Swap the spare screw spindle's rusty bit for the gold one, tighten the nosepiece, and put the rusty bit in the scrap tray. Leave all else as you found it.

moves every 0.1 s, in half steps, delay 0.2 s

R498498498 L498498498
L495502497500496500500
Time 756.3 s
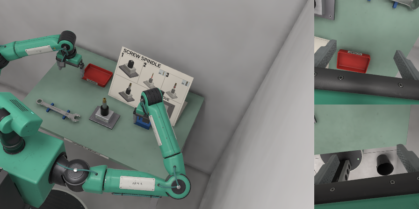C553 R528836471500600500594500465110e557822393 L431838546500600500406500535110e345817544

L491506494500490500493e490494500
L486514490500482500500e480486500
L484518489500474498488e475478498
L483526485500468500500e471478497
L481526483500464500495e471476495
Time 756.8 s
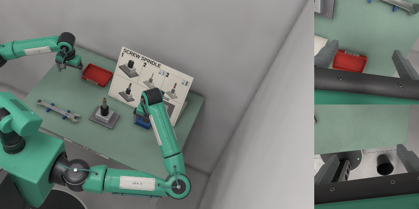C553 R528836471500600500594500465110e557821393 L430840545500600500403500526097e342815544

L480528481500464500500e473484497
L478528480500464500494
L478528482500464500500
L477530484500462498494
L479528483500462498500
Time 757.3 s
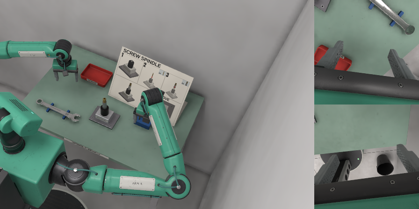C553 R528836471500600500594500465110e557822393 L426848540500600500400500494086e335811544

L478528482500464500495
L478526482500464500500
L478528482500464500494
L476530482500464500500
L476530482500464500494
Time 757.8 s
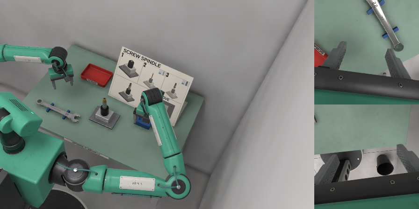C553 R528837471500600500594500465110e557822393 L421856536500600500408500461069e329814544

L477528484500462500500
L479528483500462500495
L481528483500464500500e481506497
L480528481500464498494
L479526483500464500500
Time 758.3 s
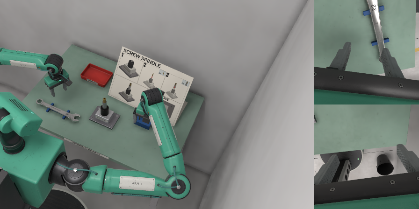C553 R528837471500600500594500465110e557822393 L415864532500600500426500433058e324818543

L478528482500464500495
L478538482500464500500
L480550481500466500500
L485560486498476500500
L493564495500488500500
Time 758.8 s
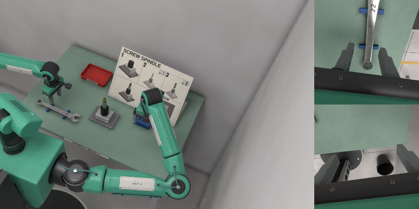C553 R528836471500600500594500465110e557822393 L411873528500600501452500412047e319820543

L498554500500496498500
L498538498
L498518498
L498506498
L498500498
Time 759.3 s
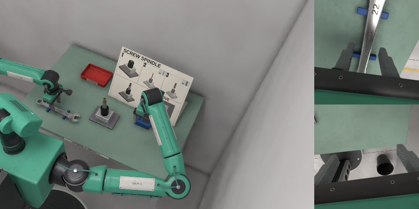C553 R528837471500600500594500465110e557822393 L410886527500600500460500408047e318828542

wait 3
L496498499
hold
L496496499
hold
L498498498
hold
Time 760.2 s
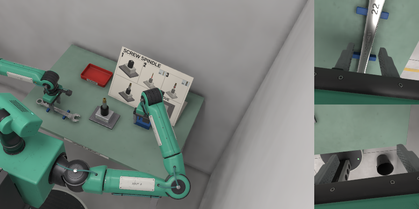C553 R528837471500600500594500465110e557822393 L409886526500600500459500409047e317829542

L498502498
L497506496
L497514496
L495522497
L493530497
L495532497
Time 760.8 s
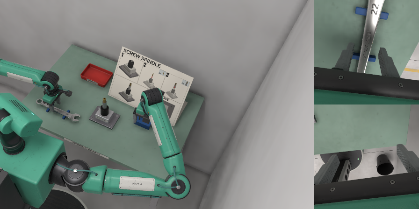C553 R528837471500600500594500465110e557822393 L409888526500600500459500409047e317829542

L498528498
L498518498e504504499
L498510498
hold
L498502498
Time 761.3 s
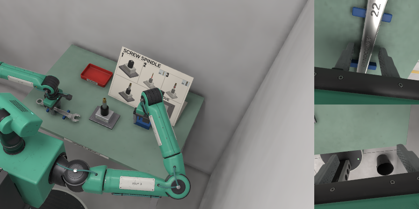C553 R528837471500600500594500465110e557822393 L409895526500600500459500409047e317833542

L498498500500500500460
L498498500500500500460
L498498498500500500466
hold
hold
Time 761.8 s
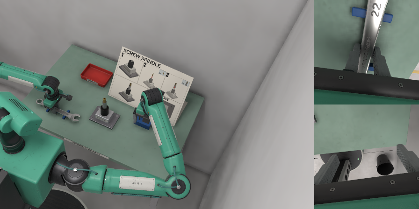C553 R528837471500600500594500465110e557821393 L409896526500600500460500409022e317833542

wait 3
L498486498
L498474498
L498456500502498500500
L498442500
L504434499500496500500
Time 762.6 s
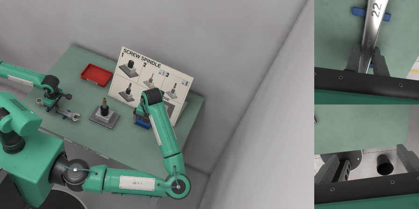C553 R528837471500600500594500465110e557821393 L409893526500600500460500409022e317832542

L512436498500492498500
L527444493500486498500
L541452489500482500500
L554464484500480500500
R498498498 L560476483500478500500e568482508
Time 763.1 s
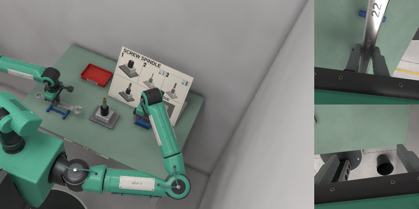C553 R528836471500600500594500465110e557821393 L413878525500600500467500406022e320825543

L563484487500480500500
L562486493500484498500
L557490500
L547496504500496498500
L533498502
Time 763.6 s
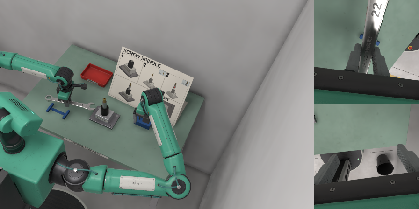C553 R528837471500600500594500465110e557821393 L429873523500600500483500401022e337820545

L520498500
hold
L500498500
hold
hold
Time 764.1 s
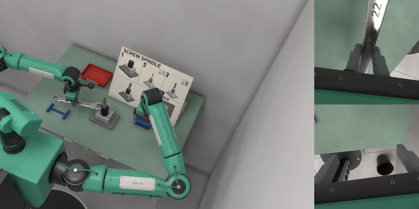C553 R528837471500600500594500465110e557821393 L436873523500600500484500401022e345820545

L499498496
L503500495500502500500
L505500495
L503500495
L502498498
hold
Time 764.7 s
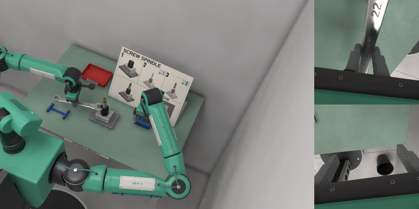C553 R528837471500600500594500465110e557821393 L437873523500600500483500401022e347821545

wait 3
L498498500
L498498502
L500498502
L502498500
L502498498
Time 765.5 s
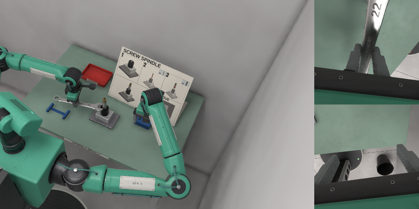C553 R528837471500600500594500465110e557821393 L438874523500600500483500401022e347821545

L502498500
hold
L498496498
hold
hold
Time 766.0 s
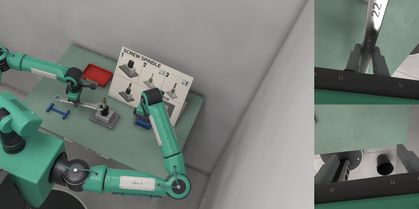C553 R528837471500600500594500465110e557821393 L439874523500600500483500401022e348821545

hold
L500496498
L504496499
L510496500
L514496501
L514496499
L512496500
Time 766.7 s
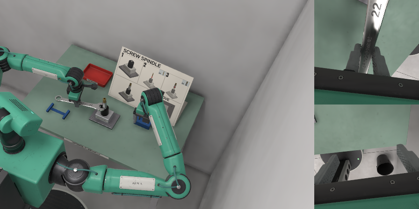C553 R528837471500600500594500465110e557821393 L440874523500600500483500401022e349821544

L510496498
L506496499
hold
hold
hold
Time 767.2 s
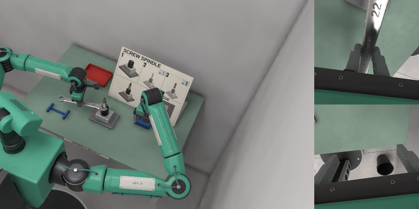C553 R528837471500600500594500465110e557821393 L443874524500600500484500401022e352821544

L497496494500498498500
L496496491500494498500
L496496487500492500500
L495496485500490500500
L496494480498486500500
L496494478498484500500
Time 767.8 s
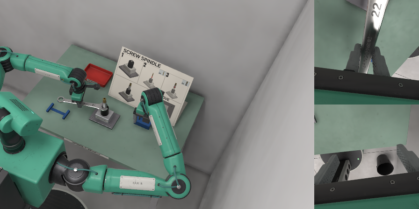C553 R528837472500600500594500465110e557821393 L443874523500600501487501401022e352821544

L498496476498486498500
L498496478500486498500
L498496478498488498500
L498496480498488500500
L499496482498490500500
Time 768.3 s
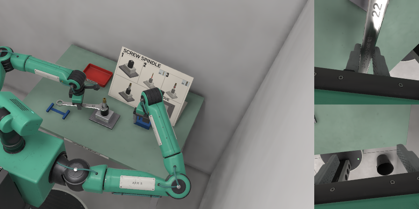C553 R528837472500600500594500465110e557821393 L443873519500600501498501400022e353820544

L499496486
L500496488498496498500
hold
hold
hold
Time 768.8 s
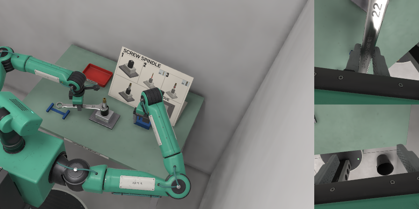C553 R528837472500600500594500465110e557821393 L443873518500600501504501400022e354820544

L500496488498496498500
L499496484498492498500
L500496480498486498500
L501496473498482498500
L503496469498478498500
L505496469500476498500e514492498
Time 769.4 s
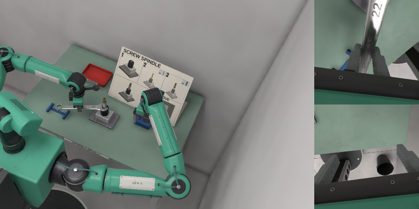C553 R528837471500600500594500465110e557821393 L443873515500600501511501401022e355820544

L505496469500476498500
L507496470498476498500
L507498470498476500500
L507498470500476500500
L507498472500476500500
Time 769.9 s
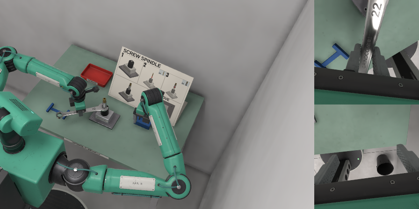C553 R528837471500600500594500465110e557821393 L445873509500600500532500405022e358818543

L508498476498478498500
L510498478498478498500
L510498478500478500500
L510496478500478500500
L509496480500480500500
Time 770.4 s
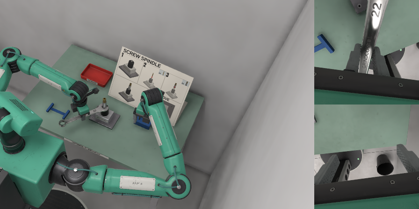C553 R528837471500600500594500465110e557821393 L448873502501600500552500414022e363818542

L507496484500484500500
L506498489500488500500
L503498493
L501498496500496500500
hold
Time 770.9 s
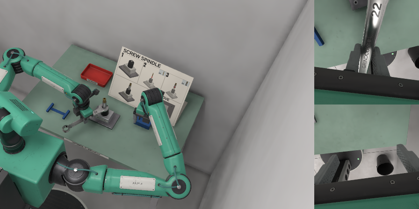C553 R528837471500600500594500465110e557821393 L451873498500600500564500423022e368817541

hold
hold
L492498489
L484496478
L477496463
L469494453
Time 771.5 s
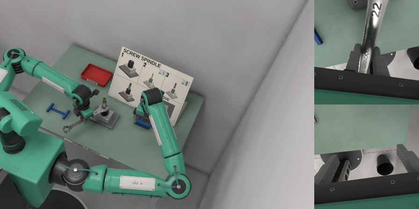C553 R528837471500600500594500465110e557821393 L451874498500600500565500424022e368817541

L458496459500508498500
L447498479500516498500
L438498507498524500500
L438496529498530500500
L442496539500534500500
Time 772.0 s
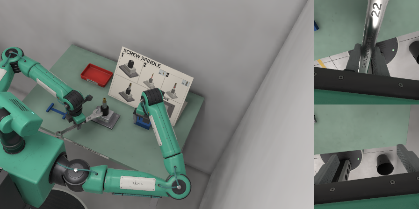C553 R528837471500600500594500465110e557821393 L442873489501600500560500420022e365817541

L448496538502534500500
L450498537502534502500
L447498542500534502500
L445498544500532500500
L445498544500530498500
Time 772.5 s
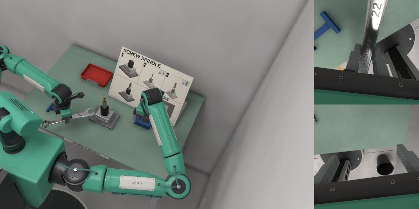C553 R528837471500600500594500465110e557821393 L428873498500600500534500406022e347819544

L447498544500530500500
L447498544500530500500
L447498544500530500500
L447496542502528500500e433500488
L450496539502526500500
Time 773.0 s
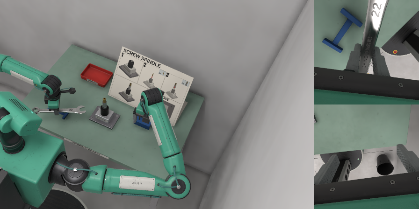C553 R528837471500600500594500465110e557821393 L414873510500600499506499400022e327821544

L457496534500522500500
L470498524500516500500
L480496514500510500500
L491496506500506500500
L496496501
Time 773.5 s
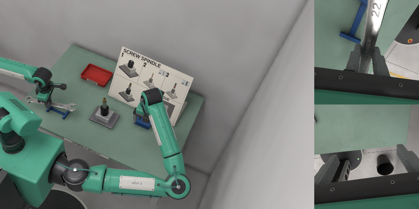C553 R528836471500600500594500465110e557821393 L403873520500600500484500401022e312822541

hold
hold
R489498506500516500500
R480500514500538500492
R470504526500564500500
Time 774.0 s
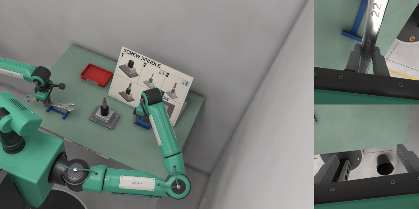C553 R528837471500600500593500464110e557821393 L402873521500600500481500402022e311822541

R462506535500584500493
R454506541500596500500
R451506541500602500494
R449504542500606500500
R450504539500606500494e493478554
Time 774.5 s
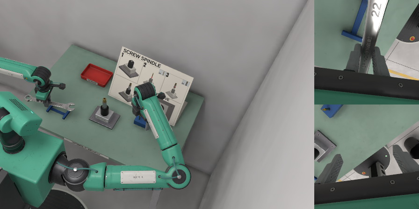C553 R519838480500600500550500413090e557820402 L402873521500600500482500402022e311822541

R450506539502606500500
R450504539502606500494
R451504541500606500500e488480559
R451504541500606500493
R452502539500606500500
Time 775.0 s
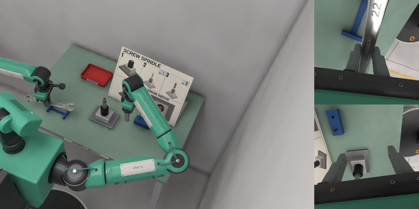C553 R506840491500600500457500409078e556816417 L402873520500600500482500402022e311822541

R454502537500606500494
R452502541502606500500e479478555
R451504543502606500494
R449504544500606500500
R451504541500606500494
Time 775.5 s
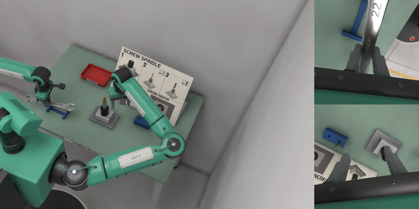C553 R494841502500600500402500483059e552811431 L402873521500600500482500402022e311822541

R451506541502608500500e471476554
R451504541502606500494
R449504542500606500500
R452508539500606500497
R463516531500606500500
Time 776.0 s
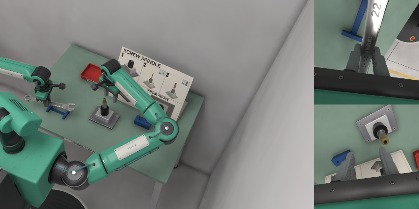C553 R482843514500600500429500571047e545805445 L402873521500600500482500402022e311822541

R477522518500602500500e482488522
R487524506502594500500 Le500494500
R496524499502582500500
R499518496500560500500
R499514496500538500500
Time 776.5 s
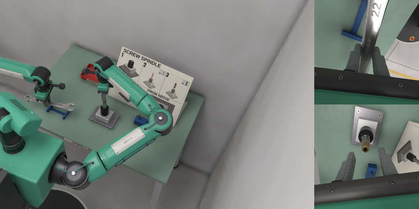C553 R475848520500600500512500599044e539801453 L402873521500600500482500402022e311822541

R498506498500518500500
hold
hold
hold
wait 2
R499496496
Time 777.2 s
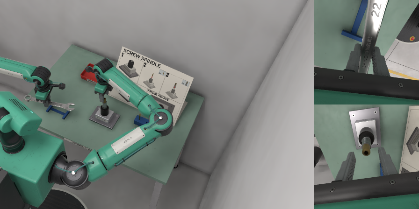C553 R474851520500600500535500594044e539801453 L402873521500600500482500402022e311821541

hold
R499496496
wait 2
R499506496
R499514496500502500497
R501528496500504500507
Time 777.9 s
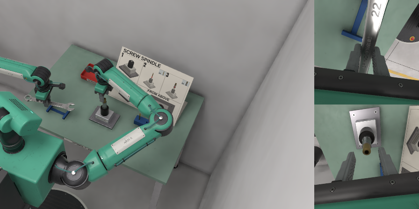C553 R474851520500600500535500594044e539801453 L402873521500600500482500402022e311821541

R502536498500506500500
R502542498500508500500
R500544498500508500496
R500542498500506500500
R500536498502504500500
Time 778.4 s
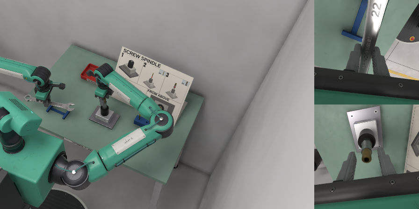C553 R475860519500600500540500592041e540804453 L402873521500600500482500402022e311821541

R500526498502504500500
R499516496
R499504496500502500500
hold
R498498498
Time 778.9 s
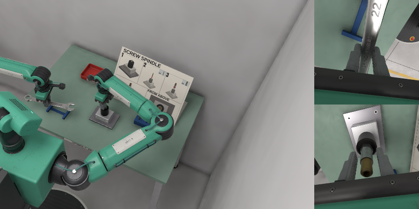C553 R475867519500600500543500590037e541808453 L402873521500600500482500402022e311821541

R498498498500500500463
hold
R500498498
hold
hold
hold
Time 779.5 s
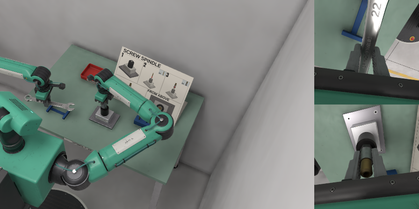C553 R475867519500600500544500590020e541808454 L402873521500600500482500402022e311821541

R499498496500494500500
R497496496500484500500
R497496496500468500500
R497496496500450500500
R497496496500422500500
R497496496500400500500
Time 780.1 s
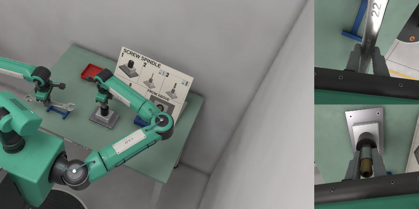C553 R475867519500600500529500596020e541809454 L402873521500600500482500402022e311821541

R499496496500390500500
R499496496500386500500e498508502
R499494494500386500500
R499494494500386500500
R501494494500386500500
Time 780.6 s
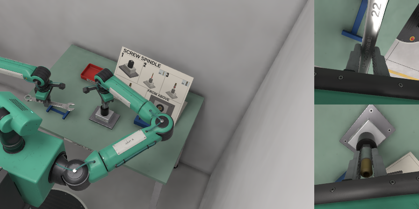C553 R475867520500600500442500582020e541811454 L402873521500600500482500402022e311822541

R501494494500386500500e500508502
R501494494500386500500
R501494494500386500500
R501494494500386500500
R501496494500386500500e500508502
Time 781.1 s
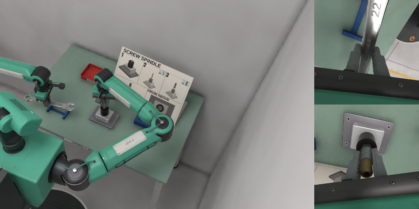C553 R475867520500600500400500494020e541814454 L402873521500600500482500402022e311822540

R503496495500386500500
R503496495500386500500
R503496495500386500500
R503496495500386500500e498506502
R503496495500388500500
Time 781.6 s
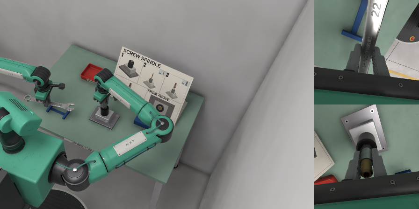C553 R475867519500600500453500412020e541817455 L402873521500600500481500402022e311822541

R503498495500386500500
R504498497500386500500
R503496495500386500500e500506502
R504496497500388500500
R504496497500388500500
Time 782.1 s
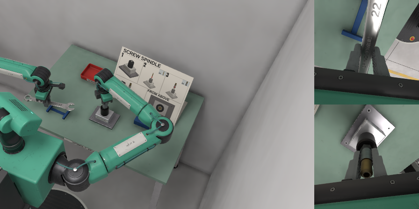C553 R475867519500600500550500414020e542819455 L402873521500600500482500402022e311822541

R504496497500386500500
R503496495500386500500e500504500
R504496497500390500500
R504496497500398500500
R503496495500422500500
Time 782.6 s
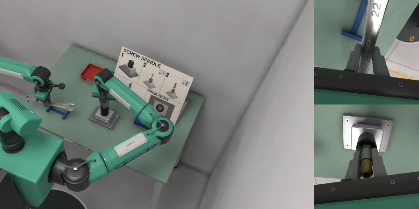C553 R475867519500600500600500497020e542820455 L402873521500600500481500402022e311821541

R503496495500450500500
R503496495500474500500
hold
hold
R503494495
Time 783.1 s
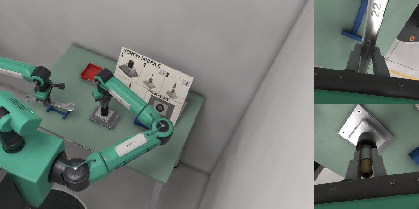C553 R475867519500600500589500546020e542822455 L402873521500600500482500402022e311821541

R502492498
hold
hold
R501492496500500500516
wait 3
R500500500500504500500
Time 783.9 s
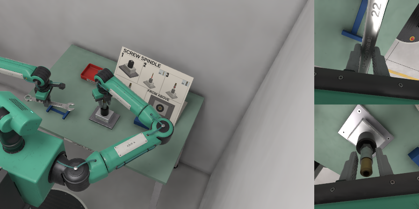C553 R475866519500600500589500546036e542821455 L402873521500600500481500402022e311821541

R500502498500512500500
R497502496500526500500
R497500496500542500500
R498498498500564500500e498494502
R500498498500588500500
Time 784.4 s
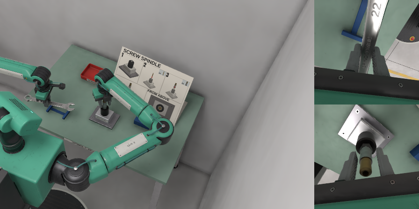C553 R475867519500600500593500538036e542822455 L402873521500600500482500402022e311821541

R500498498500604500500
R498500498500610500500e496492503
R498500498500612500500
R500498498500612500500
R500496498500612500500
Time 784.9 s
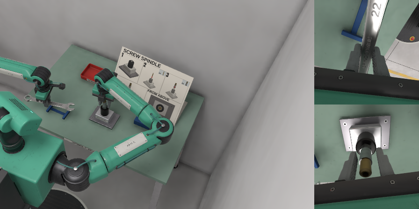C553 R475867519500600500592500460036e542820455 L402873521500600500482500402022e311822541

R500498498500612500500
R500498498500612500500e500490500
R500498498500612500500
R500498498500612500500
R500500498500612500500
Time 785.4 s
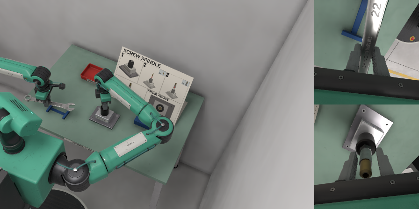C553 R475867519500600499515500401036e542818455 L402873521500600500482500402022e311822541

R500498498500612500500e498490500
R500498498500612498500
R500496498500612498500
R500498498502612500500
R500498498502614500500e500490498
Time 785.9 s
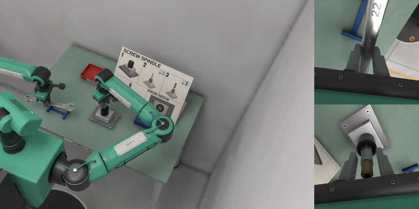C553 R475867519500600499424499435036e542816454 L402873521500600500482500402022e311822541

R499498496500614500500
R500496498500610500500
R500498498500612500500
R500498498500612500500e498488500
R500498498500612500500
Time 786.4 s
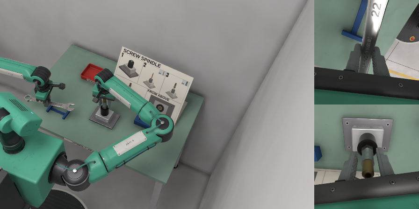C553 R475867519500600500404500530036e542814454 L402873521500600500482500402022e311822541

R500498498500612500500
R499498496500612500500
R500496498500610500500
R500496498500608500500e494486503
R498498498500590500500
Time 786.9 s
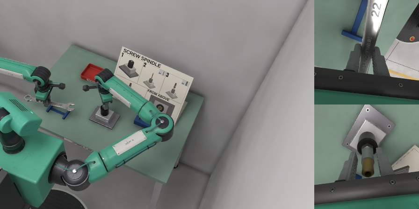C553 R475867519500600500474500597036e541811453 L402873521500600500482500402022e311822541

R498500498500562500500
R498500498500536500500
hold
hold
R499498496500500500500
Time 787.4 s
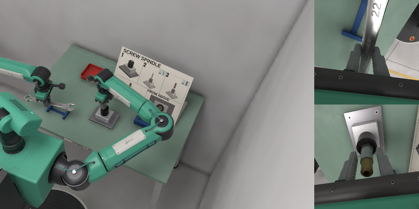C553 R475867519500600500542500591036e541809453 L402873521500600500482500402022e311822541

R499498496500500500464
hold
hold
hold
hold
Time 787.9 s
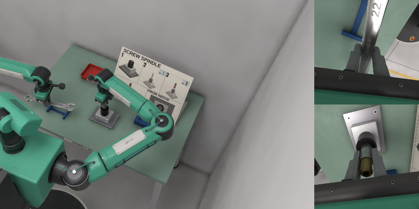C553 R475867519500600500543500590020e541809453 L402873521500600500482500402022e311822541

hold
R497496496500494500500
R497494496500486500500
R497492496500468500500
R497492496500448500500
R497492496500422500500
R497492496500400500500e499506504
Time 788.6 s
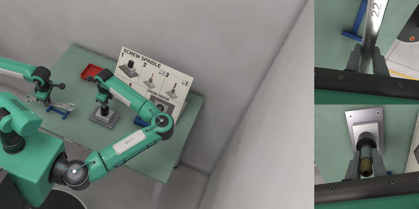C553 R475867519500600500529500596020e541809453 L402873521500600500482500402022e311822541

R497494494500388500500
R497494494500386500500
R499494494500386500500
R499494494500386500500e499508504
R499494492500386500500
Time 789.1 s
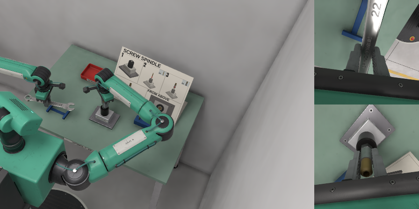C553 R475867520500600500442500582020e541812454 L402873521500600500482500402022e311822541

R499496492500386500500
R499496492500386500500
R501496492500386500500
R501496492500386500500e498506502
R501496494500386500500
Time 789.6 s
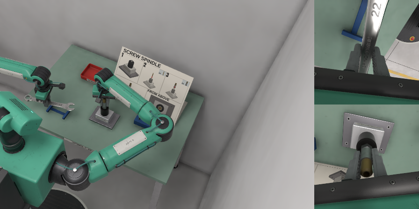C553 R475867520500600500400500494020e541814454 L402873521500600500482500402022e311821541

R501496494500386500500
R501496494500386500500
R503496493500386500500e500508502
R503496493500386500500
R503496495500386500500
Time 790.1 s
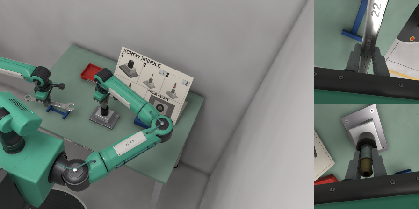C553 R474867520500600500453500412020e541817455 L402873521500600500482500402022e311822541

R503496495500386500500
R505496495500386500500e500506500
R505496495500386500500
R505496495500388500500
R504496497500388500500
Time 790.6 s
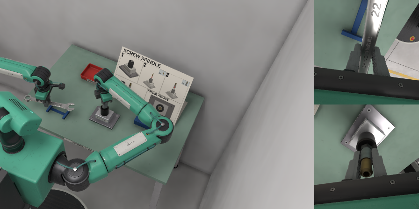C553 R474867519500600500550500414020e542819455 L401873521500600500482500402022e311821541

R504496497500388500500e498504502
R504496497500386500500
R504498497500390500500
R502498498500398500500
R501498496500422500500
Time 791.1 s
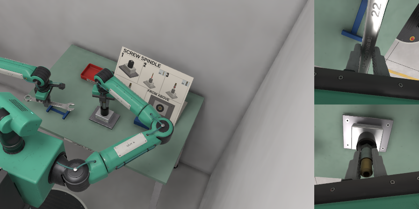C553 R475867519500600500600500497020e542820455 L402873521500600500481500402022e311822541

R501496496500448500500
R501496496500472500500
R501494496500484500500
hold
hold
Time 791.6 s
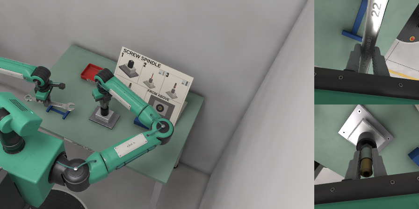C553 R475867519500600500588500547020e542822455 L402873521500600500482500402022e311822541

hold
R499494496500500500516
hold
hold
hold
R500500498500504500500
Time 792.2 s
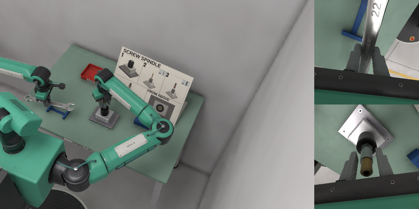C553 R475866519500600500587500549036e542822455 L402873521500600500481500402022e311822541

R500502498500512500500e498496502
R500504498500526500500
R500502498500542500500
R500502498500564500500
R500498500500590500500
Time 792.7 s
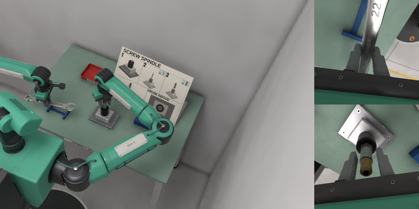C553 R475866519500600500591500541036e542821455 L402873521500600500482500402022e311821541

R498498500500606500500e498492502
R498498498500612500500
R499496496500614500500
R499498496500612500500
R500498498500612500500e498490500
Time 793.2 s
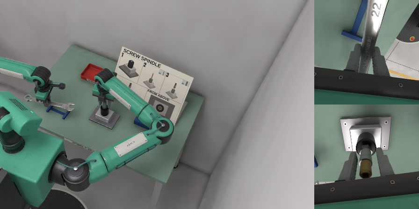C553 R475867519500600500593500463036e542820455 L402873521500600500482500402022e311821541

R498498498500612500500
R500496498500614500500
R500496498500614500500
R500498498500614500500
R500500498500612500500e498490500
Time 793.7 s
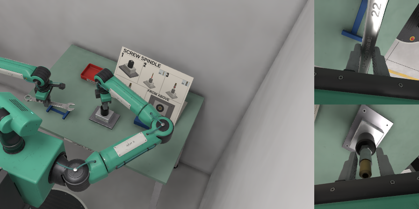C553 R475867519500600500518500402036e542818455 L402873521500600500482500402022e311822541

R500500498500612500500
R498498498500612500500
R498496498500612500500
R500498498500612498500
R502498498500612498500e500488500
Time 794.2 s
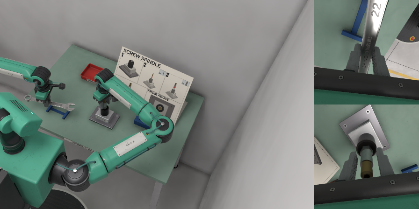C553 R475867519500600500425499434036e542816454 L402873521500600500482500402022e311822541

R500498498502612500500
R498498498502612500500
R500500498500612500500
R500498498500612500500e494488503
R500498498500612500500
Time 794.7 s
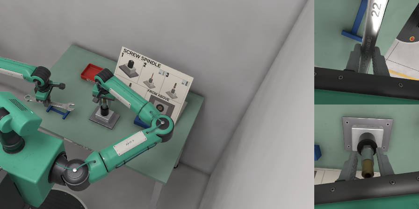C553 R475867519500600500404500529036e542814454 L402873520500600500482500402022e311821541

R498496498500612500500
R500498498500614500500
R500498498500612500500e496486503
R500498498500608500500
R498498498500592500500
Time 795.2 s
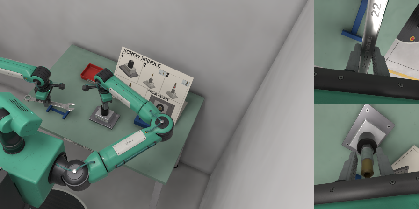C553 R475867519500600500475500597036e541812454 L402873521500600500482500402022e311822541

R500500498500564500500
R500496498500534500500
R500496498500514500500
hold
hold
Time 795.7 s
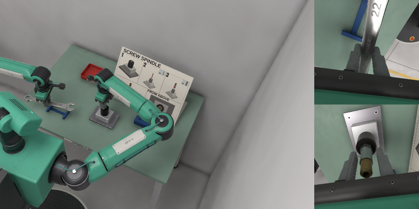C553 R475867519500600500542500591036e541809453 L402873521500600500482500402022e311821541

R500498498500500500464
hold
hold
hold
hold
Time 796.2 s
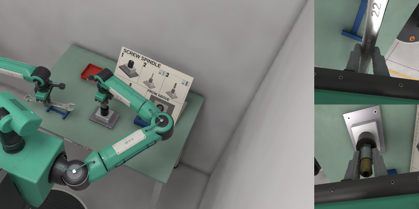C553 R475867519500600500544500590020e541809454 L402873521500600500482500402022e311821541

hold
R500496498500494500500
R500494498500484500500
R500494498500468500500
R500494498500450500500
R500494498500424500500
R499494496500402500500e498504502
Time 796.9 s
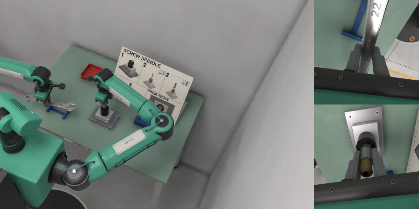C553 R475867519500600500533500594020e541810454 L402873521500600500482500402022e311821541

R499494496500390500500
R499494496500388500500
R499494494500388500500
R499494494500390500500
R499494494500388500500e500506502
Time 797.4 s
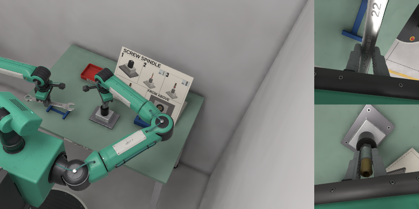C553 R475867520500600500450500586020e541812454 L402873521500600500482500402022e311822541

R501494494500388500500
R501494494500388500500
R501494494500388500500
R503494493500386500500
R503494493500386500500e500504500
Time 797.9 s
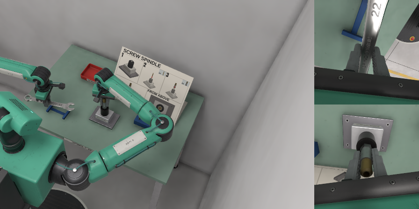C553 R475866520500600500400500504020e541814454 L402873521500600500482500402022e311822541

R503494493500388500500
R505494493500388500500
R505494493500388500500
R505496493500388500500
R505496495500388500500e500506502
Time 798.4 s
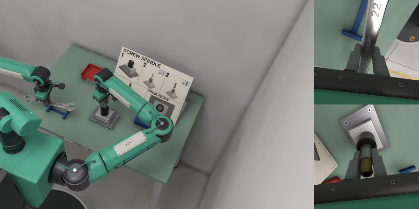C553 R474866520500600500445500417020e541817455 L401873521500600500482500402022e311822540

R505496495500388500500
R505496495500390500500
R506496497500388500500
R506496497500388500500e500504500
R504496497500388500500
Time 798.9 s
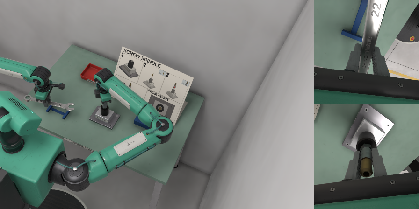C553 R474866519500600500542500409020e542819455 L401873521500600499482500402022e311821541

R504498497500390500500
R504498497500390500500
R504498497500390500500e498504502
R504498497500398500500
R502498498500424500500
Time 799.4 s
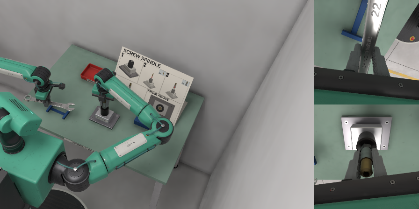C553 R475866519500600500599500487020e542821455 L402873521500600500481500402022e311822541

R502498498500450500500
R502496498500472500500
R502492498500484500500
hold
hold
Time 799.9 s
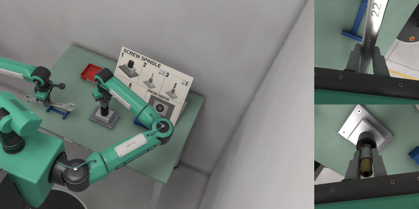C553 R475866519500600500588500547020e542822455 L402873521500600500482500402022e311822541

R500492498500502500516
hold
hold
hold
R500500498
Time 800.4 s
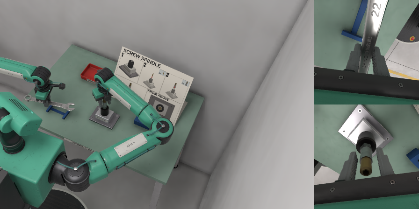C553 R475865519500600500587500549036e542821455 L402873521500600500482500402022e311822541

R499502496500508500500
R499504496500518500500
R500504498500534500500
R500500498500550500500
R498498498500578500500e498494502
R498498498500598500500
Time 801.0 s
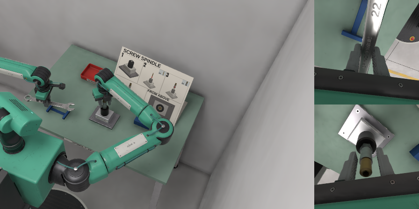C553 R475866519500600500593500537036e542822455 L402873521500600500482500402022e311822541

R500498498500608500500
R500500498500614500500e498490500
R500498498500614500500
R500496498500614500500
R499496496500614500500
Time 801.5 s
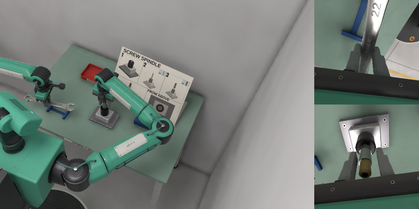C553 R475867519500600500589500454036e542820455 L402873521500600500482500402022e311822541

R499498496500612500500
R500498498500612500500
R500498498500612500500e500490500
R500498498500612500500
R500498498500612498500
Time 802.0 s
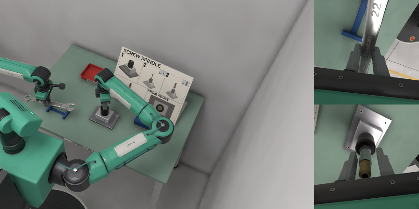C553 R475866519500600500507500400036e542819454 L402873521500600500482500402022e311822541

R500500498500612498500
R500498500502612500500e498490500
R500498498502614500500
R499498496500614500500
R497498496500612500500
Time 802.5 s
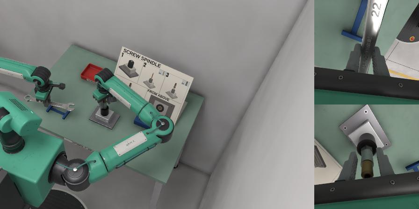C553 R475866519500600500419500441036e542816454 L402873521500600500481500402022e311821541

R498498498500612500500e496490503
R498498498500614500500
R498498498500614500500
R500498498500612500500
R500498498500612500500e496488501
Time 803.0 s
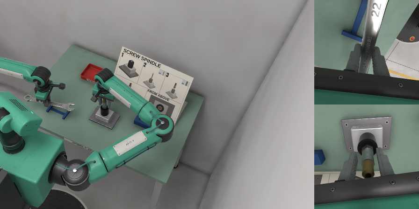C553 R475866519500600500408500539036e542814454 L402873521500600500482500402022e311822541

R500498498500612500500
R498498498500612500500
R500496498500610500500
R500498498500604500500
R500498498500578500500e496488503
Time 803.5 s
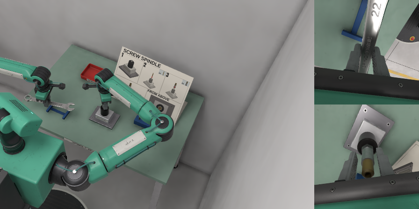C553 R475866519500600500484500599036e541811453 L402873521500600500482500402022e311822541

R498498498500550500500
R498496498500522500500
hold
hold
R500498498500500500464
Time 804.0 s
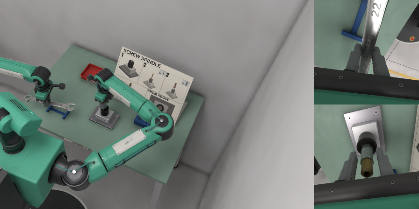C553 R475866519500600500543500590036e541809453 L402873521500600500482500402022e311822541

hold
hold
hold
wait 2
R499496496500494500500
R499494496500486500500
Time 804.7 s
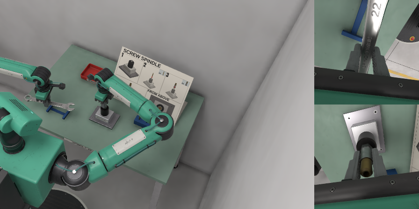C553 R475866519500600500544500590021e541809453 L402873521500600500482500402022e311822541

R498494498500468500500
R497494496500450500500
R497494496500422500500
R497494496500400500500
R499494494500390500500
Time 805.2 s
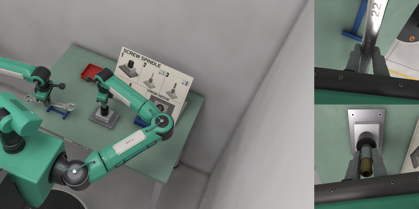C553 R475866519500600500517500599021e541810453 L402873521500600500482500402022e311822541

R499494494500388500500e500506502
R499494494500388500500
R499494494500388500500
R501496494500386500500
R501498494498386500500
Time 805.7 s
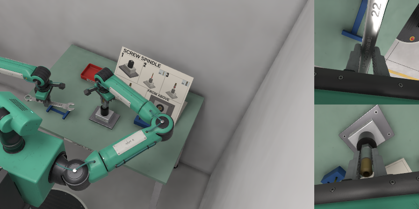C553 R475866519500600500427500568021e541812454 L402873521500600500482500402022e311821541

R501498494498386498500e499508504
R501500494500388498500
R499500496500388500500
R501500496498388500500
R501498496498386500500e499506504
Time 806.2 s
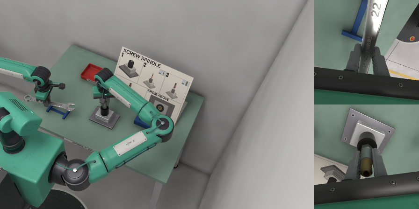C553 R475866519500600501404500474021e542815454 L402873521500600500482500402022e311822541

R501498494500388500500
R501498494500388498500
R501500496500388498500
R501498496498388500500
R501498496498388500500e498506502
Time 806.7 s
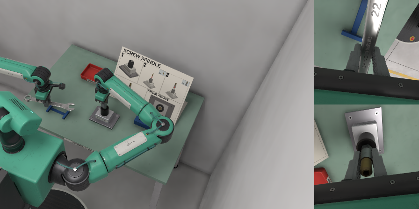C553 R475866519500600500472500404021e542817454 L402873521500600500482500402022e311821541

R501498496500388500500
R499498496500388500500
R501498496498386500500
R501498496498388498500e499506504
R501498494500388498500
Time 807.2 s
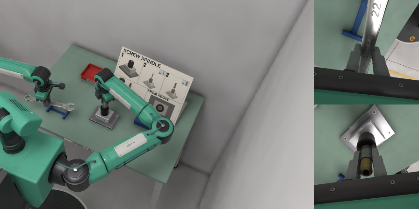C553 R475866519500600501567501426021e542819455 L402873521500600500482500402022e311822540

R501498494500388498500
R501498496498392498500
R501498496498396498500e497500505
R501498496498422498500
R501498496500450500500
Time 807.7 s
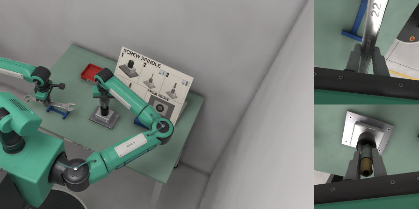C553 R475866519500600500599500515021e542822455 L402873521500600500482500402022e311822541

R502496498500472500500
R502494498500486500500
R501494496500494498500
hold
hold
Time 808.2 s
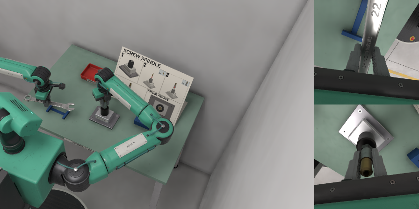C553 R475865519499600500587500549021e542821455 L402873521500600500482500402022e311822541

R502492498
R502486498
R501484496
R499486496
R498486498
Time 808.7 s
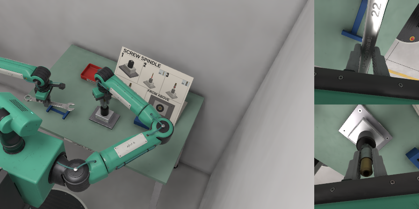C553 R475864519500600500587500549021e542821455 L402873521500600500482500402022e311822541

R498484498
R500478498
R500466498
R502446498
R501428496
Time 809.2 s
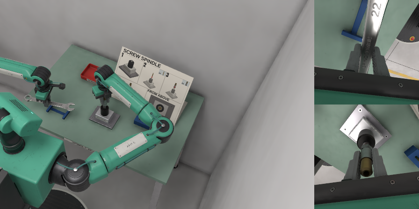C553 R475860519500600500587500549021e541819455 L402873521500600500482500402022e311822541

R499420494500502500500
R500422490500504500500
R510444474500516500500
R521470456500528500500e520484464
R529498444500536500500
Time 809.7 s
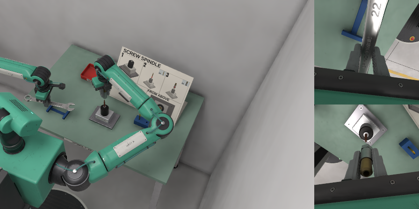C553 R476842518500600500588500547021e540812455 L402873521500600500482500402022e311822541

R530512442500538500500
R532520439498538500500
R530518440498538500500
R528520440498538500500
R526522440500538500500
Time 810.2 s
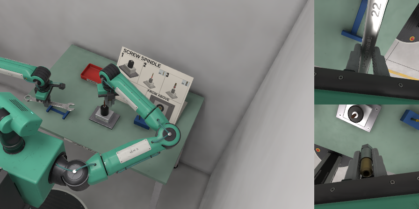C553 R483843504500600500599500516021e547811443 L402873521500600500482500402022e311822541

R528522440500538500500e523510435
R528524442500536500500
R525532449500532500500
R521548458500526500500
R512564477500516500500
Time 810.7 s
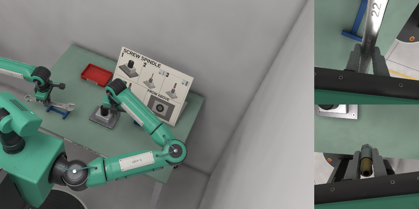C553 R491850489500600500598500482021e554814425 L402873520500600500482500402022e311822541

R505576493
R502582500e503530493
R502584498
R499582494500500500500
R499582492
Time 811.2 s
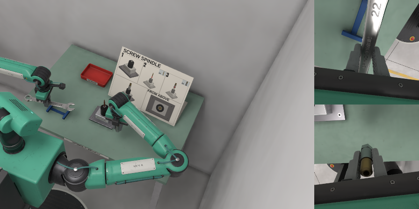C553 R494869485500600500596500473021e556822417 L402873521500600500482500402022e311822541

R499574494
R497564496e500518500
R498544500
R498524500
R498508500
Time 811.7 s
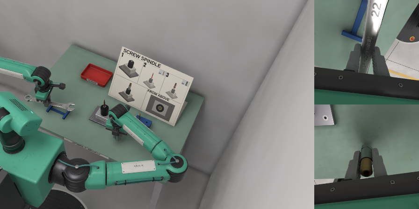C553 R494889484500600500596500473021e556830416 L402873521500600500482500402022e311821541

hold
hold
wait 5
R498500498
R498504498
R500506498
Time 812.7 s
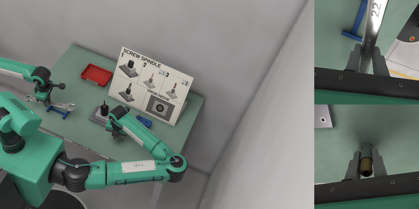C553 R494891484500600500596500473021e556830416 L402873521500600500482500402022e311821541

R500504498
hold
R498502498500500500519
hold
hold
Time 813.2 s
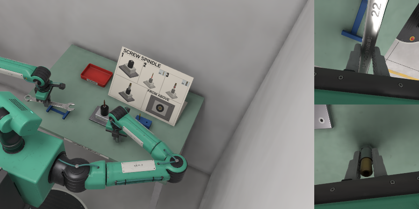C553 R494892484500600500596500473021e556831416 L402873521500600500482500402022e311821541

hold
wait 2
R500482498
R500466498
R498446498
R498432498
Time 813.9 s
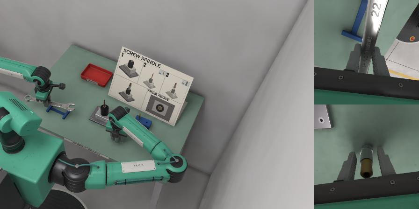C553 R494892484500600500596500473040e556831416 L402873521500600500482500402022e311821541

R494418501
R491412508500502500503
R484418525e489464543
R475428543500504498493
R469438552500506498500
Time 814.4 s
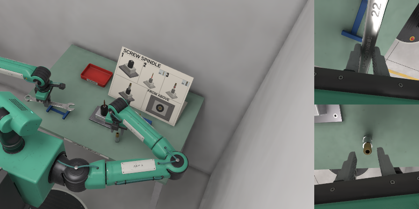C553 R493874485500600500596500472042e556825417 L402873520500600500482500402022e311821541

R467442557500508500496
R466450559500508500500
R464452559500508500500
R462452562500506500500
R461450564500506500494
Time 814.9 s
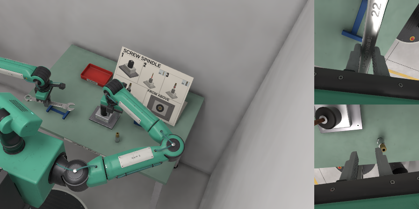C553 R486858499500600500594500467033e551817434 L402873521500600500482500402022e311822541

R459462564502508500500
R458480562502508500500e461480566
R470522546
R487562527500502500500
R499578506
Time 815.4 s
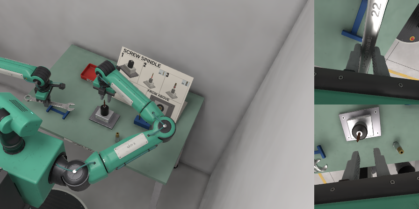C553 R476848516500600499592500461027e542811453 L402873521500600500482500402022e311822541

R502566498502502500503
R501548496
R500530498502500500495
R500512500
hold
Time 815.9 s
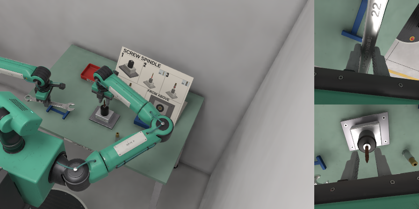C553 R474864519500600500591499459030e541818456 L402873521500600500482500402022e311821541

hold
hold
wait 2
R499498496500500500492
R501500496500500500475
hold
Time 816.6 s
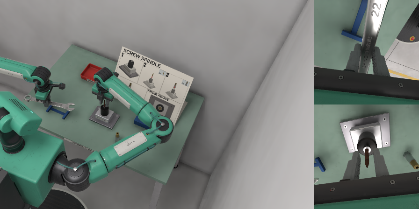C553 R474865519500600500591500459025e541819455 L402873521500600500482500402022e311821541

R502500498
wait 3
R502496498500500500500
R501494496
R501490496
R501486496
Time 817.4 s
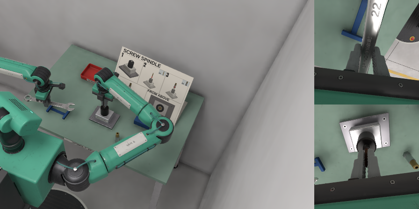C553 R475865519500600500591500460005e542819455 L402873521500600500482500402022e311821541

R502482498
R502480498
R502478500
R502476500
R502472498
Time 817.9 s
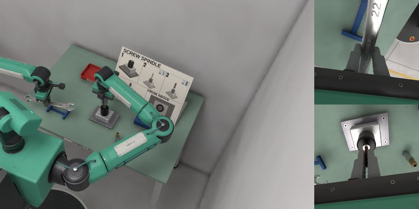C553 R475863519500600500591500460005e542818455 L402873521500600500482500402022e311821541

R502468498e496480501
R504470497
R501472496
R500476498
R498482498
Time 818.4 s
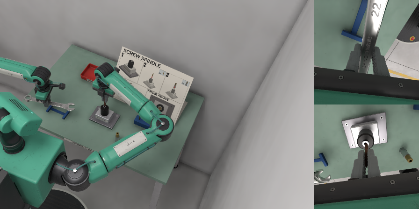C553 R475856519500600500591500459005e541814455 L402873521500600500481500402022e311822541

R498488498
R497492496
R499494496
R500496498
hold
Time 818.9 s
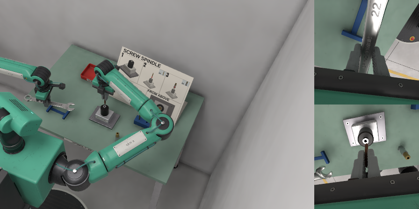C553 R475852519500600500591500460005e541812455 L402873521500600500482500402022e311822541

hold
R492500512504498501500
R485500529509494503500
R477500553513490504500
R470498572518486507500
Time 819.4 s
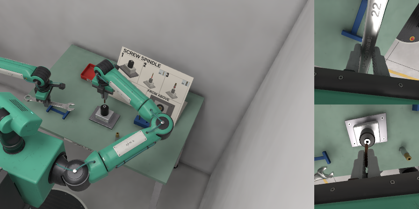C553 R474852521499600502592501460005e540812455 L402873521500600500482500402022e311822541

R466500583521484506500
R463500588523484506500
R463500590525484506500
R465500590525484506500e468510538
R470510593527482505500
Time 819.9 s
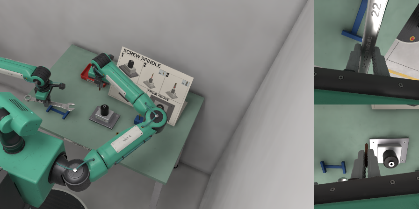C553 R466853541493598517596511474005e534815464 L402873521500600500482500402022e311822541

R474520592527482503500
R479532587529484503500
R484538580529484503500
R486542580529484503500
R488542581529484501500
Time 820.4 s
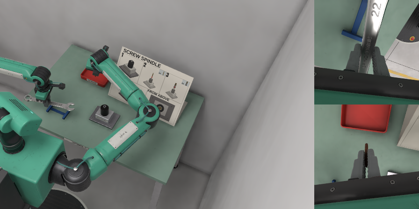C553 R459858565485592538598519492005e527820473 L402873521500600500482500402022e311822541

R489542583529486501500
R488542581529488501500
R486556570524490500500
R488568555518492499500
R488572535510496500500
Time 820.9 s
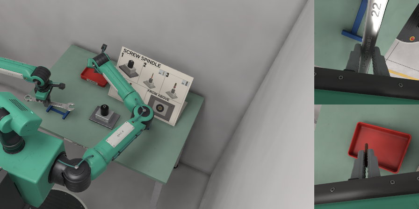C553 R456869587478580556598520510005e521831479 L402873521500600500482500402022e311822541

R487566521
R492548510
R497530505
R498510500
R500502498
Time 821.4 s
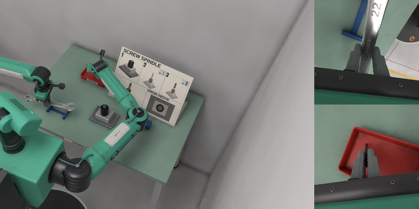C553 R453885595477577560597519513005e515841482 L402873521500600500482500402022e311822541

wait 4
R501498496
R503498495
hold
hold
hold
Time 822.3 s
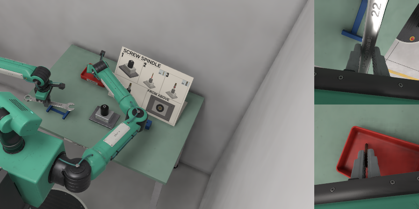C553 R454887595477577560597519513005e515841482 L402873521500600500482500402022e311822541

R500500498
R500504498500500500522
hold
hold
hold
hold
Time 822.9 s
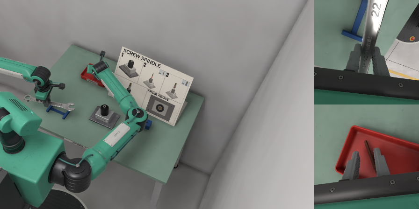C553 R453887595477577560597519513027e515842482 L402873521500600500482500402022e311822541

hold
hold
hold
R504484491498500500500
R509466482496502499500
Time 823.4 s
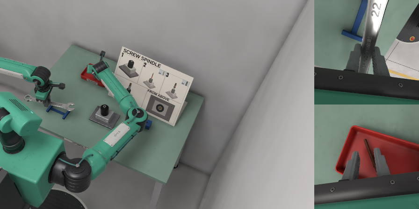C553 R453887595477577560597519513027e515842482 L402873521500600500482500402022e311822541

R510444468492504499500
R510432455487504498500
R518428442484506499500
R523432433480508500500
R533446423475510498500
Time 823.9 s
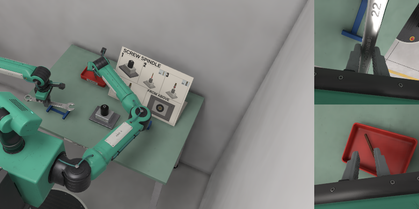C553 R456876588479581555598519509027e518836480 L402873521500600500482500402022e311822541

R542460415473512497500
R549466410471514497500
R553466409471514497500
R555470409471514495500
R555474409473514495500
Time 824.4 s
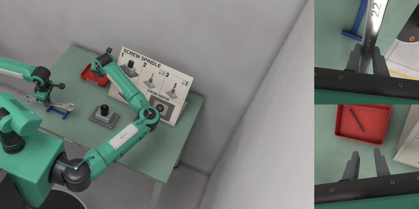C553 R466864567486592538598518495027e527825473 L402873521500600500482500402022e311822541

R553478411475514494500
R556480415477514494500e529476460
R562490424479514496500
R571496432483512497503
R580500439487510498500
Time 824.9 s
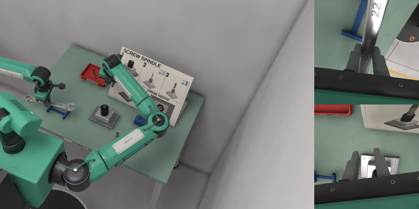C553 R480858545493598518597510479027e537819462 L402873521500600500482500402022e311822541

R585502440489510498495
R585504440489512498500
R585506440489512496500
R583508440489510496500e528500440
R579512439489510498500
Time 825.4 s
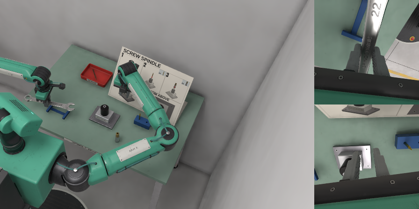C553 R501859530496600509595506468025e547819446 L402873521500600500482500402022e311822541

R571520443491510497500
R562536450491508497503
R543562466493506497500
R523584480497504496496
R504586491
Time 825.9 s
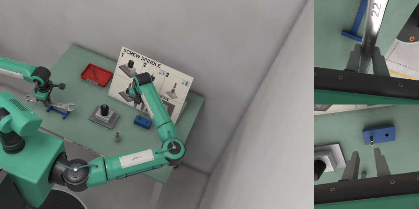C553 R520866516499600501592501460028e553821430 L402873520500600500482500402022e311822541

R500572498500500500500
R498550500
R498530498
R498512498e499498506
hold
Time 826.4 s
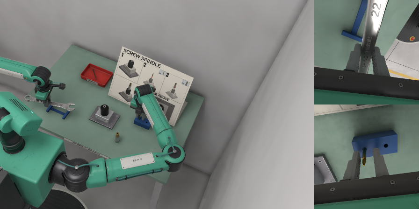C553 R522885515500600500591500459024e554828427 L402873521500600500482500402022e311821541

hold
hold
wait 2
R496498499
hold
hold
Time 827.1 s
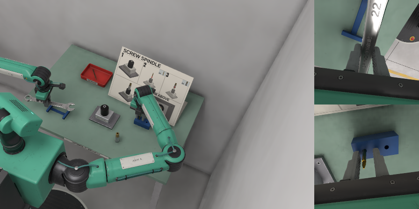C553 R522886515500600500591500459024e554828427 L402873521500600500482500402022e311822541

hold
R496496501500500500493
R496494503500500500476
R496494503
hold
hold
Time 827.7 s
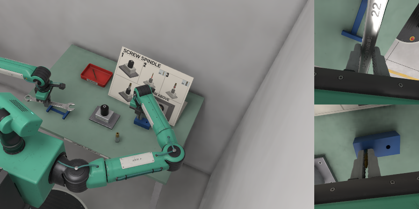C553 R522885515500600500591500459006e554828428 L402873521500600500482500402022e311822541

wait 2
R498494498
R498490498
R498486498
R498484498
R498480498
R497476496
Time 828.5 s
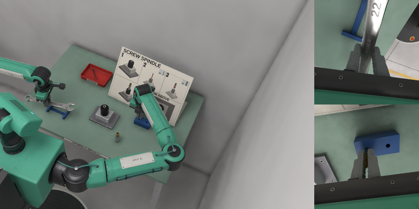C553 R521883515500600500591500459006e554828428 L402873521500600500482500402022e311822541

R497470496
R498464498
R496464501
R496464501
R498454500
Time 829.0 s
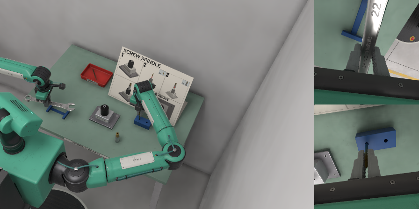C553 R521876515500600500591500459006e554826428 L402873521500600500482500402022e311822541

R502438498
R500428498
R495428497
R479436498
R459448499e490474524
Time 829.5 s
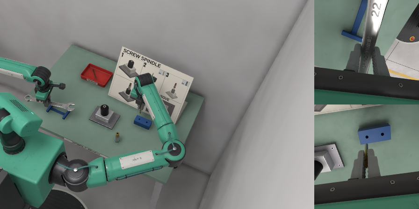C553 R521862515500600500591500459006e554821428 L402873521500600500482500402022e311822541

R440468503
R432482504
R428490505
R428490507
R424492506
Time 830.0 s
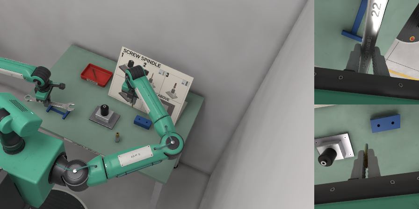C553 R509853516500600500591500459006e551816434 L402873521500600500482500402022e311822541

R422492506
R421490504
R423488504e476484545
R425492503
R427498503
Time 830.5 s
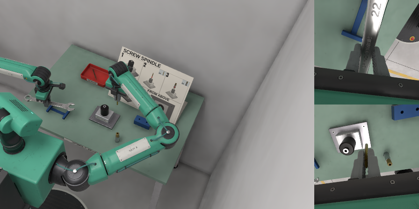C553 R489851518500600500591500459006e546814445 L402873521500600500482500402022e311822541

R441514502
R464526502
R484528501
R496522499
hold
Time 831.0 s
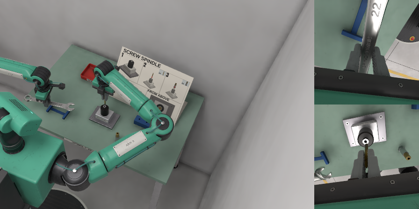C553 R475854519500600500591500459006e541813455 L402873521500600500481500402022e311822541

hold
hold
R497502496
R499506496
R500506498
R500504498
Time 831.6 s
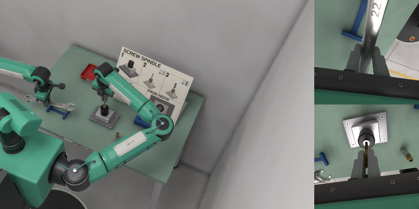C553 R475857519500600500591500459006e541815455 L402873521500600500482500402022e311822541

R500504498
R500506498
R500506498
R500504498
R500502498
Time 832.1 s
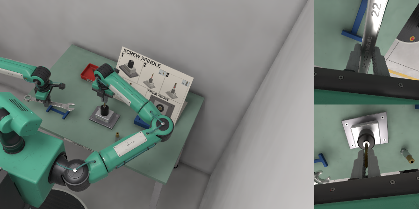C553 R475859519500600500591500459006e541816455 L402873521500600500482500402022e311822541

R500502498
R500502498
hold
hold
hold
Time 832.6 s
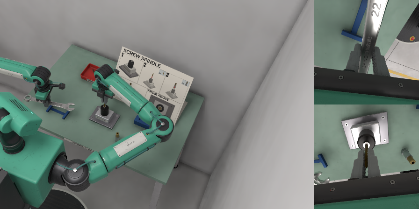C553 R475860519499600500591500459006e541816455 L402873521500600500482500402022e311822541

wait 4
R500502498
R500506498
R500508498
R500508498
R500510498
R502512500
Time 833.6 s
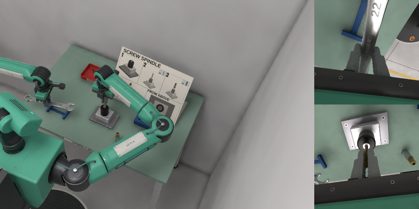C553 R475861519500600500591500459006e541817455 L402873521500600500482500402022e311822541

R502510498
R501510496
R502508498
R502508498
R502506498500500498500
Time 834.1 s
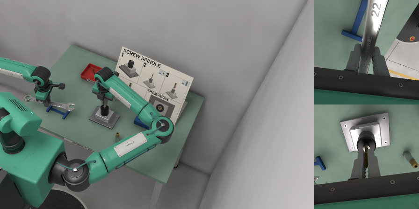C553 R475865519499600500591501459006e542818455 L402873521500600500482500402022e311822541

R502506498
R502504498
R501504496
R501506496
hold
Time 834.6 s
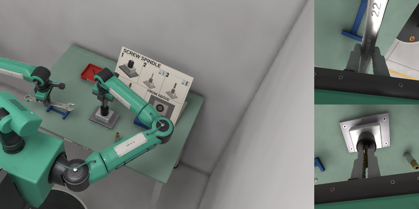C553 R475866519500600500591500460006e542819455 L402873521500600500482500402022e311822541

R501508496
hold
hold
R501504496
R499502496
R501500496
R501498496
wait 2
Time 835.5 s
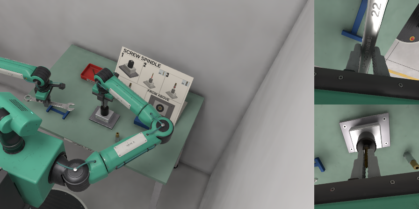C553 R475866519500600500591500459006e542819455 L402873521500600500482500402022e311822541

R501498496500500500515
R499500496500500500522
Re498494502
hold
hold
hold
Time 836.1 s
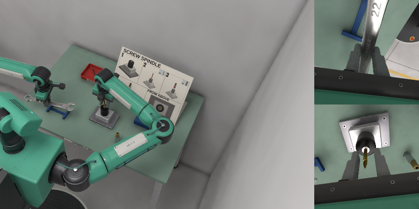C553 R475866519500600500591500459028e542819455 L402873521500600500482500402022e311822541

hold
R500484498
R500464498500500500503
R496442499
R495426497500500500503
R502418487500498500500
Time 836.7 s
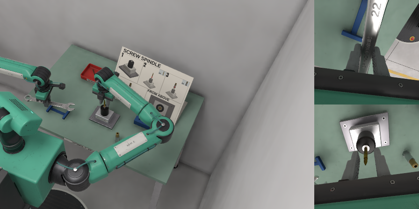C553 R475863519500600500591500459031e542817455 L402873521500600500482500402022e311821541

R513426473
R526464453500496500500
R535508437500492500504
R542536429500492500500e537522432
R540544430500492500500
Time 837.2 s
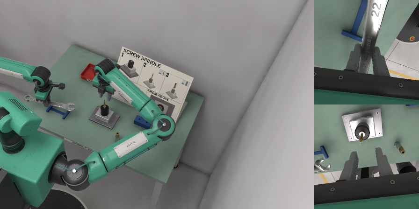C553 R477846514500600500592500461034e543810451 L402873521500600500482500402022e311821541

R539546432500492500500
R537548432498492498503
R537550432498492498500
R533552437500492500500
R527564446
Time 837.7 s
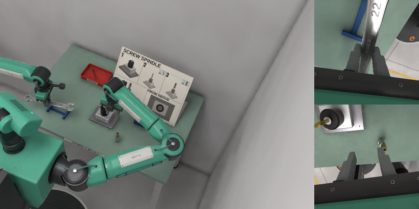C553 R488858496500600500595500468041e552817431 L402873521500600500482500402022e311822541

R519574460500496500500e511526449
R508582478
R501584492
R497580496
R499570496
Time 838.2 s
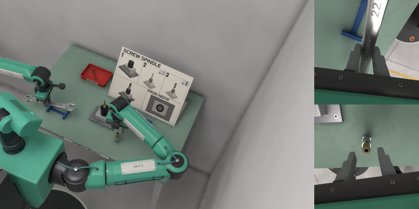C553 R494876485500600500596500473041e556825416 L402873520500600500482500402022e311822541

R499546496
R498526498
R498510498
R498502498
hold
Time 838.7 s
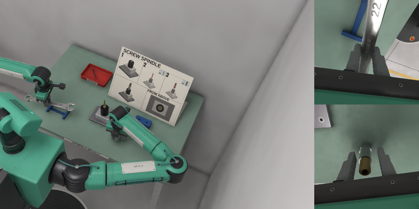C553 R494892484500600500596500473041e556831415 L402873520500600500482500402022e311822541

hold
hold
hold
R496498501
hold
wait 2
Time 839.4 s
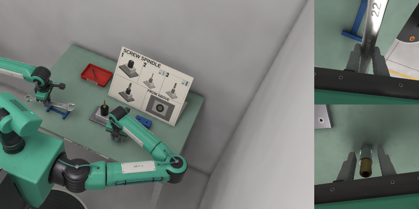C553 R494892484500600500596500473041e556831416 L402873521500600500482500402022e311822541

R500498498500500500492
R500500500500500500460
hold
R498500498
hold
hold
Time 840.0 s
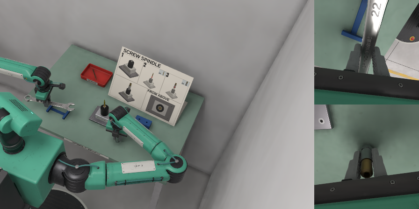C553 R494892485500600500596500473021e556832416 L402873521500600500482500402022e311822541

hold
R498488500500498500500
R498472500
R498446502500496500500
R496426501500492500500e501470508
R494414499500492500500
R493412497500492500500
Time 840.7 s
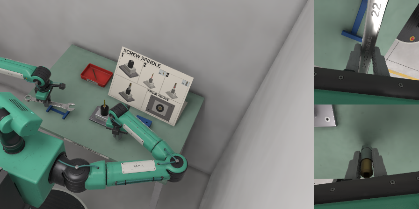C553 R494885485500600500597500475021e556830416 L402873521500600500482500402022e311822541

R495410497500492500500
R496410499500490500500
R494416509500484498500e494464523
R488424524500480498500
R479438542500474500500
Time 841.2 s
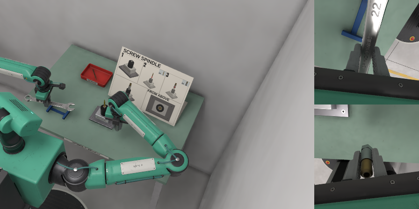C553 R493862485499600500599501483021e556822417 L402873521500600500482500402022e311822541

R471452554500468500500
R468460559500466500500
R466464557500466500500
R465466555500464500500
R467466555502464500500
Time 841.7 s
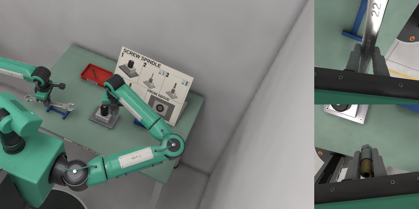C553 R487849498500600500600500510021e552815432 L402873521500600500482500402022e311822541

R467464557502466500500
R467466557502466500500e464478561
R466476557500466500500
R466494551500470500500
R479524530502480500500
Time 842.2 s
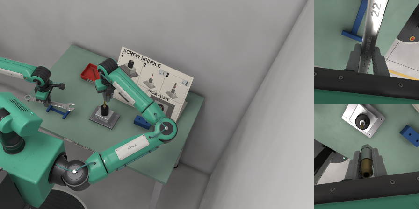C553 R479840513500600500591500541021e544810449 L402873521500600500482500402022e311822541

R492546510
R500544498
R499528496500500500500
hold
R498502498
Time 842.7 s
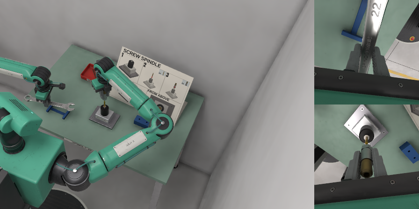C553 R475848519500600500586500552021e540813456 L402873521500600500482500402022e311822541

hold
hold
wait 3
R501498496
hold
hold
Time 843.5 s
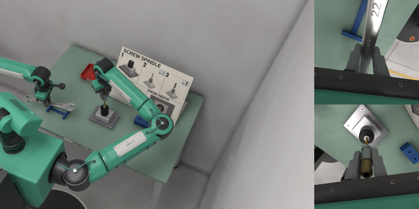C553 R475849519500600500586500552021e540814456 L402873521500600500482500402022e311822541

hold
R496498501
R494502501
R496510501
R500516498
R502520498
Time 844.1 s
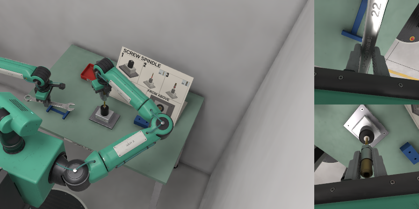C553 R475849519500600500586500552021e540814456 L402873521500600500482500402022e311822541

R501524496
R499526496
R500526498
R498524498
R498524498e502508500
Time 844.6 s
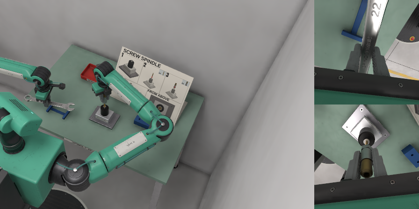C553 R475856519500600500586500552021e541817456 L402873521500600500482500402022e311822541

R498522498
R498518498
R500516498
R500510498
R500504498
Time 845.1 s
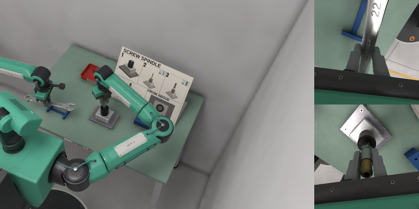C553 R475862519500600500586500552021e541820456 L402873521500600500482500402022e311821541

R500500498
hold
R500498498
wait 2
R498500498
R498504498
R498506498
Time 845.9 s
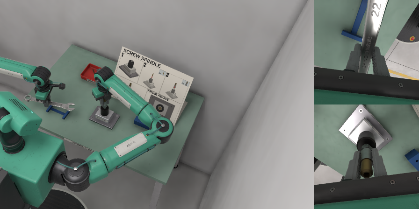C553 R475864519500600500586500552021e541821456 L402873521500600500482500402022e311821541

R499504496
R499504496
R500502498
R498502498
hold
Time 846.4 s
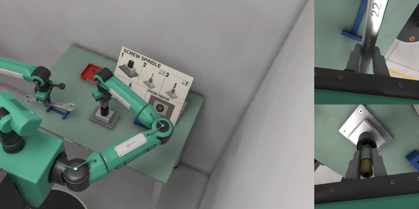C553 R475866519500600500586500552021e541821455 L402873521500600500482500402022e311821541

R498502498
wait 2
R499502496500506500500
R499502496500514500500
R500502498500530500500
R498502498500548500500
R498502498500572500500
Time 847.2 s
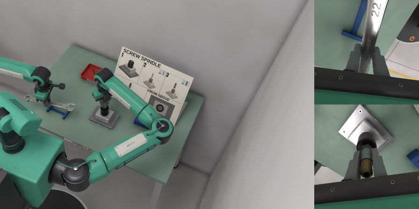C553 R475866519500600500588500548021e541822456 L402873521500600500482500402022e311821541

R498502500500594500500e498494502
R498502500500604500500
R498502500500606500500
R498502500500608500500
R498502500500608500500e500494500
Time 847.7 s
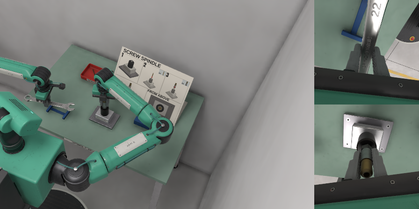C553 R475866519500600500599500483021e541820456 L402873520500600500481500402022e311821541

R498502500500608500500
R498502500500608500500
R498502500500608500500
R498502498500608500500e498492500
R498502498500606500500
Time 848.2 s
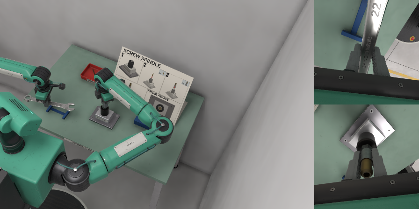C553 R475866519500600500542500409021e541819455 L402873520500600500481500402022e311821541

R498500498500608500500
R498500500500606500500
R498500500500606500500
R498500500500608500500e498490502
R498500500500608500500
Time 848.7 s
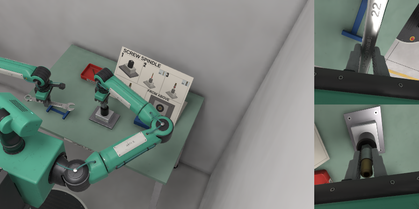C553 R475866519500600500450500413021e541817455 L402873521500600500482500402022e311822541

R498500500500608500500
R500500500500606500500
R498500500500606500500e498490500
R498500500500608500500
R498500500500606500500
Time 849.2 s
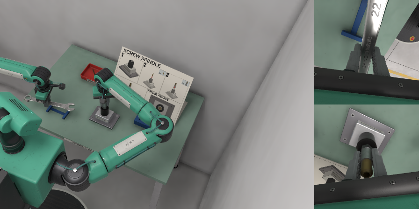C553 R475866519500600500400500491021e541815455 L402873520500600500481500402022e311822541

R498500498500606500500
R496500499500608500500
R496500499500606500500e496488503
R496500499500606500500
R496500501500606500500
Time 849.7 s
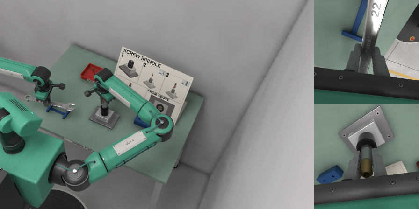C553 R475866519500600500436500577021e541813454 L402873521500600500482500402022e311822541

R498500500500602500500
R498500500500596500500e496490503
R498500500500574500500
R498500498500548500500
R498500498500524500500
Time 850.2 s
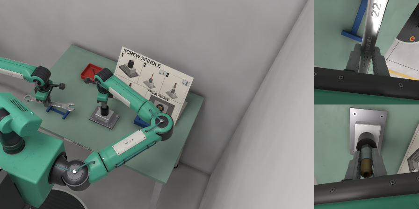C553 R475866519500600500523500597021e541810454 L402873520500600500481500402022e311822541

hold
hold
R498502500500500500516
hold
hold
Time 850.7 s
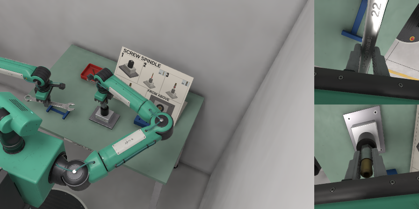C553 R475866519500600500544500590021e541809454 L402873521500600500482500402022e311822541

hold
R499498496500498500500
R499498496500492500500
R499498496500482500500
R499498496500466500500
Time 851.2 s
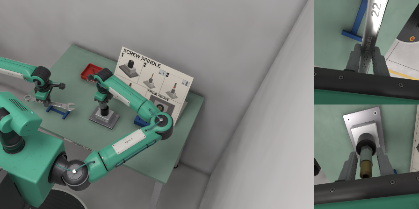C553 R474867520500600500544500590037e541810454 L402873521500600500482500402022e311822541

R500498498500448500500
R500498498500422500500
R500496498500400500500e500508502
R500498498500390500500
R500498498500388500500
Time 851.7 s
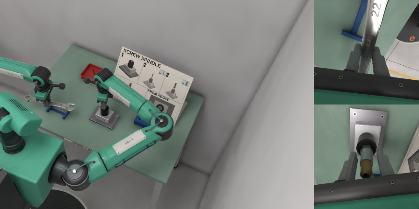C553 R475867520500600500506500600037e541811454 L402873521500600500482500402022e311822541

R500498498500386500500
R500498498500388502500e500508502
R500498498500386502500
R499498496502386500500
R499498496502388500500
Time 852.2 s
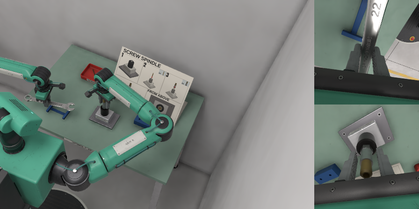C553 R475867520500600499419500558037e541814455 L402873521500600500482500402022e311822541

R500498498500386500500
R500500498500388500500e498506502
R500500498500388500500
R500498498500386500500
R498496498500386500500
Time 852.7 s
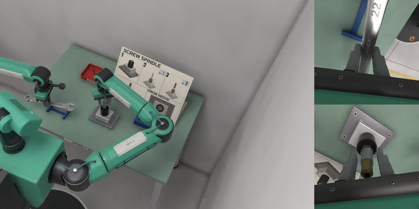C553 R475867519500600500408500460037e541816455 L402873521500600500482500402022e311822541

R498498498500388500500e499506504
R498498498500388500500
R500498498500386500500
R499500496500386500500
R500498498500386500500
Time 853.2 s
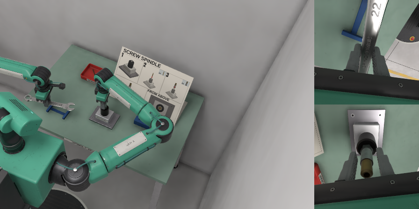C553 R475867519500600500486500401037e541818455 L402873521500600500482500402022e311822541

R500498498500386500500e498504502
R500498498500386500500
R497498496500386500500
R497498496500388500500
R498498498500386500500e497504505
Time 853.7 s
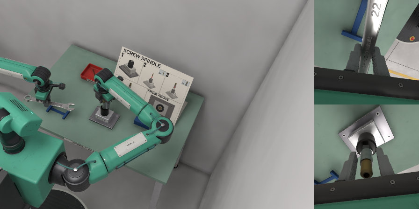C553 R475867519500600500578500437037e541820455 L402873521500600500482500402022e311822541

R500498498500390500500
R500500498500396500500
R500498498500422500500
R500500498500450500500
R500498498500476500500
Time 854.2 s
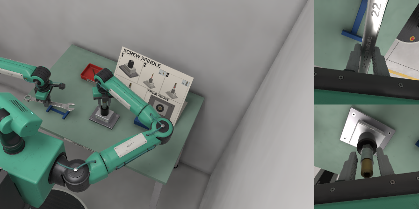C553 R475867519500600500595500530037e541822455 L402873521500600500482500402022e311822541

hold
hold
R498498498500500500464
hold
hold
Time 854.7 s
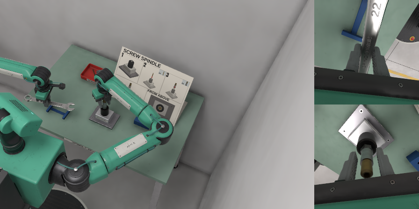C553 R475867519500600500586500552037e541822455 L402873521500600500482500402022e311822540

hold
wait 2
R499500496500506500500
R499500496500516500500
R499502496500530500500
R499502496500548500500
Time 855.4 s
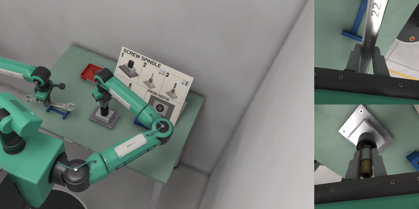C553 R475867519500600500586500551020e541822456 L402873521500600500482500402022e311822541

R499500496500574500500
R499500496500594500500
R499500496500604500500e500494500
R499500496500608500500
R499500496500606500500
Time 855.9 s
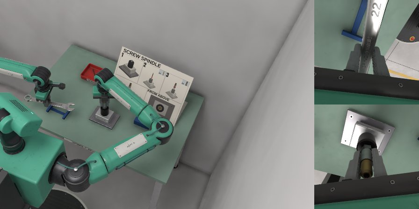C553 R475867520500600500600500501020e541822455 L402873521500600500482500402022e311822541

R499500496500608500500
R499500496500606500500e498490500
R499500496500608500500
R499500496500606500500
R499500496500608500500
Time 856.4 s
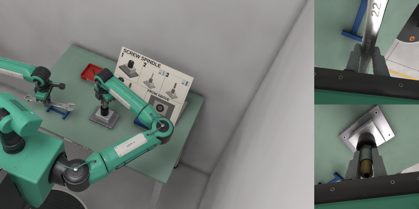C553 R475867519500600500558500419020e542820455 L402873521500600500482500402022e311822541

R499500496500608500500
R500500498500606500500e498492502
R499498496500608500500
R499498496500608500500
R499498496500606500500
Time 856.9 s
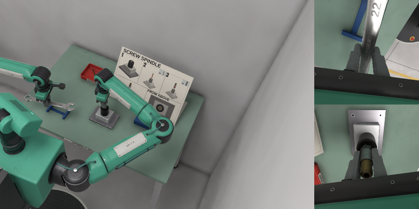C553 R475867519500600500468500405020e541819455 L402873521500600500482500402022e311822540

R499498496500606500500e498490500
R499498496500606500500
R497500496500606500500
R499498496500606500500
R499498496500606500500e498488500
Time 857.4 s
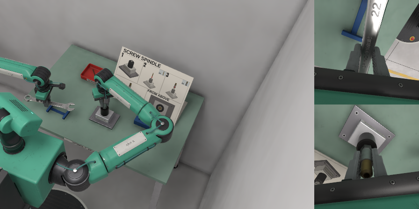C553 R475867519500600500404500474020e541816454 L402873521500600500482500402022e311822541

R500498498500606500500
R500498498500606500500
R500498498500606500500
R500498498500606500500e498488500
R500498498500606500500
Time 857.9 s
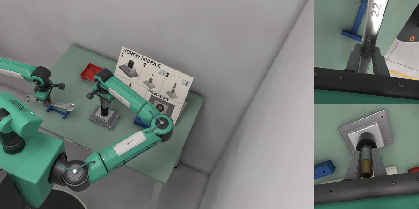C553 R475867519500600500423500563020e541814454 L402873521500600500482500402022e311822541

R500498498500606500500
R500498498500604500500
R500498498500596500500
R500498498500574500500
R500498498500546500500e498492500
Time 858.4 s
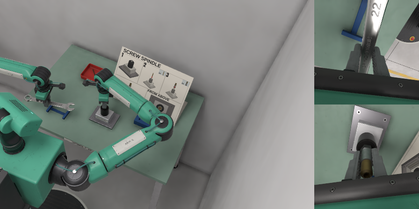C553 R475867519500600500507500600020e541811454 L402873521500600500482500402022e311822540

R500498498500522500500
hold
hold
R500498498500500500516
hold
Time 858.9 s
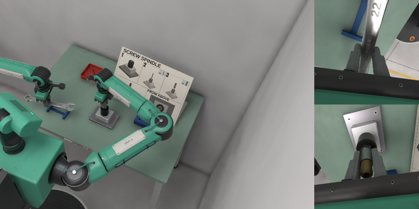C553 R475867519500600500544500590020e541810454 L402873521500600500482500402022e311822540

hold
hold
R500498498500498500500
R499498496500492500500
R499498496500482500500
R499500496500466500500
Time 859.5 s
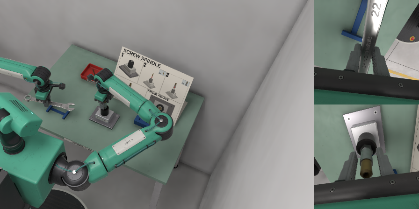C553 R475867520500600500543500590036e541810454 L402873521500600500482500402022e311822541

R500500498500450500500
R500498498500424500500
R500498498500400500500
R500498498502390500500e500508502
R500498498502388500500
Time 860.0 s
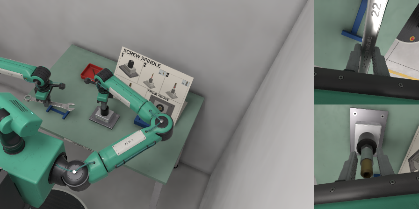C553 R475867519500600499506501600036e541812454 L402873521500600500482500402022e311822540

R500498498500386500500
R500498498500386500500
R498498498500386500500
R497496496500386500500e500506502
R500498498500386500500
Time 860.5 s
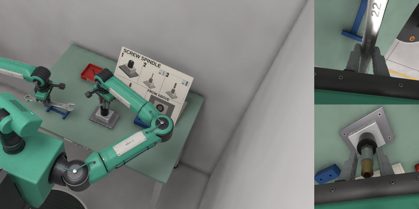C553 R475867519500600500418500558036e541814454 L402873521500600500482500402022e311822540

R500496498500386500500
R500498498500388500500
R500498498500388500500
R500498498500386500500e500506502
R497500496500386502500
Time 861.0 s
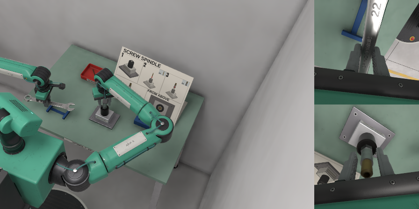C553 R475867519500600500408500460036e541817455 L402873521500600500482500402022e311822541

R497500496500386502500
R500500498500388500500
R500498500500386500500
R500500498500386500500e498504502
R500498498500388500500
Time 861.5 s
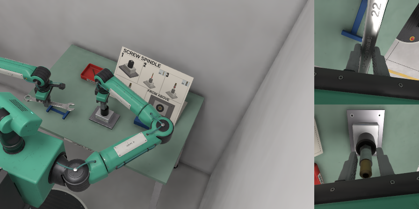C553 R475867519500600500486500401036e542819455 L402873521500600500482500402022e311822541

R500496498502388500500
R500498498500388500500
R499500496500386500500
R498498498500386500500e498502502
R498498498500386500500
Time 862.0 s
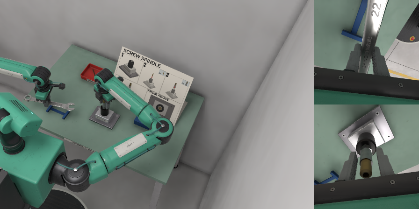C553 R475867519500600500577500436036e542821455 L402873521500600500482500402022e311822541

R498498498500390500500
R500498498500398500500
R500500498500422500500
R500498498500450500500
R500498498500476500500
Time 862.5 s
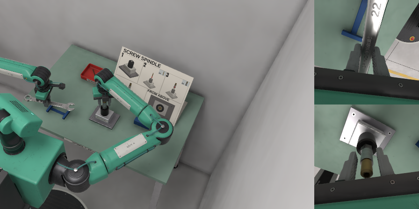C553 R475867519500600500595500531036e541823455 L402873521500600500482500402022e311823540

hold
hold
R498498498502500500464
hold
R499498496500500500500
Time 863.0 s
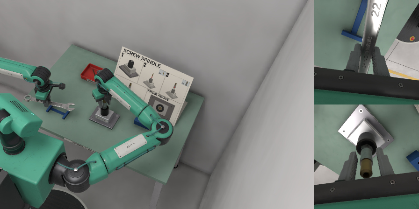C553 R475867519500600500586500552036e541823455 L402873521500600500482500402022e311823540

R499498496
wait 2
R500500498500506500500
R500500498500514500500
R500500498500530500500
R500500498500548500500e498492502
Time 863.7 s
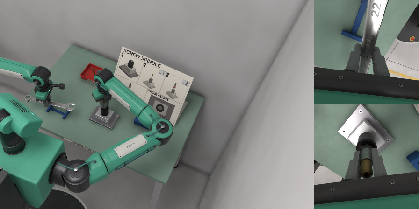C553 R475867519500600500586500551020e541823455 L402873521500600500482500402022e311823540

R500500498500572500500
R500500498500594500500
R500500498500604500500
R499500496500606500500
R499498496500606500500e498490500
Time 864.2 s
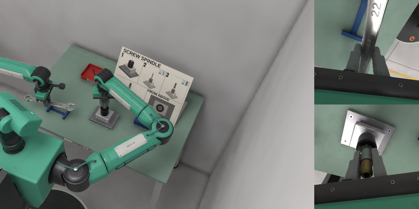C553 R475867519500600500600500501020e541822455 L402873521500600500482500402022e311822541

R499498496500606500500
R500498498500606500500
R500500498500606500500
R500498498500608500500
R500498498500606500500e498490502
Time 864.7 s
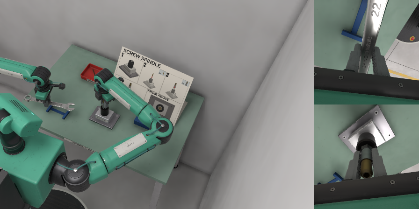C553 R475867519500600500558500419020e541821455 L402873521500600500482500402022e311822540

R500498498500606500500
R500498498500606500500
R500498498500606500500
R500498498500606500500e498492500
R500498498500606500500
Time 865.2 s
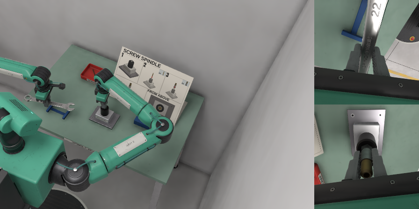C553 R475867519500600500467500406020e541819455 L402873521500600500481500402022e311822541

R500498498500606500500
R500498498500606500500
R500498498500606500500e498490500
R500498498500604500500
R500498498500606500500
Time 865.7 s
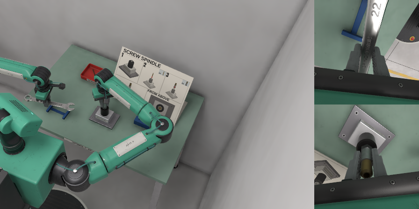C553 R475867519500600500404500474020e541817455 L402873521500600500482500402022e311822540

R500498498500606500500
R500498498500606500500e498488500
R500498498500606500500
R500498498500606500500
R500498498500606500500
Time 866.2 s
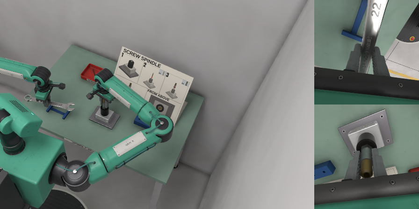C553 R475867519500600500423500563020e541814454 L402873521500600500482500402022e311822540

R500498498500606500500
R500498498500604500500
R500498498500598500500e496486503
R498498498500572500500
R498498498500546500500
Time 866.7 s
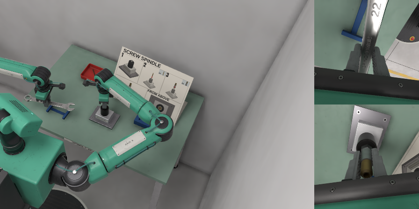C553 R475867519500600500507500600020e541812454 L402873521500600500482500402022e311822540

R498496498500522500500
hold
hold
R498496498500500500516
hold
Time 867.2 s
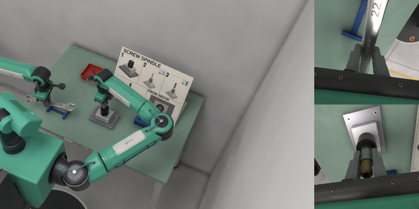C553 R475867519500600500544500590020e541810454 L402873521500600500481500402022e311822541

hold
hold
R500500498500498500500
R500500498500492500500
R500498498500484500500
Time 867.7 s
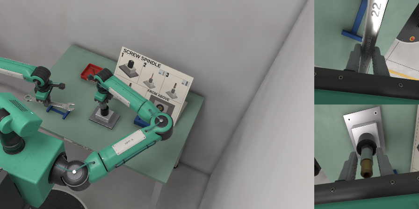C553 R474867520500600500544500590036e541810454 L402873521500600500482500402022e311822541

R500496498500470500500
R499498496500454500500
R499498496500430500500
R500498498500410500500
R500498498500402500500
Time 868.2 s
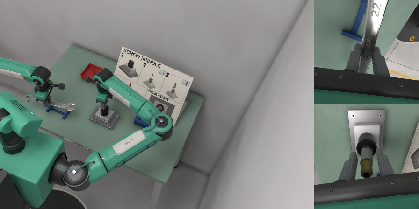C553 R474867519500600500518500598036e541811454 L402873521500600500482500402022e311822541

R500498498500402500500e500506502
R500498498502398500500
R500498498502400500500
R500500498500404500500
R502498498500408500500
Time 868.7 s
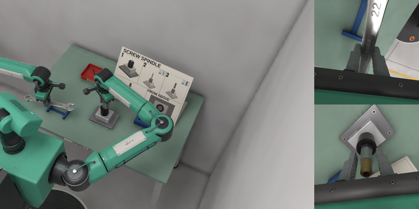C553 R475867519500600500435500576036e541813454 L402873521500600500482500402022e311822541

R500498498500430500500
R500498498500456500500
R498498498500480500500
R500498498500494500500
hold
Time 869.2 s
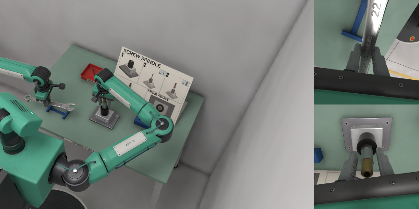C553 R475867519500600500403500523036e541816455 L402873521500600500482500402022e311822540

R500498498500500500464
hold
hold
hold
hold
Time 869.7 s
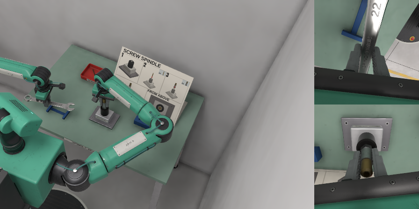C553 R475867520500600500402500522021e541816455 L402873521500600500482500402022e311822541

hold
R500498498500506500500e498494500
R500498498500514500500
R500498498500530500500
R500498498502546500500
R500498498500570500500
R500498498500590500500
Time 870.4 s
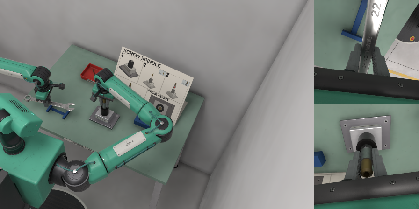C553 R475867520500600500407500537021e541815454 L402873521500600500482500402022e311822540

R500498498500600500500
R500498498500600500500e498488500
R499498496500600500500
R499498496500602500500
R500498498500598500500
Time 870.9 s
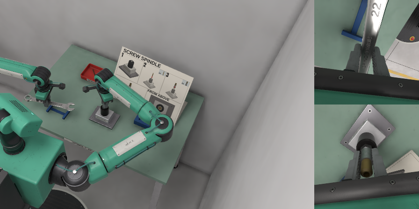C553 R475867519500600500464500593021e541813454 L402873521500600500482500402022e311822540

R500498498500592500500
R500498498500570500500
R500498498500546500500
R500498498500524500500
hold
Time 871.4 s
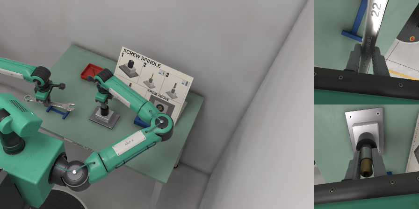C553 R475867519500600500537500593020e541812454 L402873521500600500482500402022e311822540

hold
R498498498500502500523
Re497494505
hold
hold
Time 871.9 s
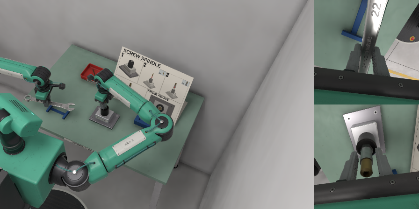C553 R475867519500600500544500590043e541811454 L402873521500600500482500402022e311822540

hold
hold
R499482496500498500504
R499464496500496500511
R498440498500494500500
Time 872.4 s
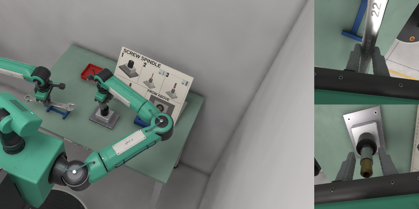C553 R475867519500600500544500590044e541810454 L402873521500600500482500402022e311822541

R498424498500494500508
R500412500500492500500
R509412494500490500509
R528426477500484500500
R547450455500480500506
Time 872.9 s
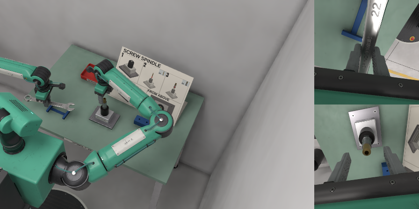C553 R475849519500600500538500592071e540804453 L402873521500600500482500402022e311822541

R560476440500476500500
R566494435500476500507
R568504435500476498500e537518420
R568504437500476498506
R566502435500476500500
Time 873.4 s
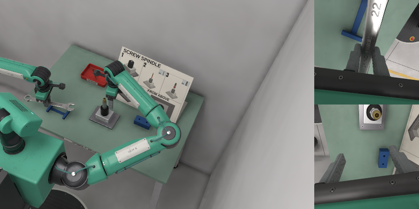C553 R489841507499600500520500598085e547803439 L402873520500600500481500402022e311822541

R564498436500476500507
R565498431500476500500
R567498431498476498506
R568498435498476498500
R566500439500476498505e510522419
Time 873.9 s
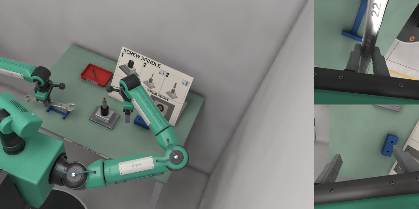C553 R506841490499600501498499600104e555810416 L402873521500600500482500402022e311822540

R561502444500478500500
R552502450500482500500
R536502463500486500500
R520498478500492498500
R508496488
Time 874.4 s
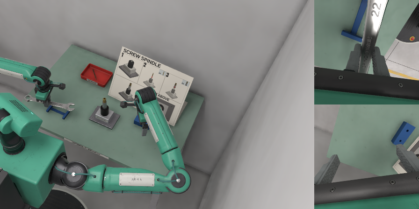C553 R522842476499600500479499598109e557816396 L402873520500600500482500402022e311822541

hold
R496498499500500500500
hold
R498498498
hold
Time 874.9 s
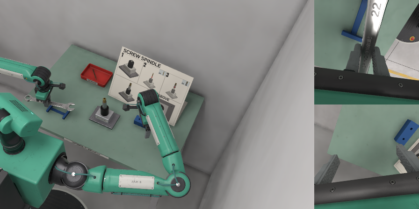C553 R524842474500600500476500597109e557818392 L402873521500600500482500402022e311822541

L502496500
L513496502
L528496507502504500500
L543498511502506500500
L553498515500506498500
L558496516500508498500
L558496518500508498500
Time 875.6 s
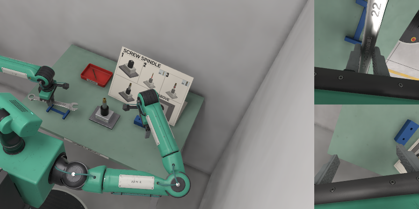C553 R524842474500600500476500597109e557818392 L407873522500600500479500402022e317822542

L558496516502508500500
L557498514502506500500
L559498510502506498500
L558500506500504498500
L553498499
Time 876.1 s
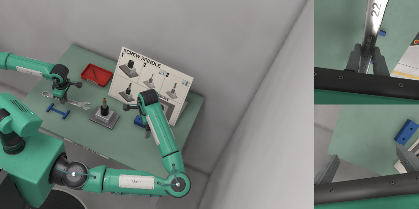C553 R525842474500600500476500597109e557818392 L423873527499600500473500404022e332822545

L544498496
L530496499
L514498501
hold
L498496498
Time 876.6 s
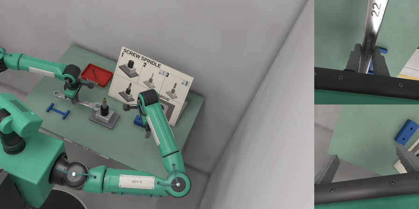C553 R525842474500600500476500597109e557818392 L436873527500600500471500404022e345822545

L498496498
hold
L500496498
L502494498
L504494497
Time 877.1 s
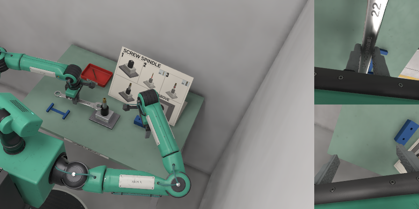C553 R525842474500600500476500597109e557818392 L437873528500600500471500404022e346822545

L506496497
L506496497
L506496497
L506496497
L508496499
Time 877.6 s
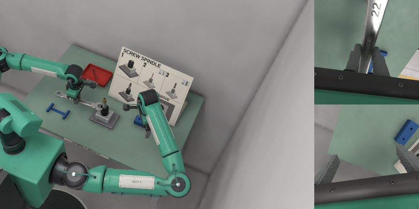C553 R524842474500600500476500597109e557818392 L439873527500600500472500404022e347822545

hold
hold
hold
hold
hold
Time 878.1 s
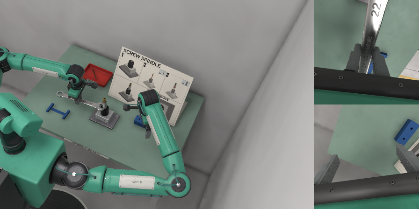C553 R525842474500600500476500597109e557818392 L440873527500600500472500404022e349822545

L502498498
L504498497
L509498496
L514498498
L514498498
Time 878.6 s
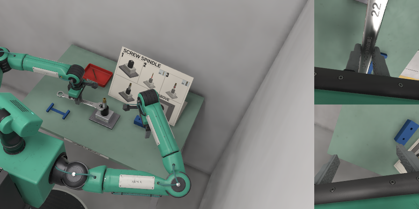C553 R525842474500600500476500597109e557818392 L441873527500600500472500404022e349822544

L509498496
L508496497
L504496497
hold
hold
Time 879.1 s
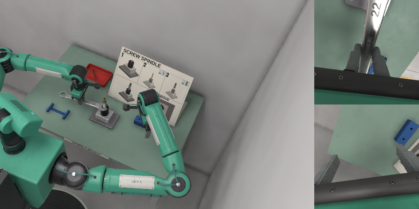C553 R525842474500600500476500597109e557818392 L444873527500600500472500404022e352822544

L498496500500504500500
L501496504500508500500
L501496508500512498500
L502496510500512498500
L504494511500514498500
L505494515500516500500
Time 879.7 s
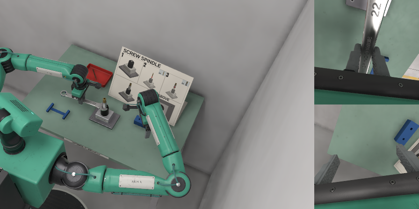C553 R524842474500600500476500597109e557818392 L445873528500600500468500405022e353822544

L505496515500516498500
L507496515500516498500
L507494515500516498500
L507494515502516498500
L509494515502516498500
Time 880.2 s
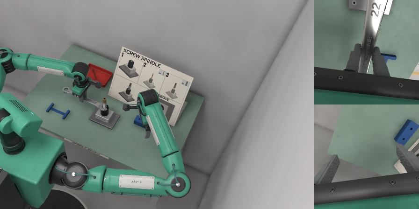C553 R524842474500600500476500597109e557818392 L446873532500600500457499410022e354823544

L509496515502516498500
L508496513502516498500
L508496513502514498500
L508496511502512498500
L508496511502512498500
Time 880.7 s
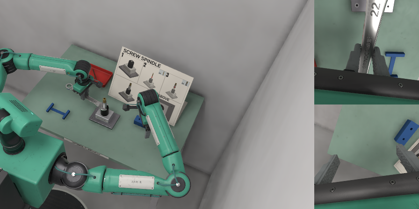C553 R524842474500600500476500597109e557818392 L447873535500600500446499416022e355823544

L508496509
L505496507502508498500
hold
hold
hold
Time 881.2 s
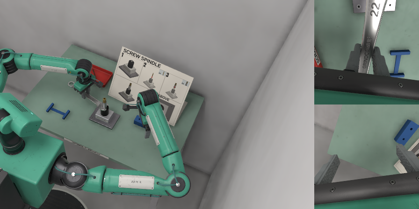C553 R524842474500600500476500597109e557818392 L449873537500600500440499420022e356823544

L505496505500504498500
L507496507500508498500
L508496509502510498500
L508496509502510498500
L508496509502510498500
L508496509502510498500
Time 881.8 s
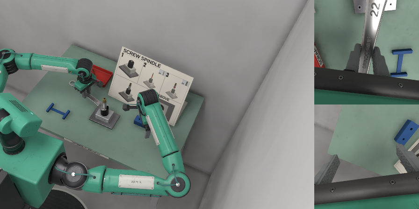C553 R524842474500600500476500597109e557818392 L449873538500600499437499423022e357823544

L506498509502508498500
L505498507502506498500
hold
hold
hold
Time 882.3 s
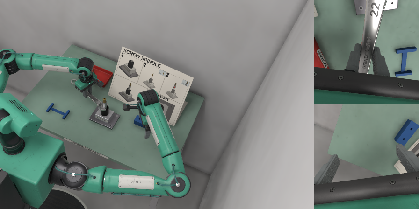C553 R524842474500600500476500597109e557818392 L450873539500600499433499426023e358823543

L503498504502502498500
L500498500502498498500
L498498498502496498500
L495496495502494500500
L491496497
L488496500
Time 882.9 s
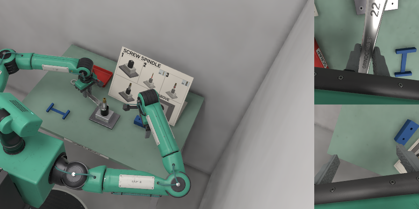C553 R525842474500600500476500597109e557818392 L450873539500600500434500425022e357823543

L481496505
L477496510
hold
L492496501
L498496498500498500500
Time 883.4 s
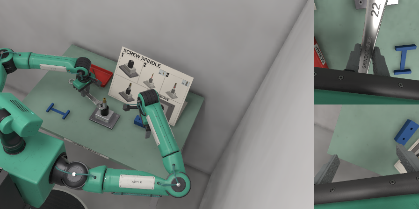C553 R525842474500600500476500597109e557818392 L447873540500600500435500424022e354823544

hold
L496498501
L487498504
L475496509
L458496516
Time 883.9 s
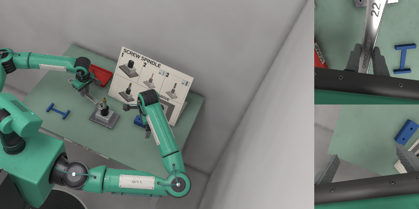C553 R525842474500600500476500597109e557818392 L447873540500600500435500424022e354823544

L444498518500498498500
L437500509500496498500
L435500498500492500500e439498501
L437504479500488500500
L443506464500486500500
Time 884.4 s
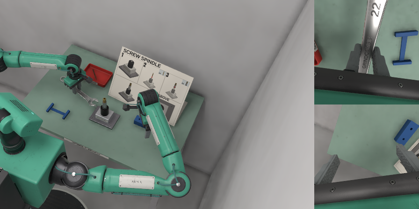C553 R524842474500600500476500597109e557818392 L434873544501600500437501422022e342824545

L444508457498484500500
L444510457498484500500
L446512459500484500500
L448512459500482500500
L450518458498482500500
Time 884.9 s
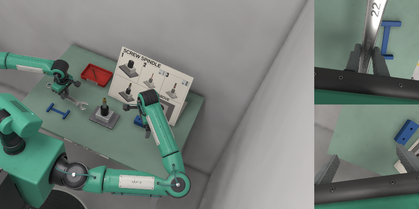C553 R525842474500600500476500597109e557818392 L420876535501600500448500415022e328824544

L453526462498486500500
L463542472500490500500
L477552484500494500500
L488556492e493526497
Re500494502 L495550497
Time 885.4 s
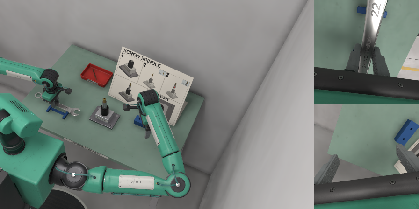C553 R524842474500600500476500597109e557818392 L409884526500600500459500409022e317828542

L498536498
L498524498
L500504500
L500502498
hold
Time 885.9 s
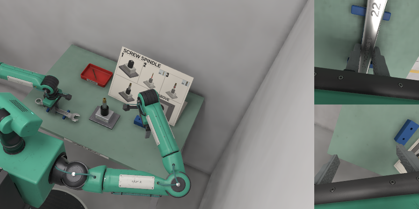C553 R525842474500600500476500597109e557818392 L408895526500600500460500409022e317834542

hold
L498498500
L500500500
L500502500
L500504500500500500524e504496501
hold
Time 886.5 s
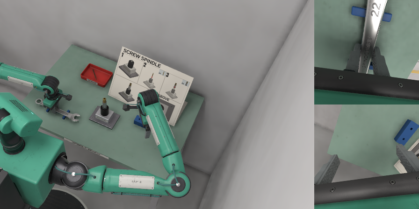C553 R525842474500600500476500597109e557817392 L409895526500600500460500409022e317835542

hold
hold
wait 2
L498484498
L496468499500500500504
L496448499
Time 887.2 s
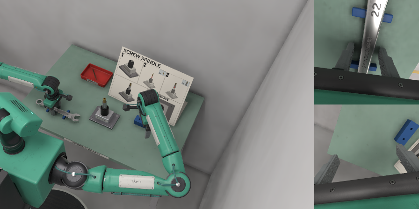C553 R525842474500600500476500597109e557817392 L409896526500600500460500409046e317834542

L498434498500500500509
L496424501
L492420501500502500512
L481422505500506500500
L469426508500508500515
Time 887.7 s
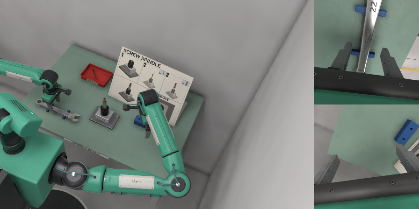C553 R525842474500600500476500597109e557817392 L408882526500600500460500409055e317828542

L455432508500510500500
L444436506500514500514
L442436504500514500500e449470479
L448438505500514500511
L454444506500514500500
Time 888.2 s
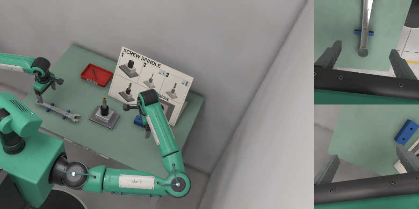C553 R525842474500600500476500597109e557817392 L400864528500600500452500412095e308819539

L462454505500512500504
L470466503500508500500
L482480501
L490490500500502502500
hold
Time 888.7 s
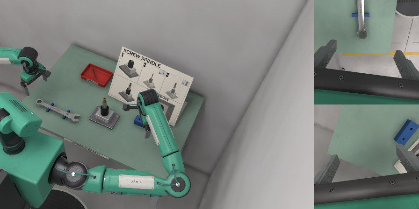C553 R524842474500600500476500597109e557818392 L389851529501600500443501418110e298814535

hold
hold
hold
hold
hold
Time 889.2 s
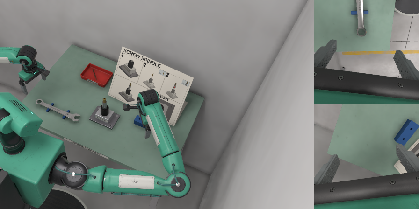C553 R524842474500600500476500597109e557818392 L388850529500600500442500419110e297814534

hold
hold
hold
hold
hold
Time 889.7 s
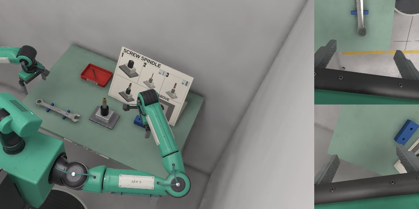C553 R524842474500600500476500597109e557818392 L388850529500600500442500418110e297814534

done
